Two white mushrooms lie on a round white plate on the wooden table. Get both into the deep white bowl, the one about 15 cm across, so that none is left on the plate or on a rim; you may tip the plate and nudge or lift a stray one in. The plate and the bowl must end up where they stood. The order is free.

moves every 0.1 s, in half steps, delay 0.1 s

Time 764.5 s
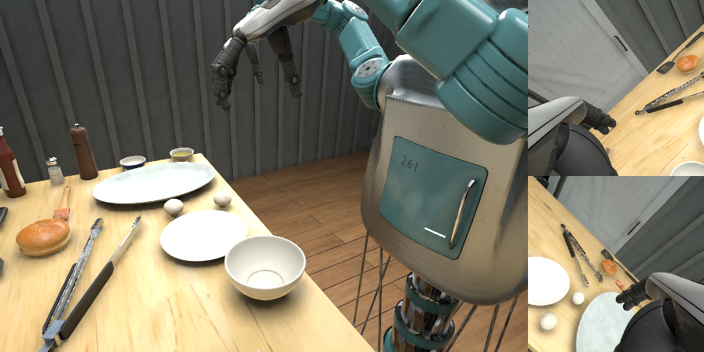C526 R484538473500600500411500454096t515488623i521606624m504606625e563504525 L498525371500600500589500546096t515512623i521394624m504394625e555513329

hold
R497512494t500506501i500494501m500494500
R492528486t500511501i500489501m500488500
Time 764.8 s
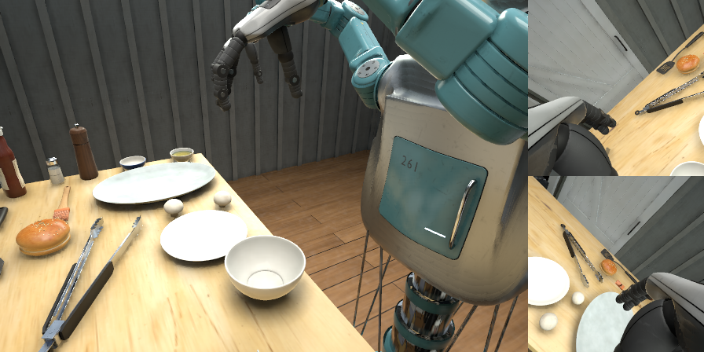C526 R484538473500600500411500454096t515488623i521605624m504606625e563504525 L498525371500600500589500546096t515512623i521394624m504394625e555513329

R486552472500496500500t500511501i500488501m500488500
R479574462500494500500t500512500i500489500m500488500
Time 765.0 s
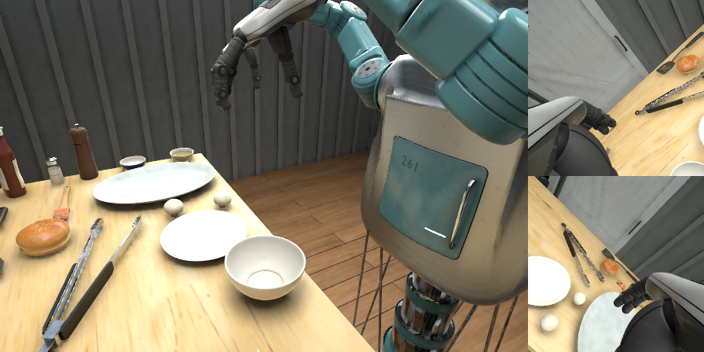C526 R483542471500600500411500454085t515497624i521596626m504597625e562504525 L498525371500600500589500546096t515512623i521394624m504394625e555513329

R476590457500492500500t500506501i500497500m500499500
R477594454500492500500t501518500i500489500m500495500
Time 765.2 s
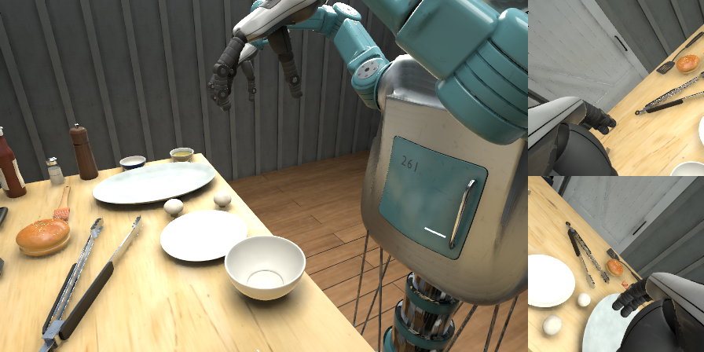C526 R480551467500600500413500452072t515503625i521590626m504591625e558505525 L498525371500600500589500546096t515512623i521394624m504394625e555513329

R475594452500490500500t500502500i500498500
R477596454500490500500t500510499i500494500m500495500
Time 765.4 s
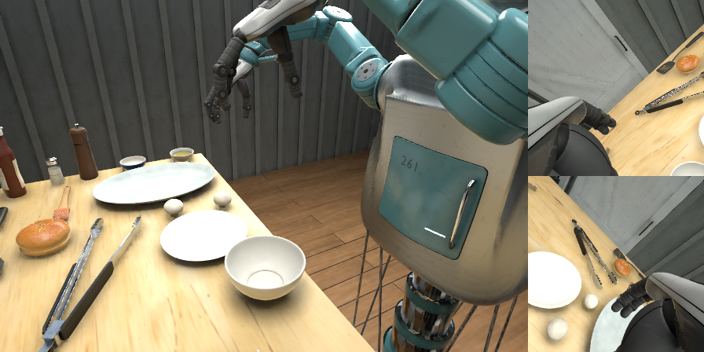C526 R478561462500600500414500449061t516511625i521585626m504590625e552507525 L498525371500600500589500546096t515512623i521394624m504394625e555513329

R476596457499490501500t499494500i500503500m500499500
R478598458499490501500t500495500
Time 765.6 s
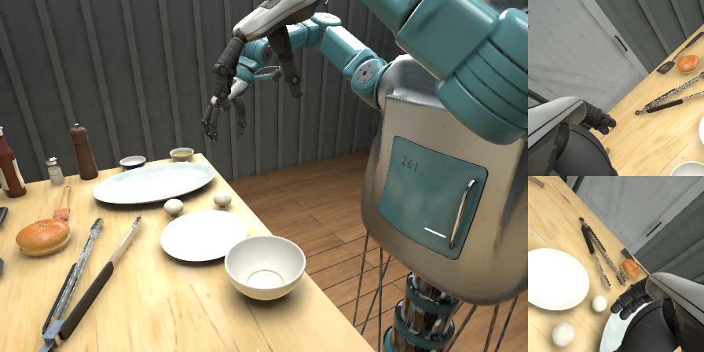C526 R475571457501600500416501445058t515513625i521584626m504587625e545511524 L498525371500600500589500546096t515512623i521394624m504394625e555513329

R479598462500492500500
R482596468500492500500
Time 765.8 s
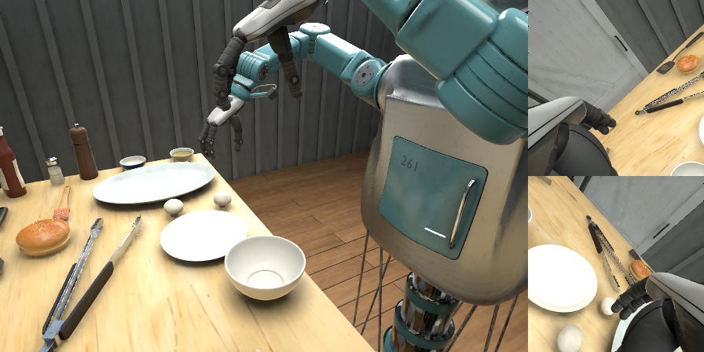C526 R473581453501600500418500442064t515508625i521587626m504587625e538518524 L498525371500600500589500546096t515512623i521394624m504394625e555513329

R487582477
R495562488500496503500
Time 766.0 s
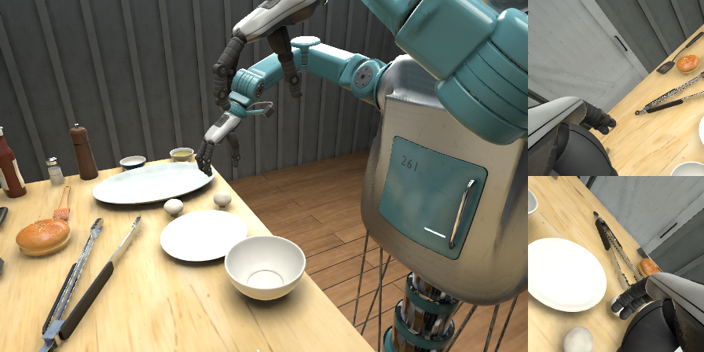C526 R471591450501600500420501440066t515507625i521587626m504588625e532526523 L498525371500600500589500546096t515512623i521394624m504394625e555513329

R499536496
R500516500
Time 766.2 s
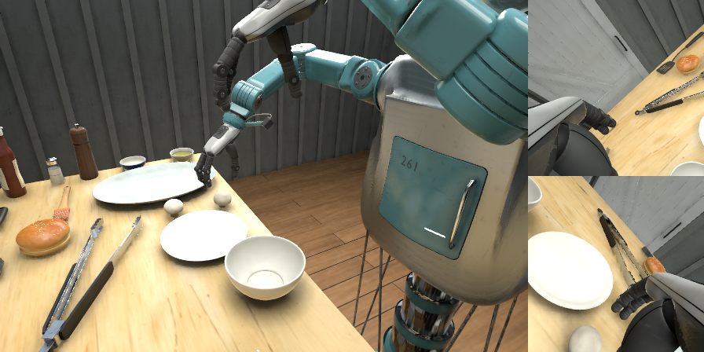C526 R471597449500600500421500439066t515507625i521587626m504588625e530532522 L498525371500600500589500546096t515512623i521394624m504394625e555513329

hold
R500500500
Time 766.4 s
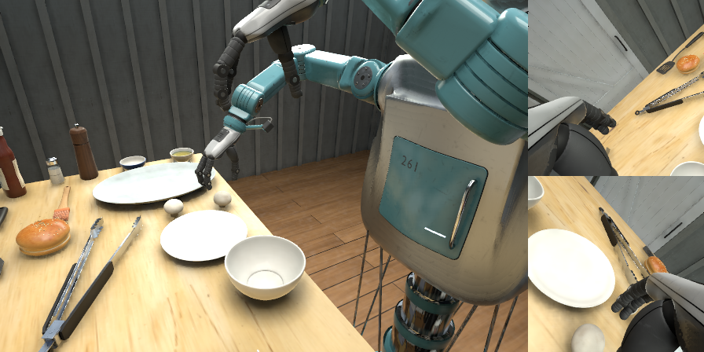C526 R471598449500600500421500439066t515507625i521587626m504588625e530533522 L498525371500600500589500546096t515512623i521394624m504394625e555513329

hold
R500504500
R501520499
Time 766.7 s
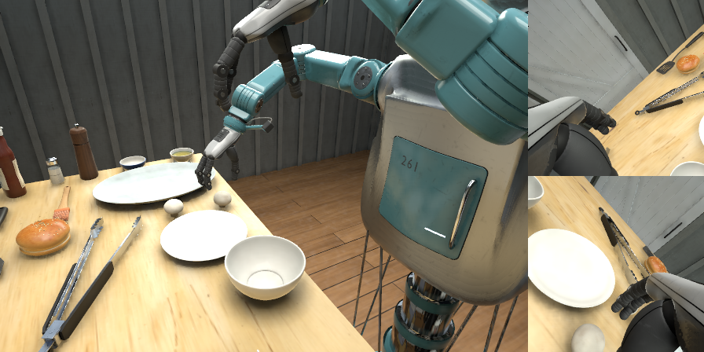C526 R471598449500600500421500439066t515507625i521587626m504588625e530533522 L498525371500600500589500546096t515512623i521394624m504394625e555513329

R501538499
R501546499
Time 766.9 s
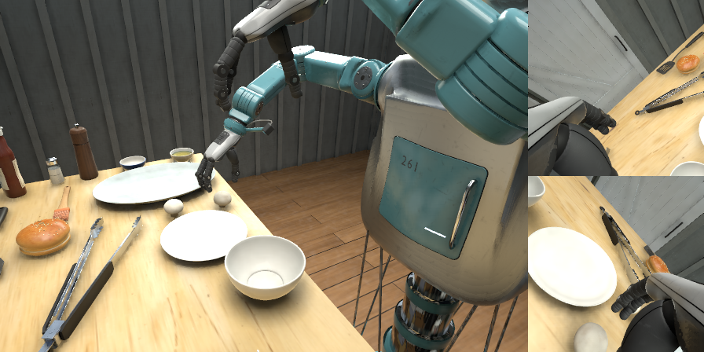C526 R471601448500600500421500439066t515507625i521587626m504588625e529533522 L498525371500600500589500546096t515512623i521394624m504394625e555513329

R503548497
R503538497500502500500
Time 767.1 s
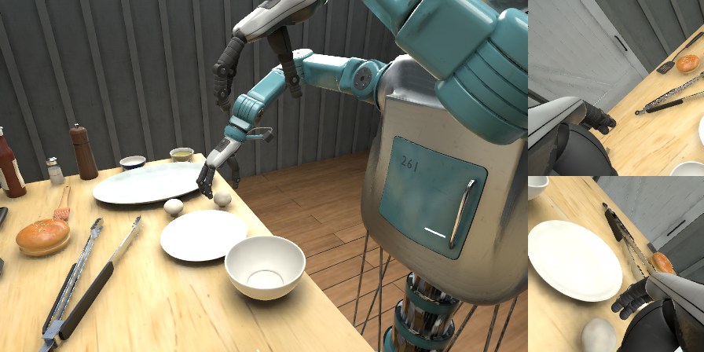C526 R471606448500600500421500439066t515507625i521587626m504588625e529536522 L498525371500600500589500546096t515512623i521394624m504394625e555513329

R501528499
R500514500
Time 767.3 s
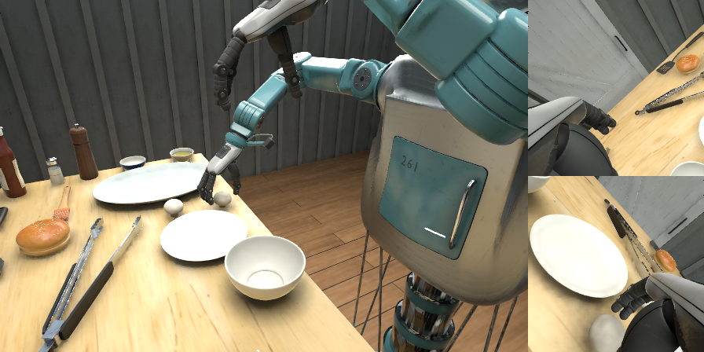C526 R472609448500600500420500440066t515507625i521587626m504588625e528539521 L498525371500600500589500546096t515512623i521394624m504394625e555513329

hold
hold
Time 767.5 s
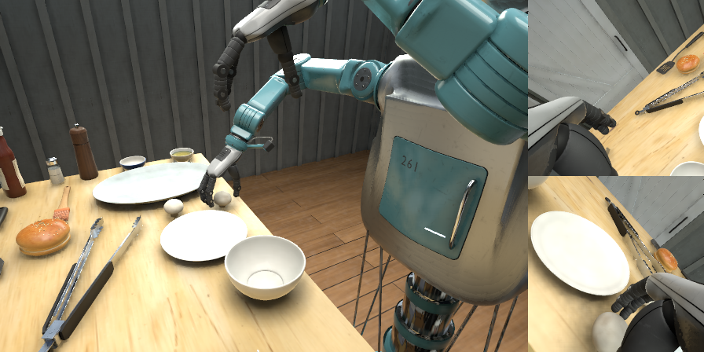C526 R471611448500600500420500440066t515507625i521587626m504587625e528540521 L498525371500600500589500546096t515512623i521394624m504394625e555513329

Rt500499500i500501500m500499500
Rt500504500i500496500m500494500
Rt500510500i500490500m500488500
Ri500490500m500488500
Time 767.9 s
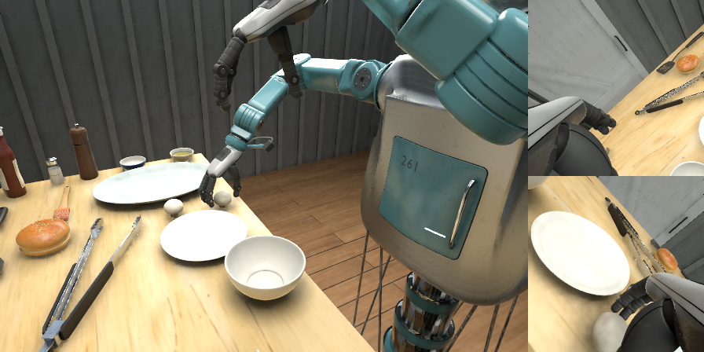C526 R471611448500600500420500440061t515508625i521585626m504584625e528540521 L498525371500600500589500546096t515512623i521394624m504394625e555513329

Rt500510500i500489500m500488500
Rt500510500i500488500m500490500
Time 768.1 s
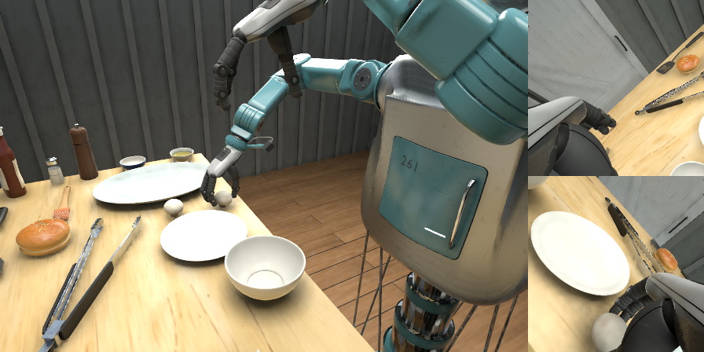C526 R471611448500600500420500440047t515515625i521578626m504575625e528540521 L498525371500600500589500546096t515512623i521394624m504394625e555513329

Rt500499499i500499499m500500499
Rt500504499i500500499m500500499
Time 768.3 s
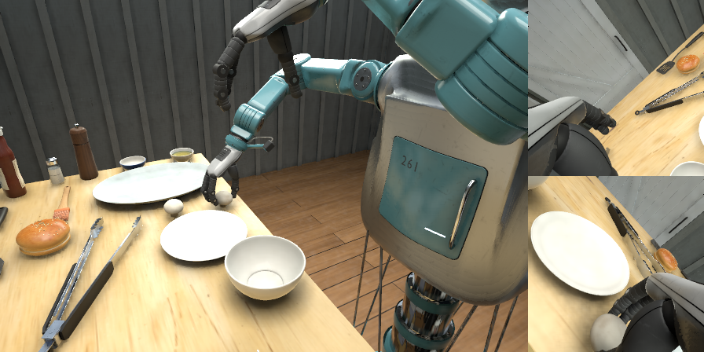C526 R471611448500600500420500440042t515516625i521573626m504573626e528540521 L498525371500600500589500546096t515512623i521394624m504394625e555513329

Rt500509498i500498498m500499498
Rt500510499i500496499m500497499
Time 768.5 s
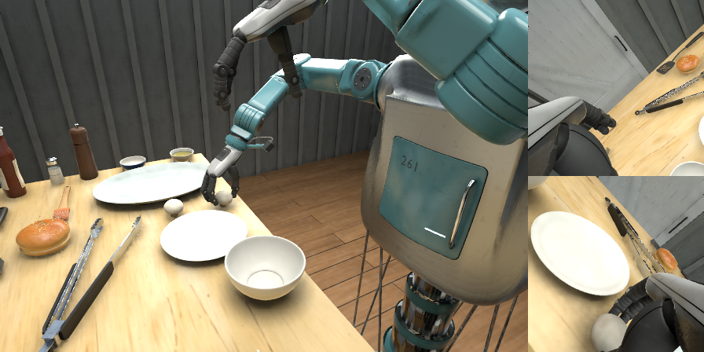C526 R471611448500600500420500440043t516516624i521574625m504574625e528540521 L498525371500600500589500546096t515512623i521394624m504394625e555513329

Rt500510499i500493499m500494499
hold
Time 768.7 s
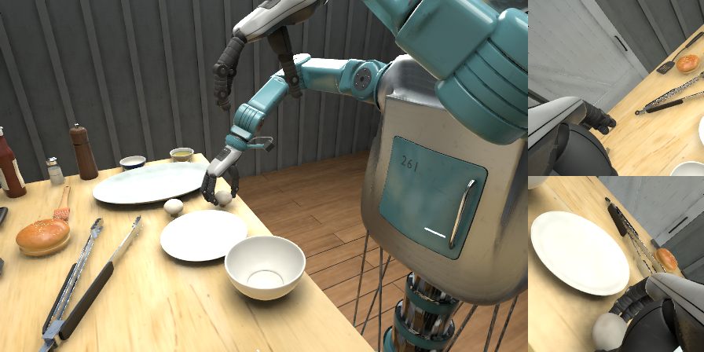C526 R471611448500600500420500440041t515518624i521574625m504574625e528540521 L498525371500600500589500546096t515512623i521394624m504394625e555513329

Rm500494499
Rt500510498
R500496500
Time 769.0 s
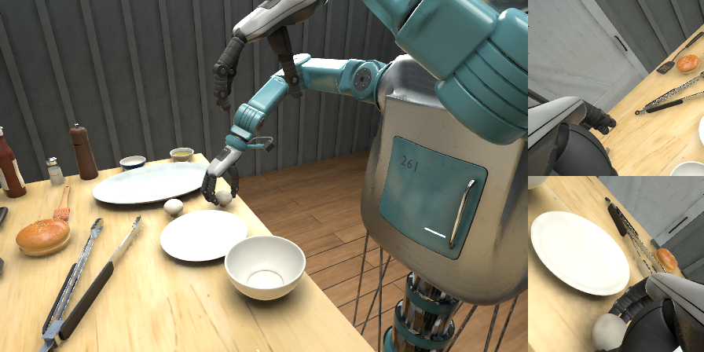C526 R471611448500600500420500440040t515517624i521572625m504573625e528540521 L498525371500600500589500546096t515512623i521394624m504394625e555513329

R500476500
R500450497500498500500
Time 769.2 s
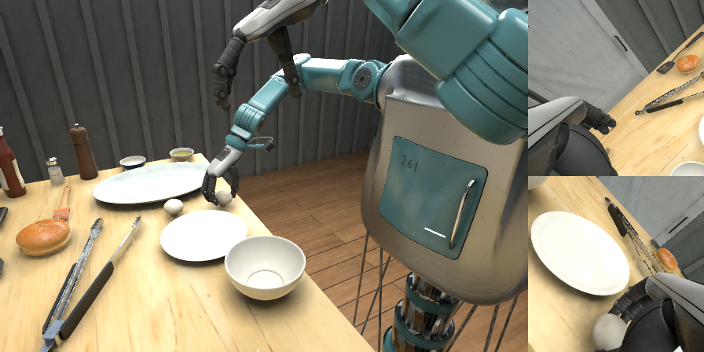C526 R472610448500600500420500440040t515518624i521572625m504572625e528540521 L498525371500600500589500546096t515512623i521394624m504394625e555513329

R505424487500496500500
R513410472500494500500
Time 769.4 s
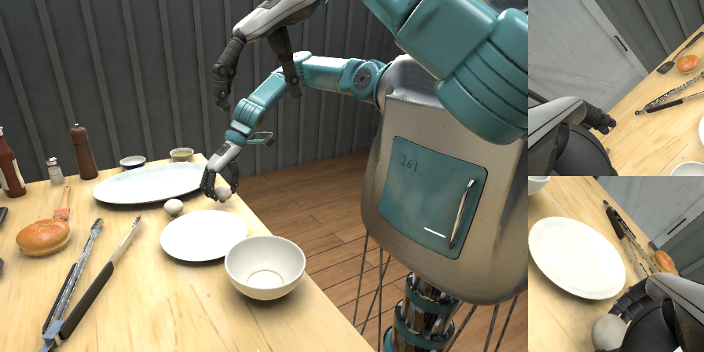C526 R471605448500600500420500440040t515518624i521572625m504572625e528537522 L498525371500600500589500546096t515512623i521394624m504394625e555513329

R522414450500488500500
R530432429500484497500
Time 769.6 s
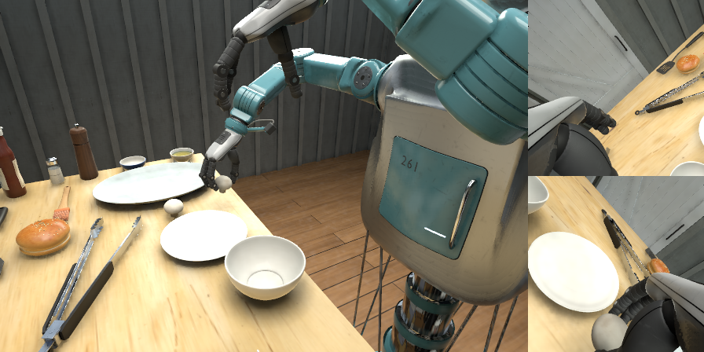C526 R473596445500600500422500438039t515518624i521572625m504572625e529535522 L498525371500600500589500546096t515512623i521394624m504394625e555513329

R538456414500480497500
R541476403500478500500
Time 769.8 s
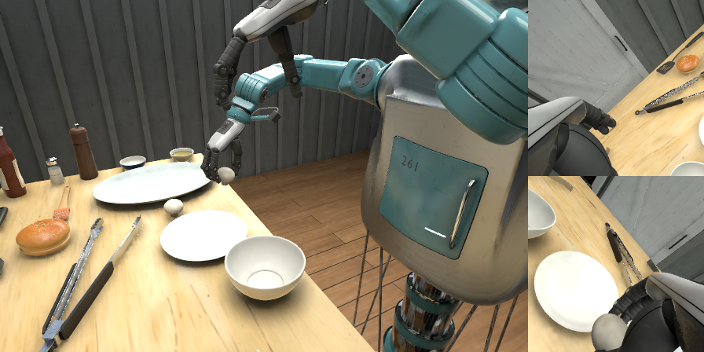C526 R476588438500600500425500434039t515518624i521572625m504572625e526541520 L498525371500600500589500546096t515512623i521394624m504394625e555513329

R543492398500478500500
R544498397500480500500
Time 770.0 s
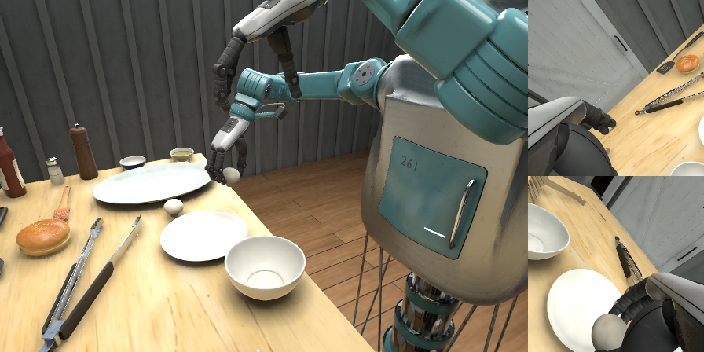C526 R480586428500600500431500428039t515518624i521572625m504572625e520553513 L498525371500600500589500546096t515512623i521394624m504394625e555513329

R546500396500480500500
R546500396500478500500
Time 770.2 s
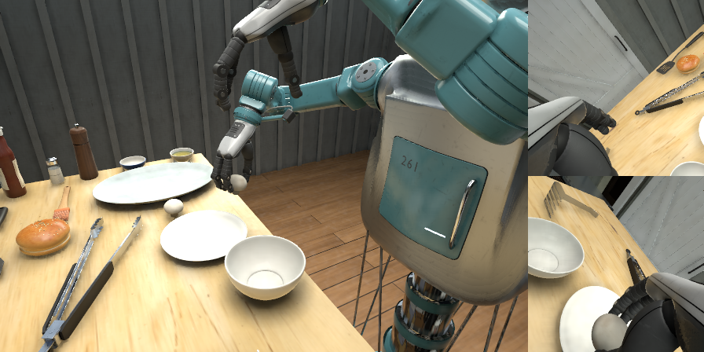C526 R485585418500600500436500423039t515518624i521572625m504572625e514562504 L498525371500600500589500546096t515512623i521394624m504394625e555513329

R544500397500478500500
R545500399499478501500
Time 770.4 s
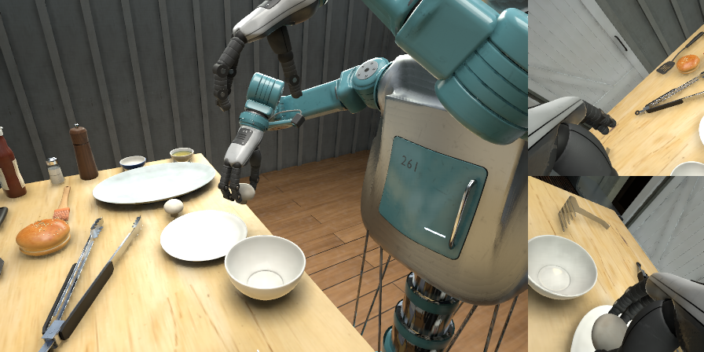C526 R489585406500600500442501418039t515518624i521572625m504572625e508567493 L498525371500600500589500546096t515512623i521394624m504394625e555513329

R545502399499478501500
R545506399499480499500
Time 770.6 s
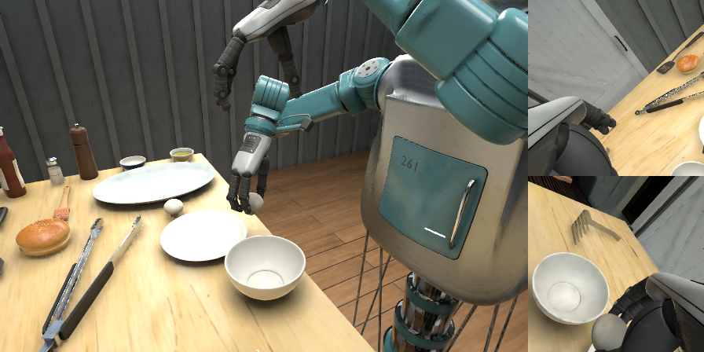C526 R494585396500600500449500414039t515518624i521572625m504572625e505570481 L498525371500600500589500546096t515512623i521394624m504394625e555513329

R542514401499484499500
R538522414500488500500
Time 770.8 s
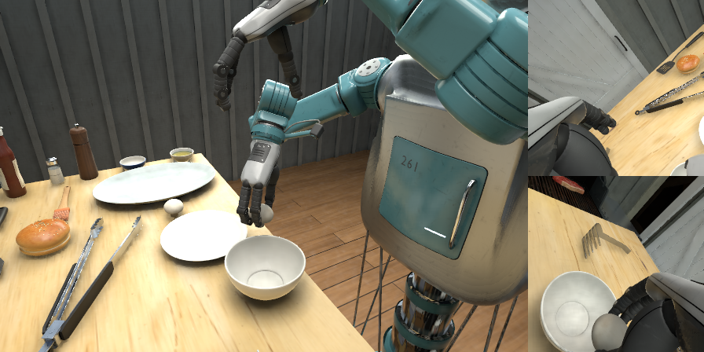C526 R499586385500600500456500410039t515518624i521572625m504572625e502572470 L498525371500600500589500546096t515512623i521394624m504394625e555513329

R525530442499492501500
R514532471
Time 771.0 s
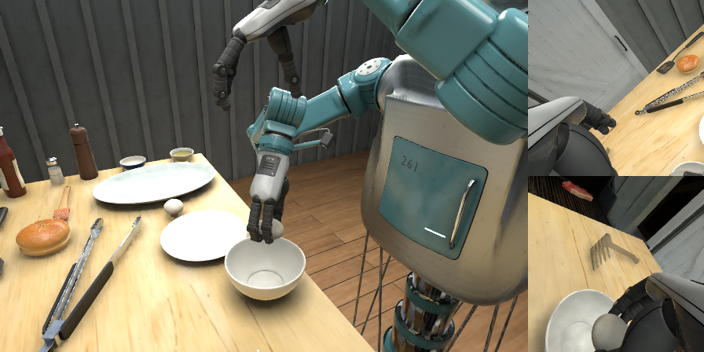C526 R503588375500600501460501408039t515518624i521572625m504572625e502574461 L498525371500600500589500546096t515512623i521394624m504394625e555513329

R505522490
R501508499
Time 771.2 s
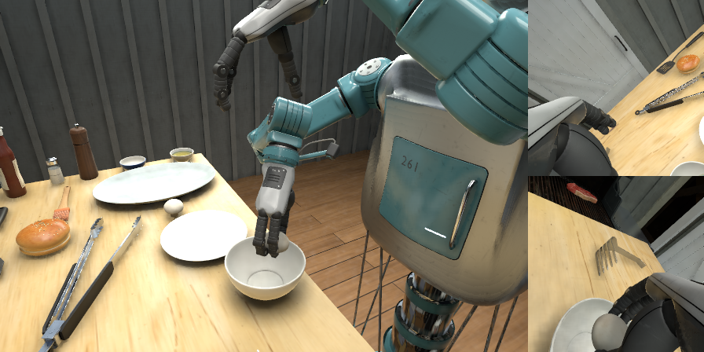C526 R505592372500600500462500408039t515518624i521572625m504572625e503576459 L498525371500600500589500546096t515512623i521394624m504394625e555513329

R500502500
hold
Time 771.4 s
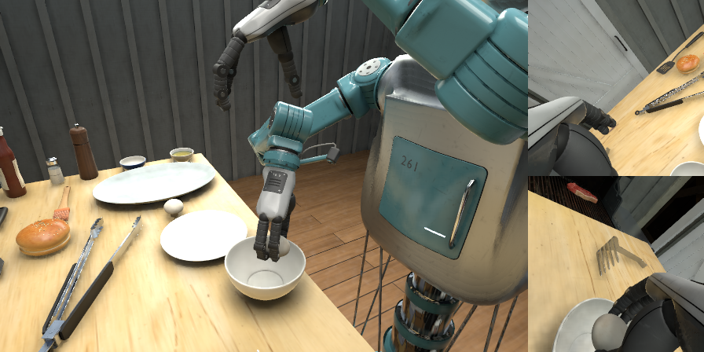C526 R505592371500600500462500408039t515518624i521572625m504572625e504576459 L498525371500600500589500546096t515512623i521394624m504394625e555513329

hold
R500514500
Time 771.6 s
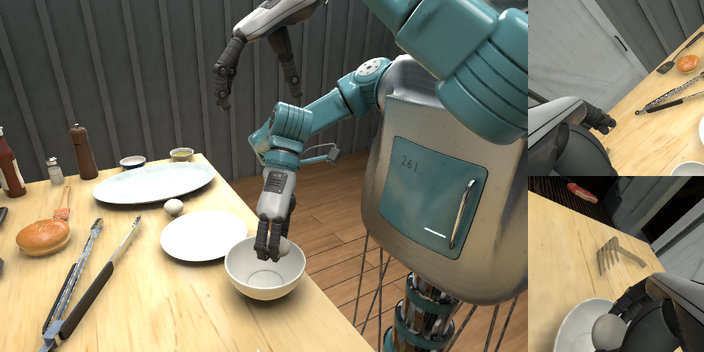C526 R505593371500600500462500408039t515518624i521572625m504572625e504576459 L498525371500600500589500546096t515512623i521394624m504394625e555513329

R500536500
R500556500
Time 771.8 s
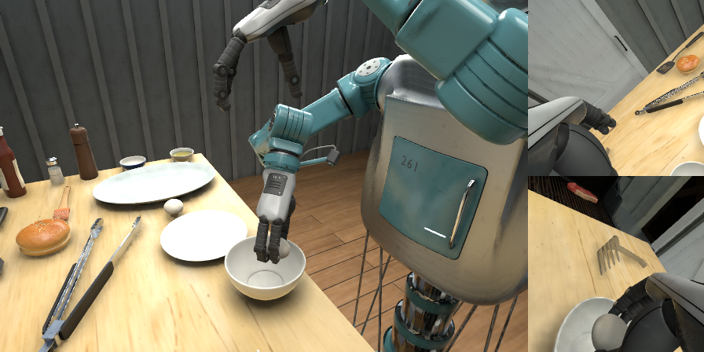C526 R505595371500600500462500408039t515518624i521572625m504572625e504577459 L498525371500600500589500546096t515512623i521394624m504394625e555513329

R497562500
R499556499
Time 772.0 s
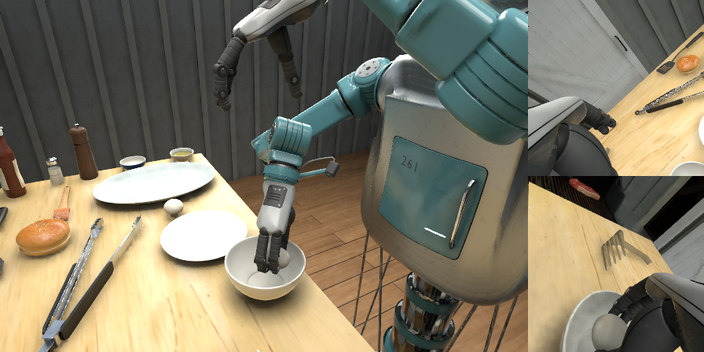C526 R505601371500600500462500408039t515518624i521572625m504572625e506579461 L498525371500600500589500546096t515512623i521394624m504394625e555513329

R500542500
R500524500
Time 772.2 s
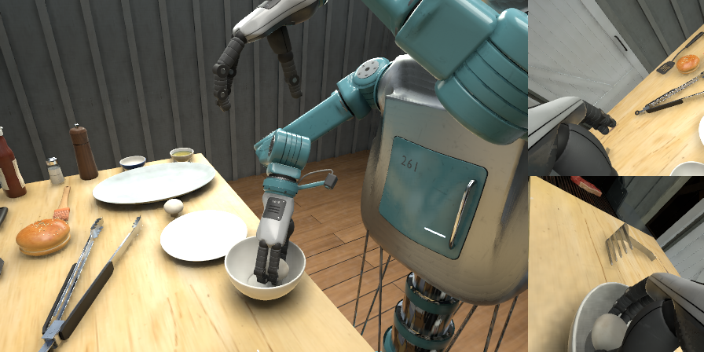C526 R505607371500600500462500408039t515518624i521572625m504572625e507582462 L498525371500600500589500546096t515512623i521394624m504394625e555513329

R499510501
Rt501510499m501495498
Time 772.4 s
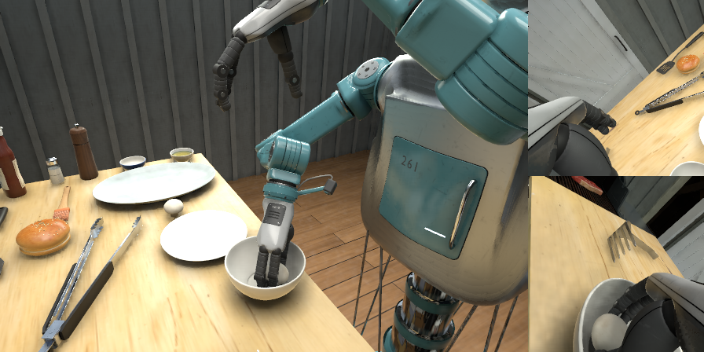C526 R504608371500600500462500408039t515518624i521572625m504572625e508583463 L498525371500600500589500546096t515512623i521394624m504394625e555513329

R500500500
hold
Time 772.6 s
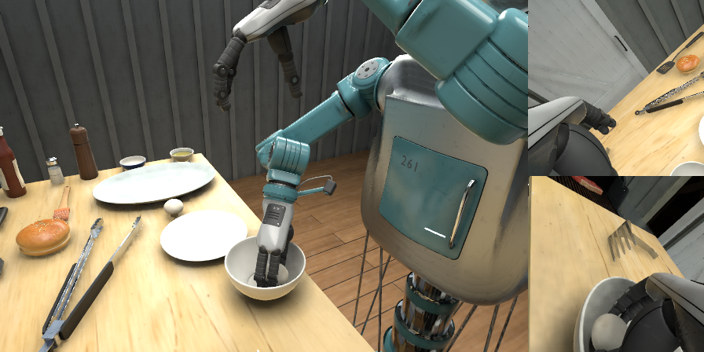C526 R504609371500600500462500408039t515518624i521572625m504572625e508583463 L498525371500600500589500546096t515512623i521394624m504394625e555513329

Rt501507499i499497500m500496499
Rt500502500i500499500m500499500
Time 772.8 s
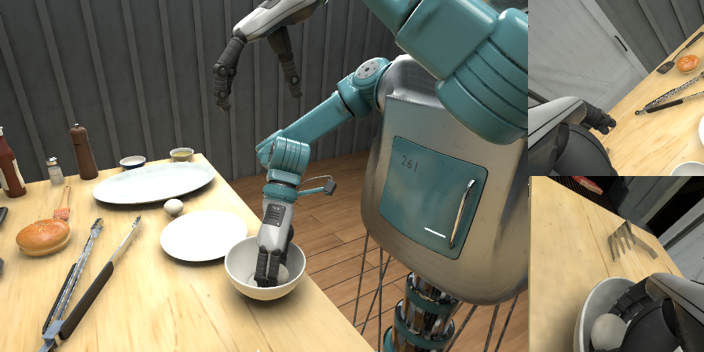C526 R504609371500600500462500408039t516518624i521572625m504572625e508583463 L498525371500600500589500546096t515512623i521394624m504394625e555513329

Rt500499500i500501500m500501500
Rt499499500i500501500m500502500
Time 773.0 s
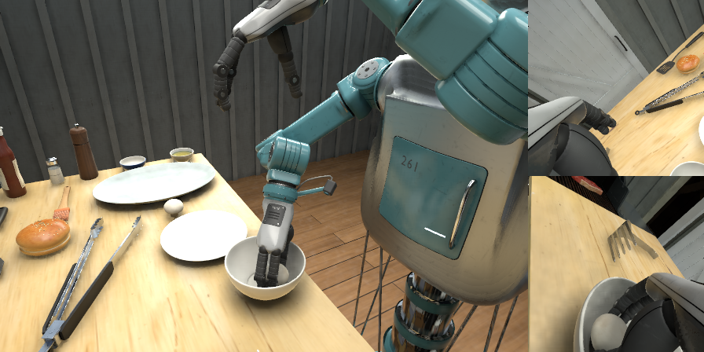C526 R504609371500600500462500408041t516517624i521573625m504573625e508583463 L498525371500600500589500546096t515512623i521394624m504394625e555513329

Rt500498500i500502500m500502500
Rt500498500i500502500m500502500
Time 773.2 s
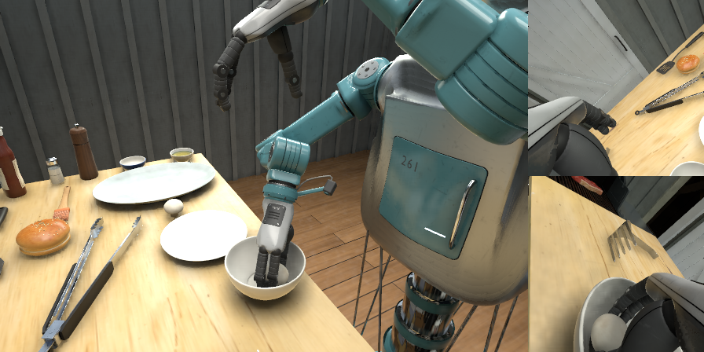C526 R504609371500600500462500408043t516516624i521574625m504574625e508583463 L498525371500600500589500546096t515512623i521394624m504394625e555513329

Rt500496500i500504500m500503500
Rt500497500i500504500m500503500
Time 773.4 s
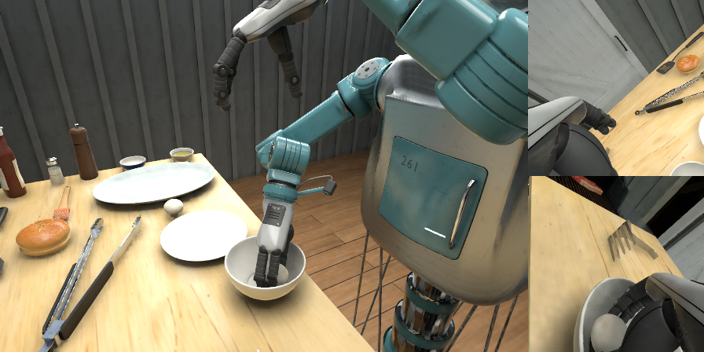C526 R504609371500600500462500408046t516514624i521575625m504576625e508583463 L498525371500600500589500546096t515512623i521394624m504394625e555513329

Rt500499500m500504500
Ri500502500
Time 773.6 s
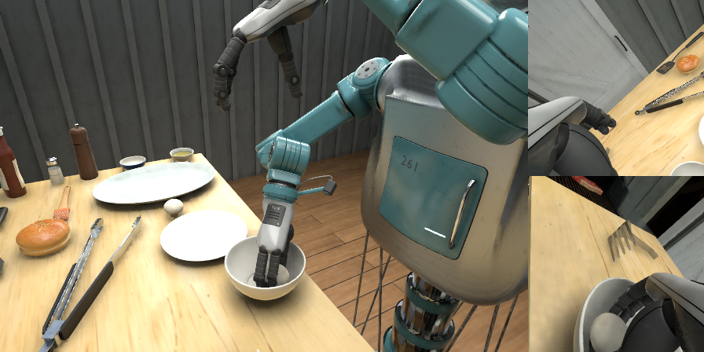C526 R504609371500600500462500408051t515512624i521578625m504578625e508583463 L498525371500600500589500546096t515512623i521394624m504394625e555513329

Rt500501500i500502500
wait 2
R500478500t500497500i500503500m500503500
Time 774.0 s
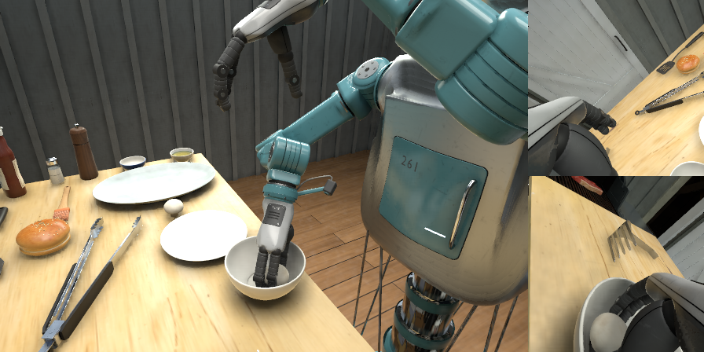C526 R504609371500600500462500408052t516513624i521580625m504580625e508583463 L498525371500600500589500546096t515512623i521394624m504394625e555513329

R500452500t500493500i500507500m500507500
R499424501
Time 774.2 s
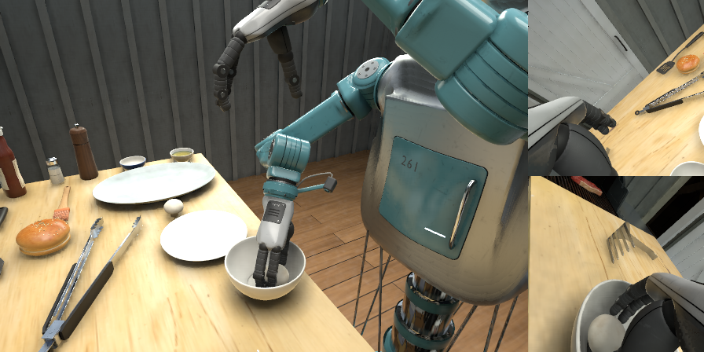C526 R504606371500600500462500408055t515512624i522582625m504582625e508583463 L498525371500600500589500546096t515512623i521394624m504394625e555513329

R493410507m500504500e470454482
R476420524501504499500
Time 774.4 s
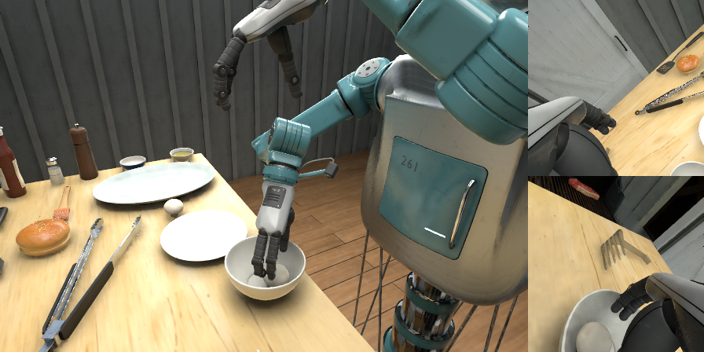C526 R504597372500600499462499408064t515507624i522586625m504586625e506580461 L498525371500600500589500546096t515512623i521394624m504394625e555513329

R457444545501506499500
R438470565500508500500
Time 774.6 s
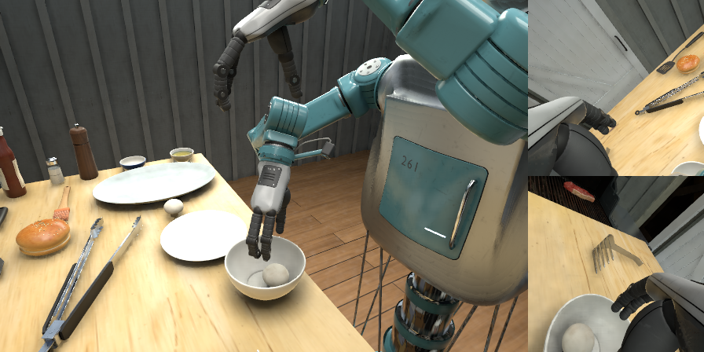C526 R501589375500600500460500408065t515506624i522587625m504587625e503575461 L498525371500600500589500546096t515512623i521394624m504394625e555513329

R426490576500512500500
R422500580500514500500
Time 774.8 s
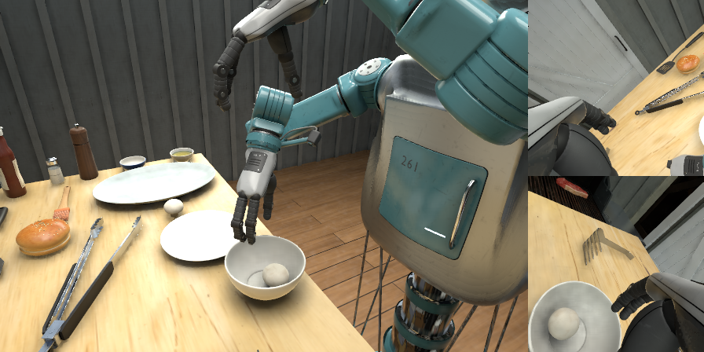C526 R494587382500600500457500410066t515506624i522587625m504587625e502572467 L498525371500600500589500546096t515512623i521394624m504394625e555513329

R420500582501514501500
R421500583503512500500
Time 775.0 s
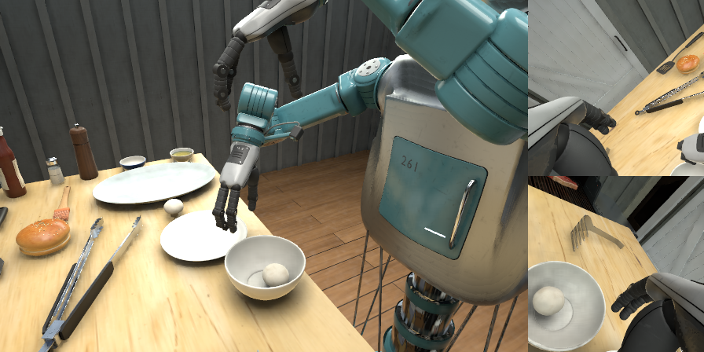C526 R486587390500600500452500412066t515506624i522587625m504587625e503571475 L498525371500600500589500546096t515512623i521394624m504394625e555513329

R421500583501514499500
R421500583500514500500
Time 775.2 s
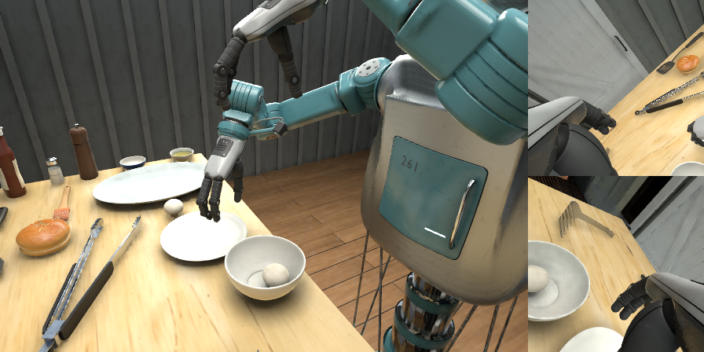C526 R478587399500600500449501414066t515506624i522587625m504587625e504568483 L498525371500600500589500546096t515512623i521394624m504394625e555513329

R421500583501514501500
R421500583501512501500
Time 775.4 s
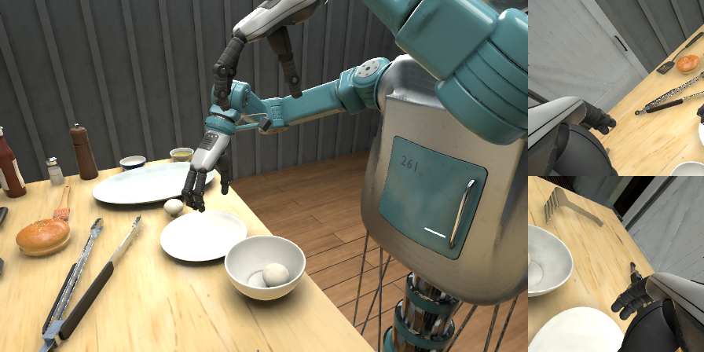C526 R469587408500600500444500417066t515506624i522587625m504587625e506566489 L498525371500600500589500546096t515512623i521394624m504394625e555513329

R420500582500514500500
R421502583500514500500
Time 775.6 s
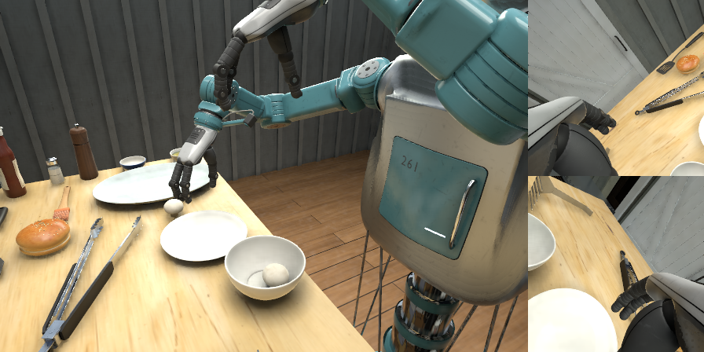C526 R461587417500600501441501420066t515506624i522587625m504587625e508564494 L498525371500600500589500546096t515512623i521394624m504394625e555513329

R423508582500514500500
R427520578501512501500
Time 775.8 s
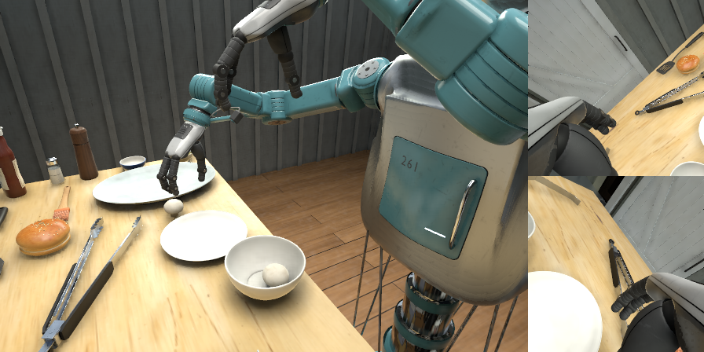C526 R453587426501600500436501423066t515506624i522587625m504587625e509562497 L498525371500600500589500546096t515512623i521394624m504394625e555513329

R436532567501508501500
R457540545501506501500
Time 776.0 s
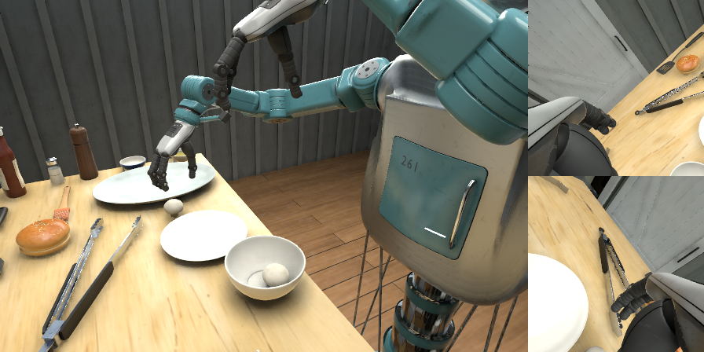C526 R445590433501600500433501425066t515506624i522587625m504587625e510561499 L498525371500600500589500546096t515512623i521394624m504394625e555513329

R479542522
R494528508
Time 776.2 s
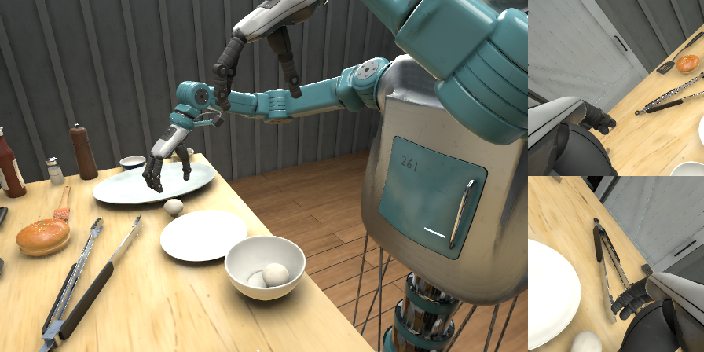C526 R441594438501600501432501427066t515506624i522587625m504587625e510562499 L498525371500600500589500546096t515512623i521394624m504394625e555513329

R499510501
hold
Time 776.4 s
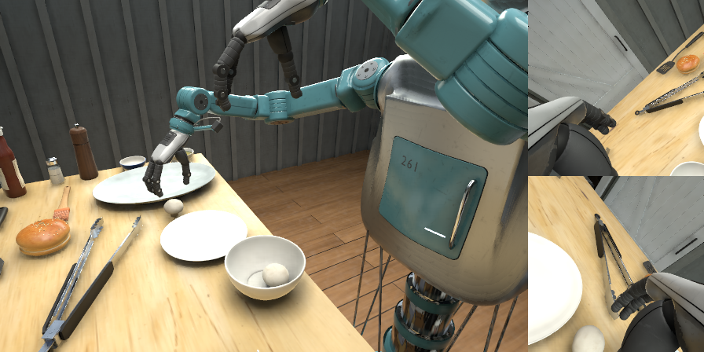C526 R441596438500600501432501427066t515506624i522587625m504587625e511563500 L498525371500600500589500546096t515512623i521394624m504394625e555513329

hold
hold
R500522500499500501500
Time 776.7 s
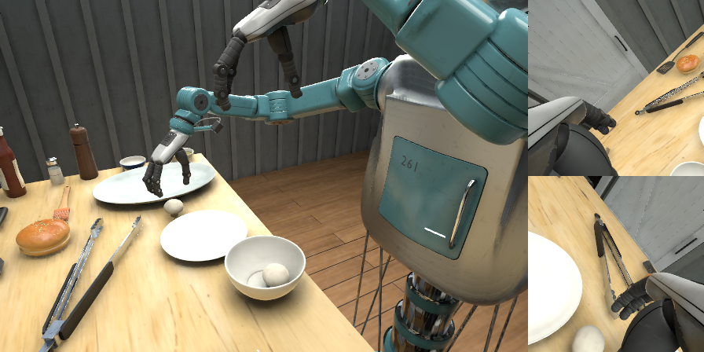C526 R441596438500600501432501427066t515506624i522587625m504587625e511563499 L498525371500600500589500546096t515512623i521394624m504394625e555513329

R499542499
R499556499
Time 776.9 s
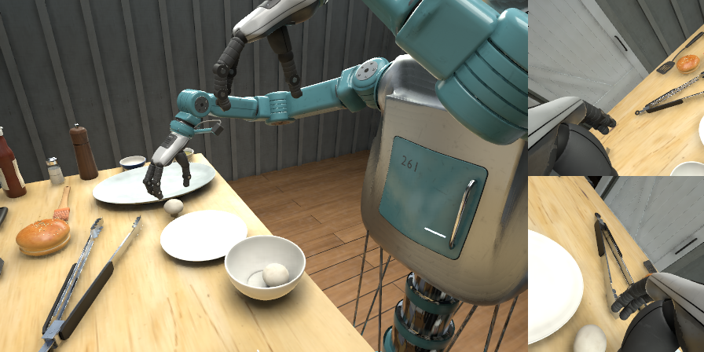C526 R441599438500600500432500427066t515506624i522587625m504587625e511563500 L498525371500600500589500546096t515512623i521394624m504394625e555513329

R499554499
R500546497
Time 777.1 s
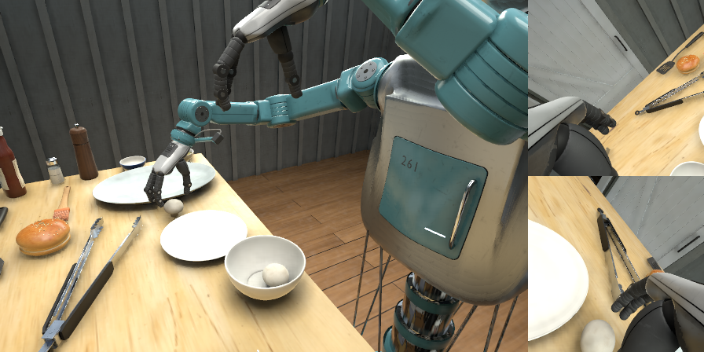C526 R440605438500600500432500427066t515506624i522587625m504587625e512565499 L498525371500600500589500546096t515512623i521394624m504394625e555513329

R500532497
R500518500
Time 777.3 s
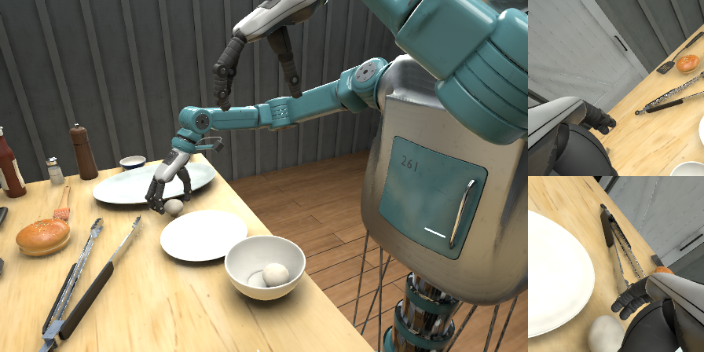C526 R440609437500600500432500427066t515506624i522587625m504587625e513567499 L498525371500600500589500546096t515512623i521394624m504394625e555513329

hold
hold
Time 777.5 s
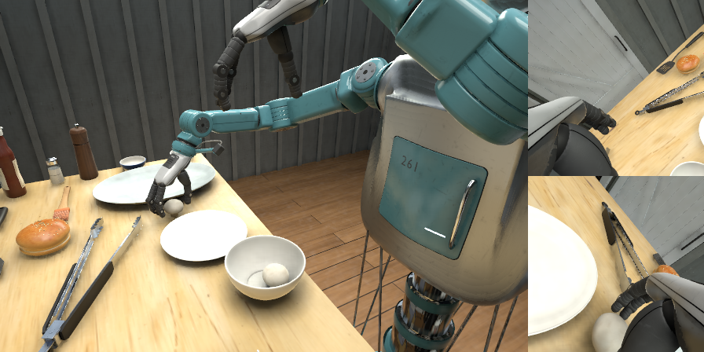C526 R440611438500600500432500427066t515506624i522587625m504587625e513568499 L498525371500600500589500546096t515512623i521394624m504394625e555513329

hold
Rt500507500i500494500m500494500
Rt500512500i500488500m500489500
Rt500512500i500487500m500488500
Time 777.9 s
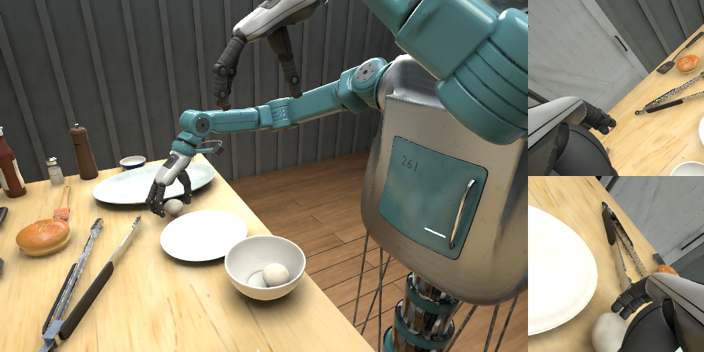C526 R440611438500600500432500427063t515508624i521585625m504586625e513568499 L498525371500600500589500546096t515512623i521394624m504394625e555513329

Rt500511500i500488500m500488500
Rt500499500i499500500m500495500
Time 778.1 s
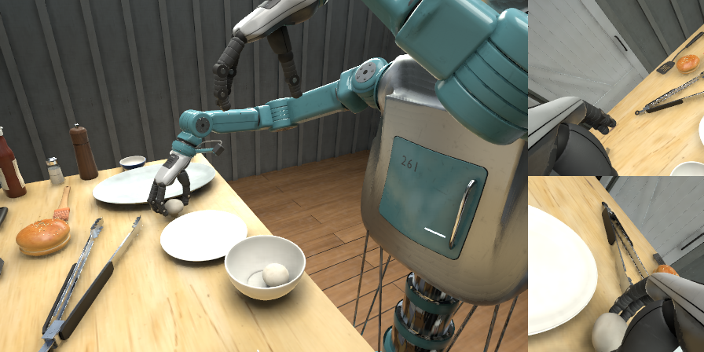C526 R440611438500600500432500427046t515516624i522577625m504577625e513568499 L498525371500600500589500546096t515512623i521394624m504394625e555513329

Rt500503500i499499500m500502500
Rt500509498i499497499m500502499
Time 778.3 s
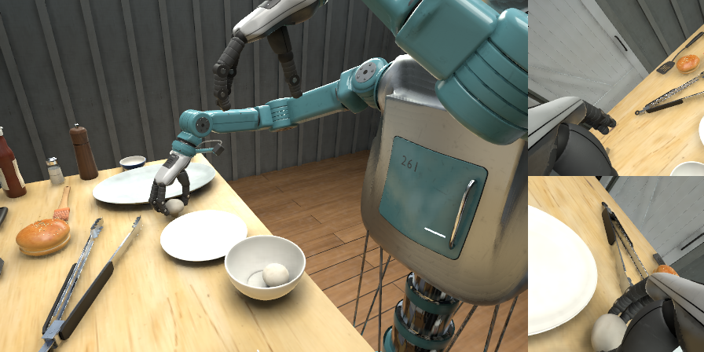C526 R440611438500600500432500427044t515515625i521575626m504574626e513568499 L498525371500600500589500546096t515512623i521394624m504394625e555513329

Rt500511498i500495499m500500499
Rt500509499m500498499
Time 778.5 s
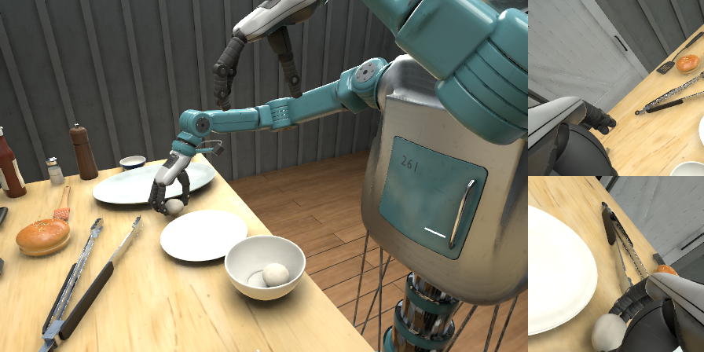C526 R440611438500600500432500427044t515516625i521576625m504576625e513568499 L498525371500600500589500546096t515512623i521394624m504394625e555513329

Rt501509499i500491499m500495499
hold
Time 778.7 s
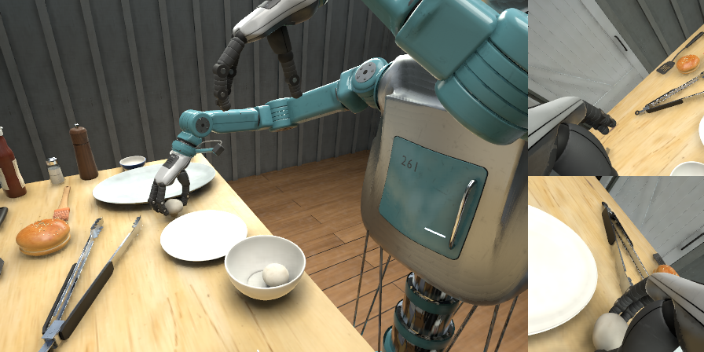C526 R440611438500600500432500427043t515518624i521576625m504576625e513568499 L498525371500600500589500546096t515512623i521394624m504394625e555513329

Rt501510499
hold
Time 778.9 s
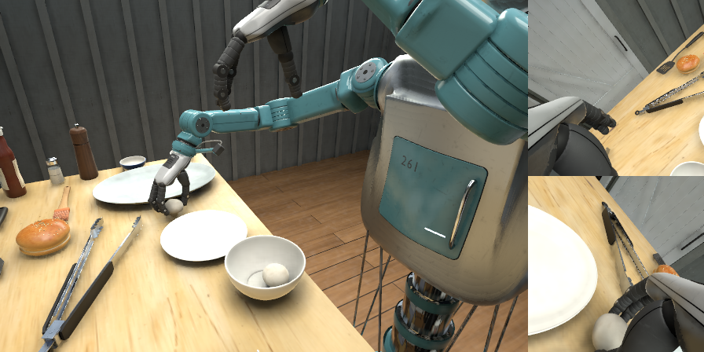C526 R440611438500600500432500427042t515518624i521575625m504574625e513568499 L498525371500600500589500546096t515512623i521394624m504394625e555513329

R500498500
R500480500
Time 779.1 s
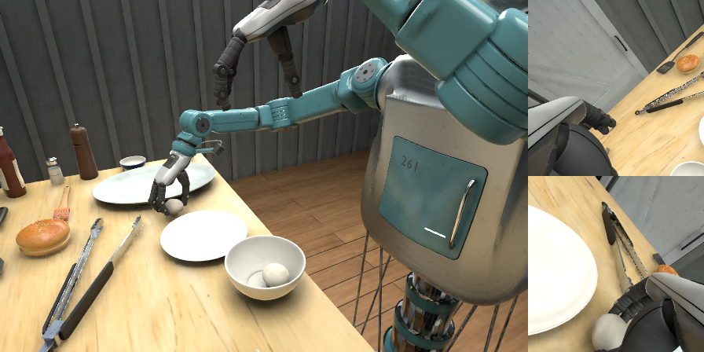C526 R440611438500600500432500427041t515518624i521574625m504574625e513568499 L498525371500600500589500546096t515512623i521394624m504394625e555513329

R501456499
R507426490499498501500
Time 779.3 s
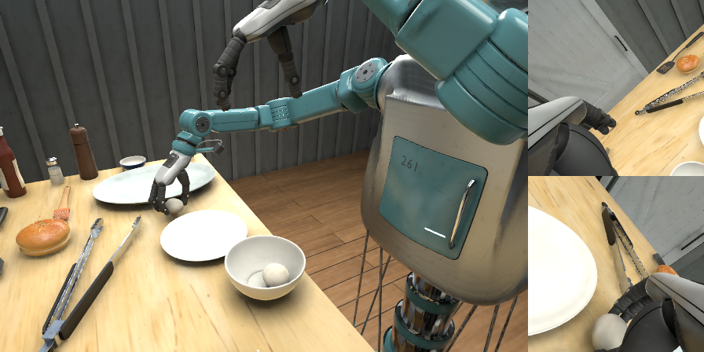C526 R440609438500600500432500427041t515518624i521574625m504574625e513568499 L498525371500600500589500546096t515512623i521394624m504394625e555513329

R518410481499496499500e487466504
R531412463499492499500
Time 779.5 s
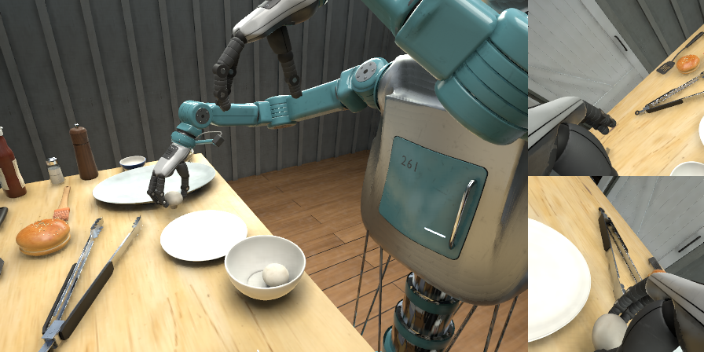C526 R441602437499600500432499426041t515518624i521574625m504574625e512565499 L498525371500600500589500546096t515512623i521394624m504394625e555513329

R545428448500490500500
R560454432500486500500
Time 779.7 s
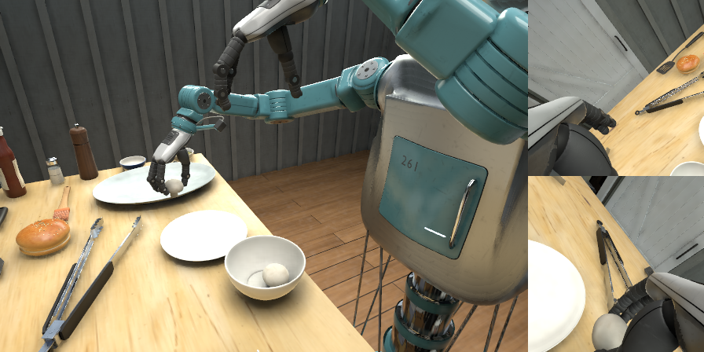C526 R444592433500600500434499425041t515518624i521574625m504574625e510562499 L498525371500600500589500546096t515512623i521394624m504394625e555513329

R568472424501486499500
R571488418500486497500
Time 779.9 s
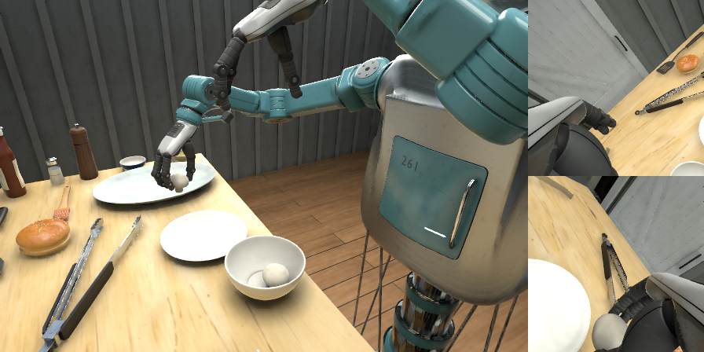C526 R450587427499600500438499422041t515518624i521574625m504574625e509561498 L498525371500600500589500546096t515512623i521394624m504394625e555513329

R571496418499486499500
R573500417500486500500
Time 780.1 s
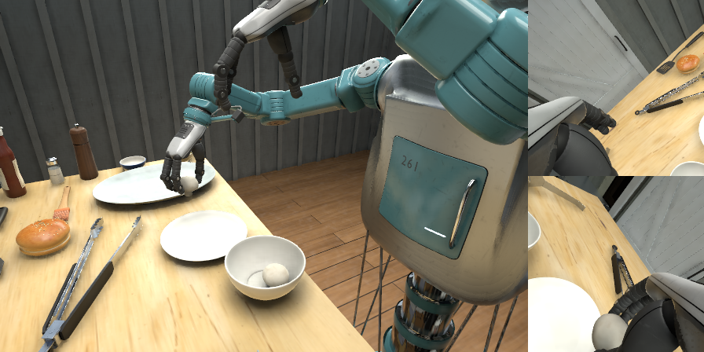C526 R458585418500600500442500419041t515518624i521574625m504574625e508563495 L498525371500600500589500546096t515512623i521394624m504394625e555513329

R573500417500486500500
R573500417499484499500
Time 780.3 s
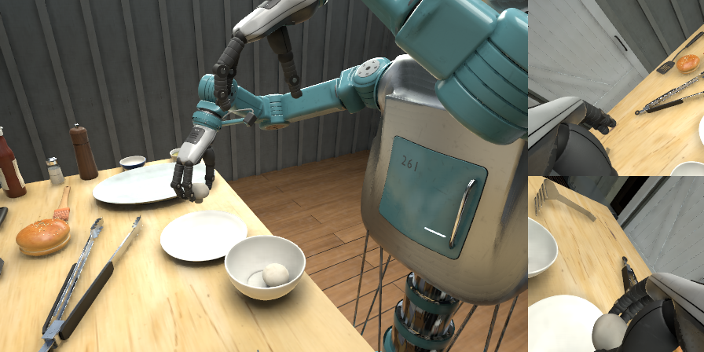C526 R465585409500600500446500416041t515518624i521574625m504574625e506565490 L498525371500600500589500546096t515512623i521394624m504394625e555513329

R573500417499484499500
R571500418499486499500
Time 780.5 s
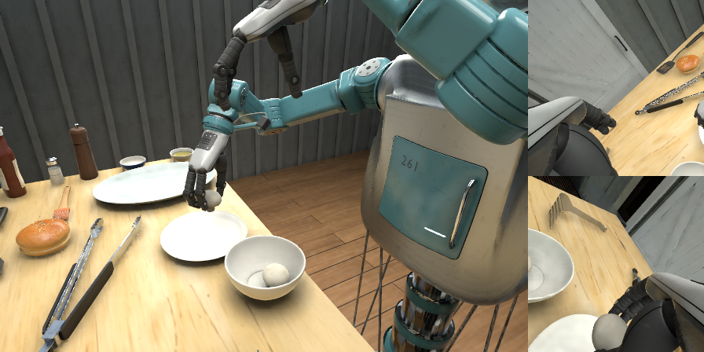C526 R473585401500600500451500413041t515518624i521574625m504574625e504567485 L498525371500600500589500546096t515512623i521394624m504394625e555513329

R571504418499486499500
R569512421500488500500
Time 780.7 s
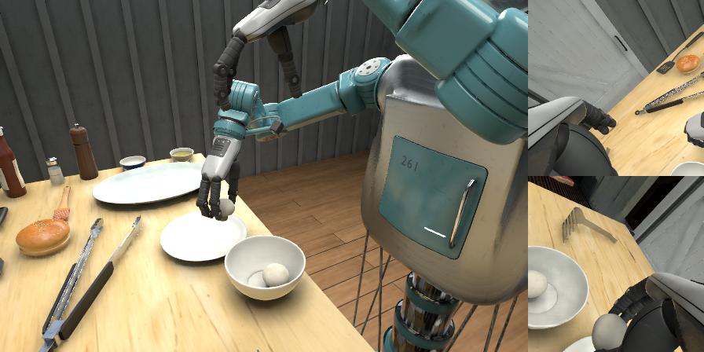C526 R481585392500600500455500411041t515518624i521574625m504574625e503569478 L498525371500600500589500546096t515512623i521394624m504394625e555513329

R562522429500492500500
R545530451
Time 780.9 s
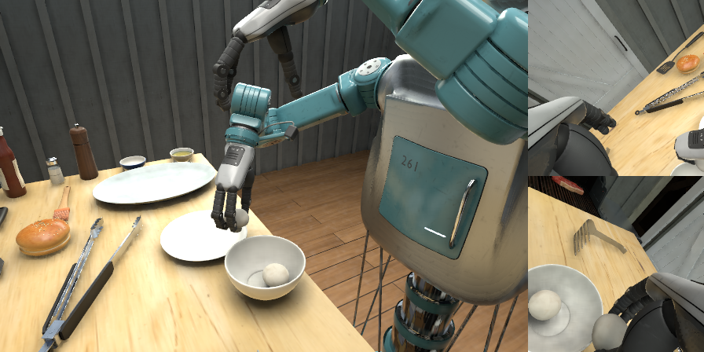C526 R488587383500600500459500409041t515518624i521574625m504574625e502571471 L498525371500600500589500546096t515512623i521394624m504394625e555513329

R525534474499496499500
R509522492
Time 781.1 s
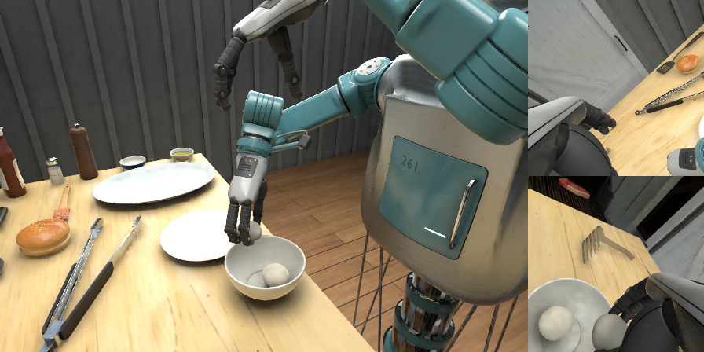C526 R493590378500600500461500408041t515518624i521574625m504574625e502573466 L498525371500600500589500546096t515512623i521394624m504394625e555513329

R500508497499500501500
hold
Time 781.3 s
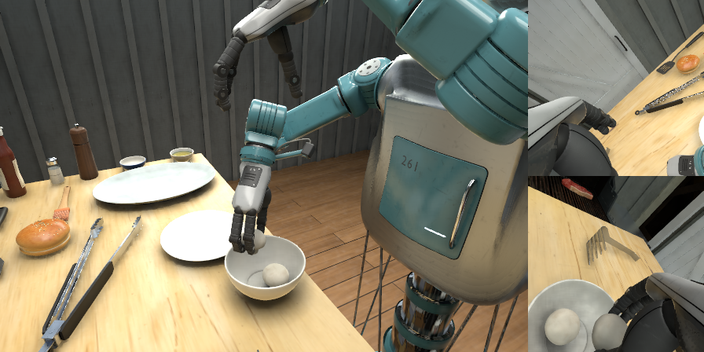C526 R494592376501600499462500407041t515518624i521574625m504574625e503574465 L498525371500600500589500546096t515512623i521394624m504394625e555513329

hold
hold
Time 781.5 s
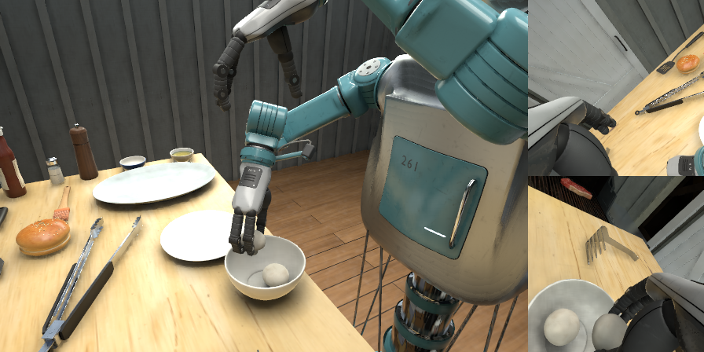C526 R494592376500600499462499408041t515518624i521574625m504574625e503575465 L498525371500600500589500546096t515512623i521394624m504394625e555513329

R500522503
R499544501
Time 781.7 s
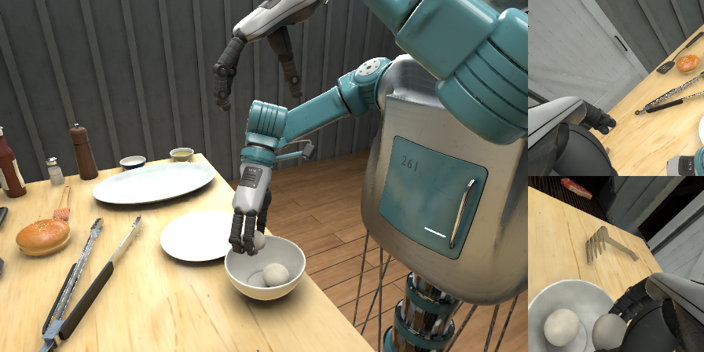C526 R494592376500600499462499408041t515518624i521574625m504574625e503575465 L498525371500600500589500546096t515512623i521394624m504394625e555513329

R499556501503500500500t500510498m500498500
R500556500
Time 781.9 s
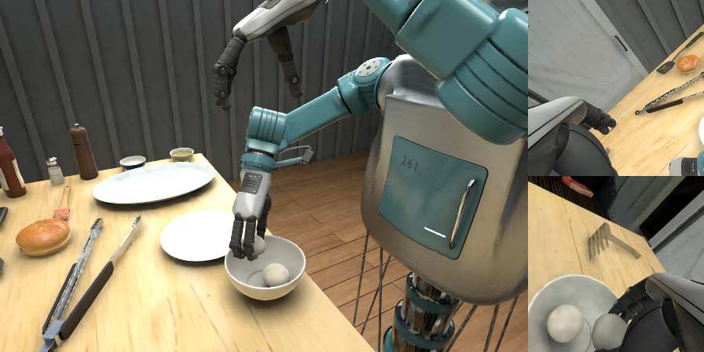C526 R494597376500600499462499408041t515518624i521574625m504574625e504576466 L498525371500600500589500546096t515512623i521394624m504394625e555513329

R500546500
R500534500
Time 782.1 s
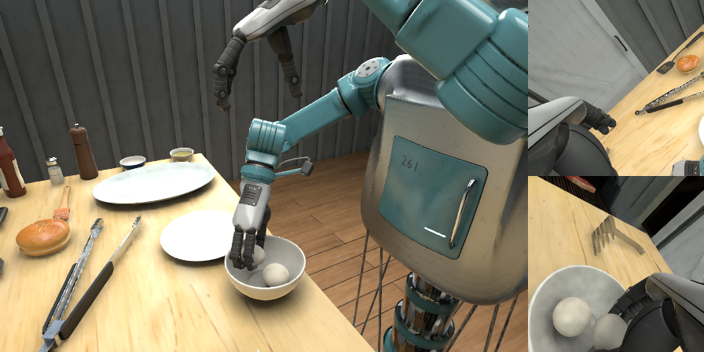C526 R494603376500600500462500408041t515518624i521574625m504574625e506579467 L498525371500600500589500546096t515512623i521394624m504394625e555513329

R500518500
hold
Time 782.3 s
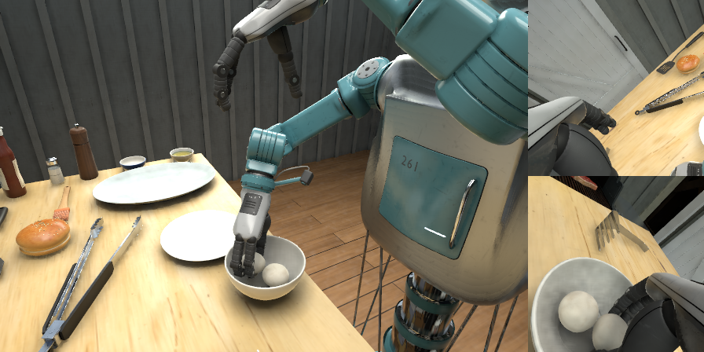C526 R494607376500600500462500408041t515518624i521574625m504574625e507580468 L498525371500600500589500546096t515512623i521394624m504394625e555513329

hold
Rt501507499i500495499m500498500
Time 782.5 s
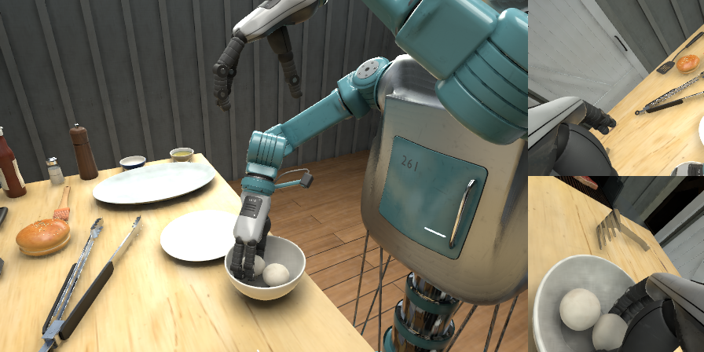C526 R494607376500600500462500408041t515518624i521574625m504574625e507580468 L498525371500600500589500546096t515512623i521394624m504394625e555513329

Rt500502500i500498500m500499500
Rt500499500i500501500m500501500
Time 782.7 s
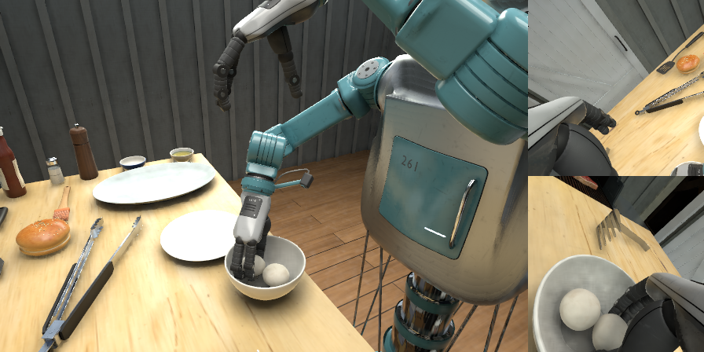C526 R494607376500600500462500408041t515518624i521574625m504574625e507580468 L498525371500600500589500546096t515512623i521394624m504394625e555513329

Rt500499500i500501500m500502500
Rt500499500i500502500m500502500
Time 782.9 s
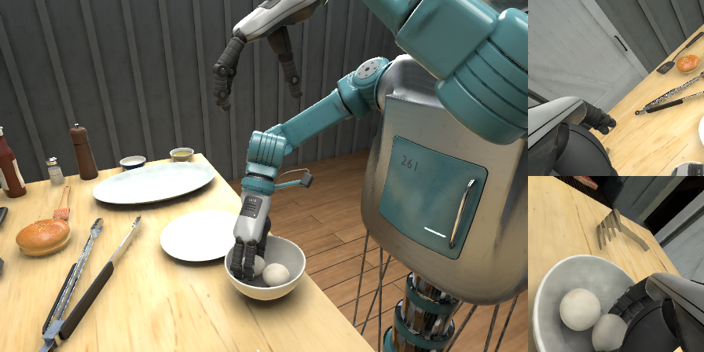C526 R494607376500600500462500408044t515516624i521575626m504575625e507580468 L498525371500600500589500546096t515512623i521394624m504394625e555513329

Rt500498500i500502500m500503500
Rt500496500i500504500m500504500
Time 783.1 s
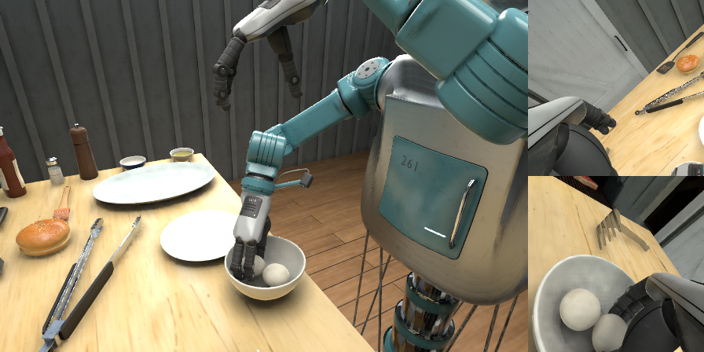C526 R494607376500600500462500408046t515516624i521576625m504577625e507580468 L498525371500600500589500546096t515512623i521394624m504394625e555513329

Rt500497500
Rt500499500
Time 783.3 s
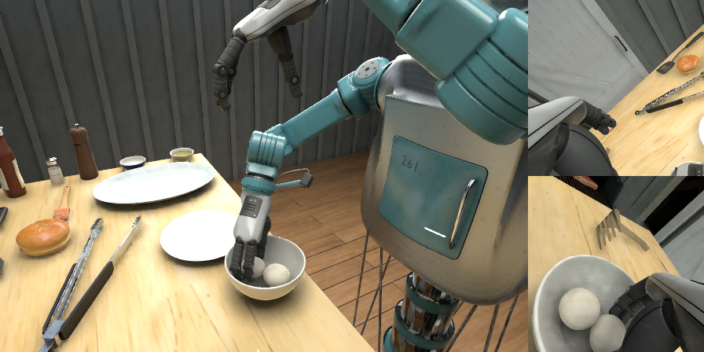C526 R494607376500600500462500408050t515514624i521579625m504579625e507580468 L498525371500600500589500546096t515512623i521394624m504394625e555513329

hold
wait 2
R500484500t501495500i500505500m500505500
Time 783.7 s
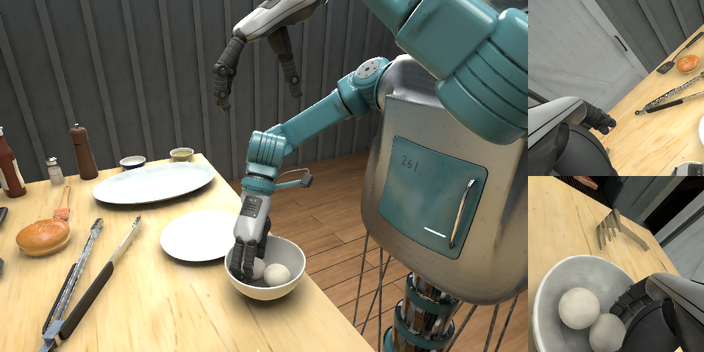C526 R494607376500600500462500408052t515513624i521580625m504580625e507580468 L498525371500600500589500546096t515512623i521394624m504394625e555513329

R500462500t501493500i500507500m500507500
R499436499
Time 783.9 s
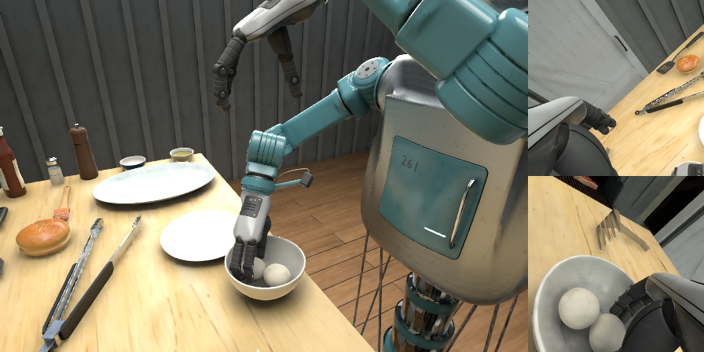C526 R494606376500600500462500408054t515512624i521581626m504581625e507580468 L498525371500600500589500546096t515512623i521394624m504394625e555513329

R499420501t500497500
R495410510
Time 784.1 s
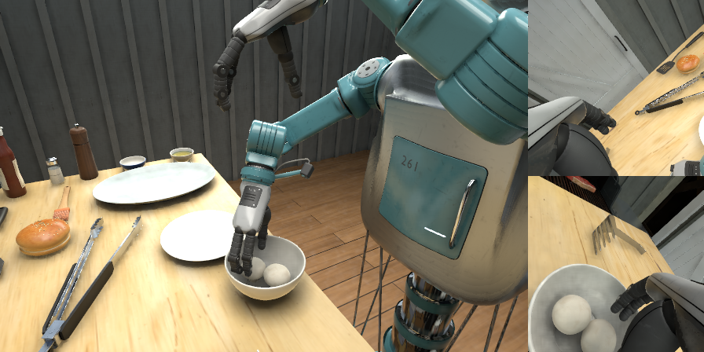C526 R494600376500600500462500408064t515507624i521586626m504586625e505578467 L498525371500600500589500546096t515512623i521394624m504394625e555513329

R491408519
R483418535
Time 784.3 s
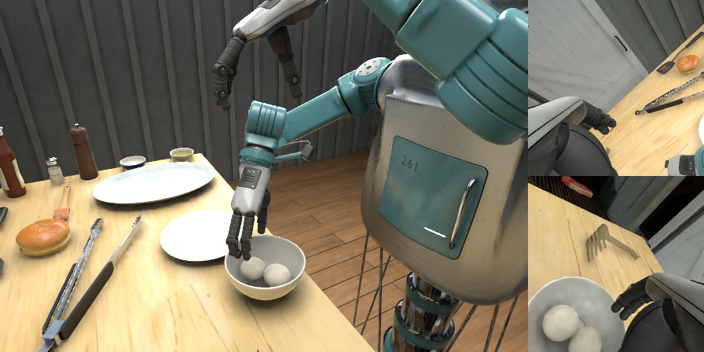C526 R494591377500600500462500408065t515506624i521587625m504587625e502574465 L498525371500600500589500546096t515512623i521394624m504394625e555513329

R477434546
R477454543
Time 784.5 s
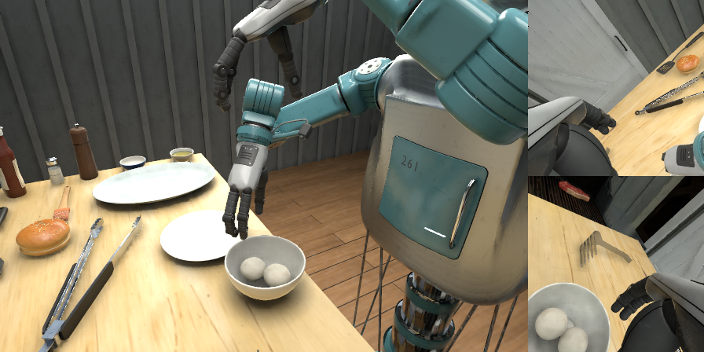C526 R492582380500600500462500408066t515506624i521587625m504587625e500569466 L498525371500600500589500546096t515512623i521394624m504394625e555513329

R482472533
R489488518
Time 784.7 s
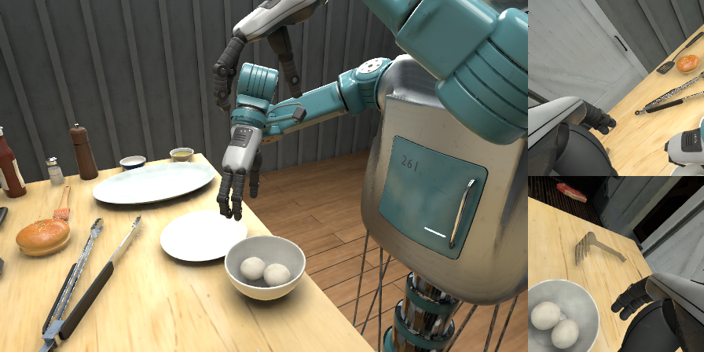C526 R489576385500600500462500408066t515506624i521587625m504587625e499566469 L498525371500600500589500546096t515512623i521394624m504394625e555513329

hold
hold
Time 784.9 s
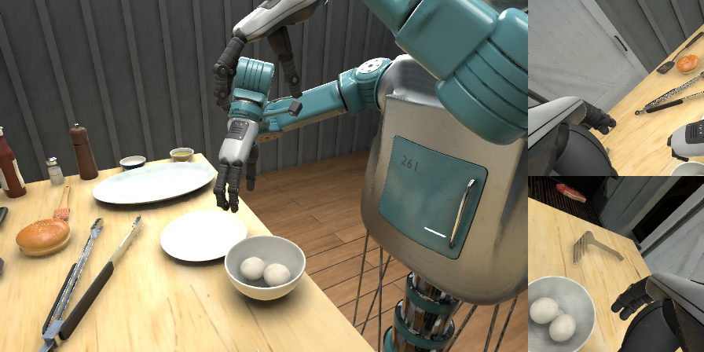C526 R488575387500600500462500408066t515506624i521587625m504587625e499565471 L498525371500600500589500546096t515512623i521394624m504394625e555513329

hold
hold
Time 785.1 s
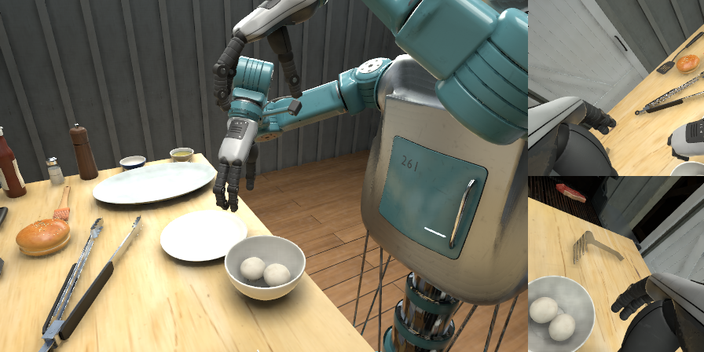C526 R488575387500600500462500408066t515506624i521587625m504587625e499565471 L498525371500600500589500546096t515512623i521394624m504394625e555513329

hold
hold
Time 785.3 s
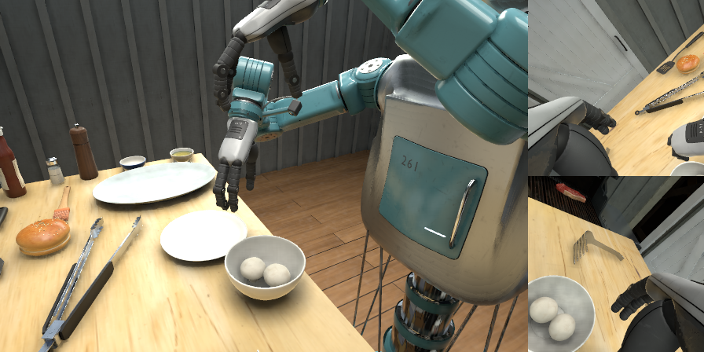C526 R488575387500600500462500408066t515506624i521587625m504587625e499565471 L498525371500600500589500546096t515512623i521394624m504394625e555513329

hold
hold
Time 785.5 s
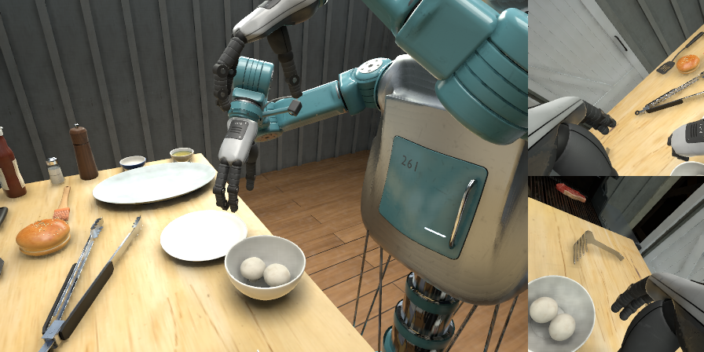C526 R488575387500600500462500408066t515506624i521587625m504587625e499565471 L498525371500600500589500546096t515512623i521394624m504394625e555513329

hold
hold
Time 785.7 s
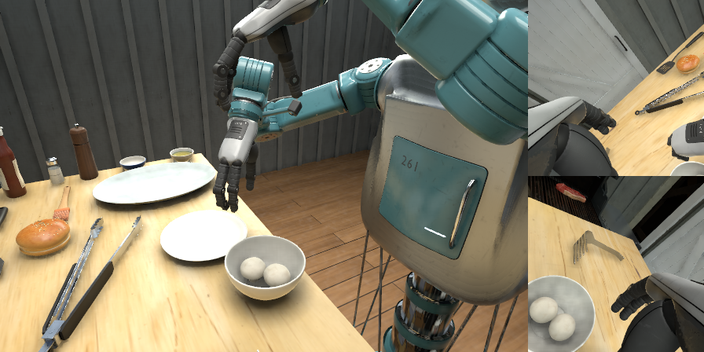C526 R488575387500600500462500408066t515506624i521587625m504587625e499565471 L498525371500600500589500546096t515512623i521394624m504394625e555513329

done
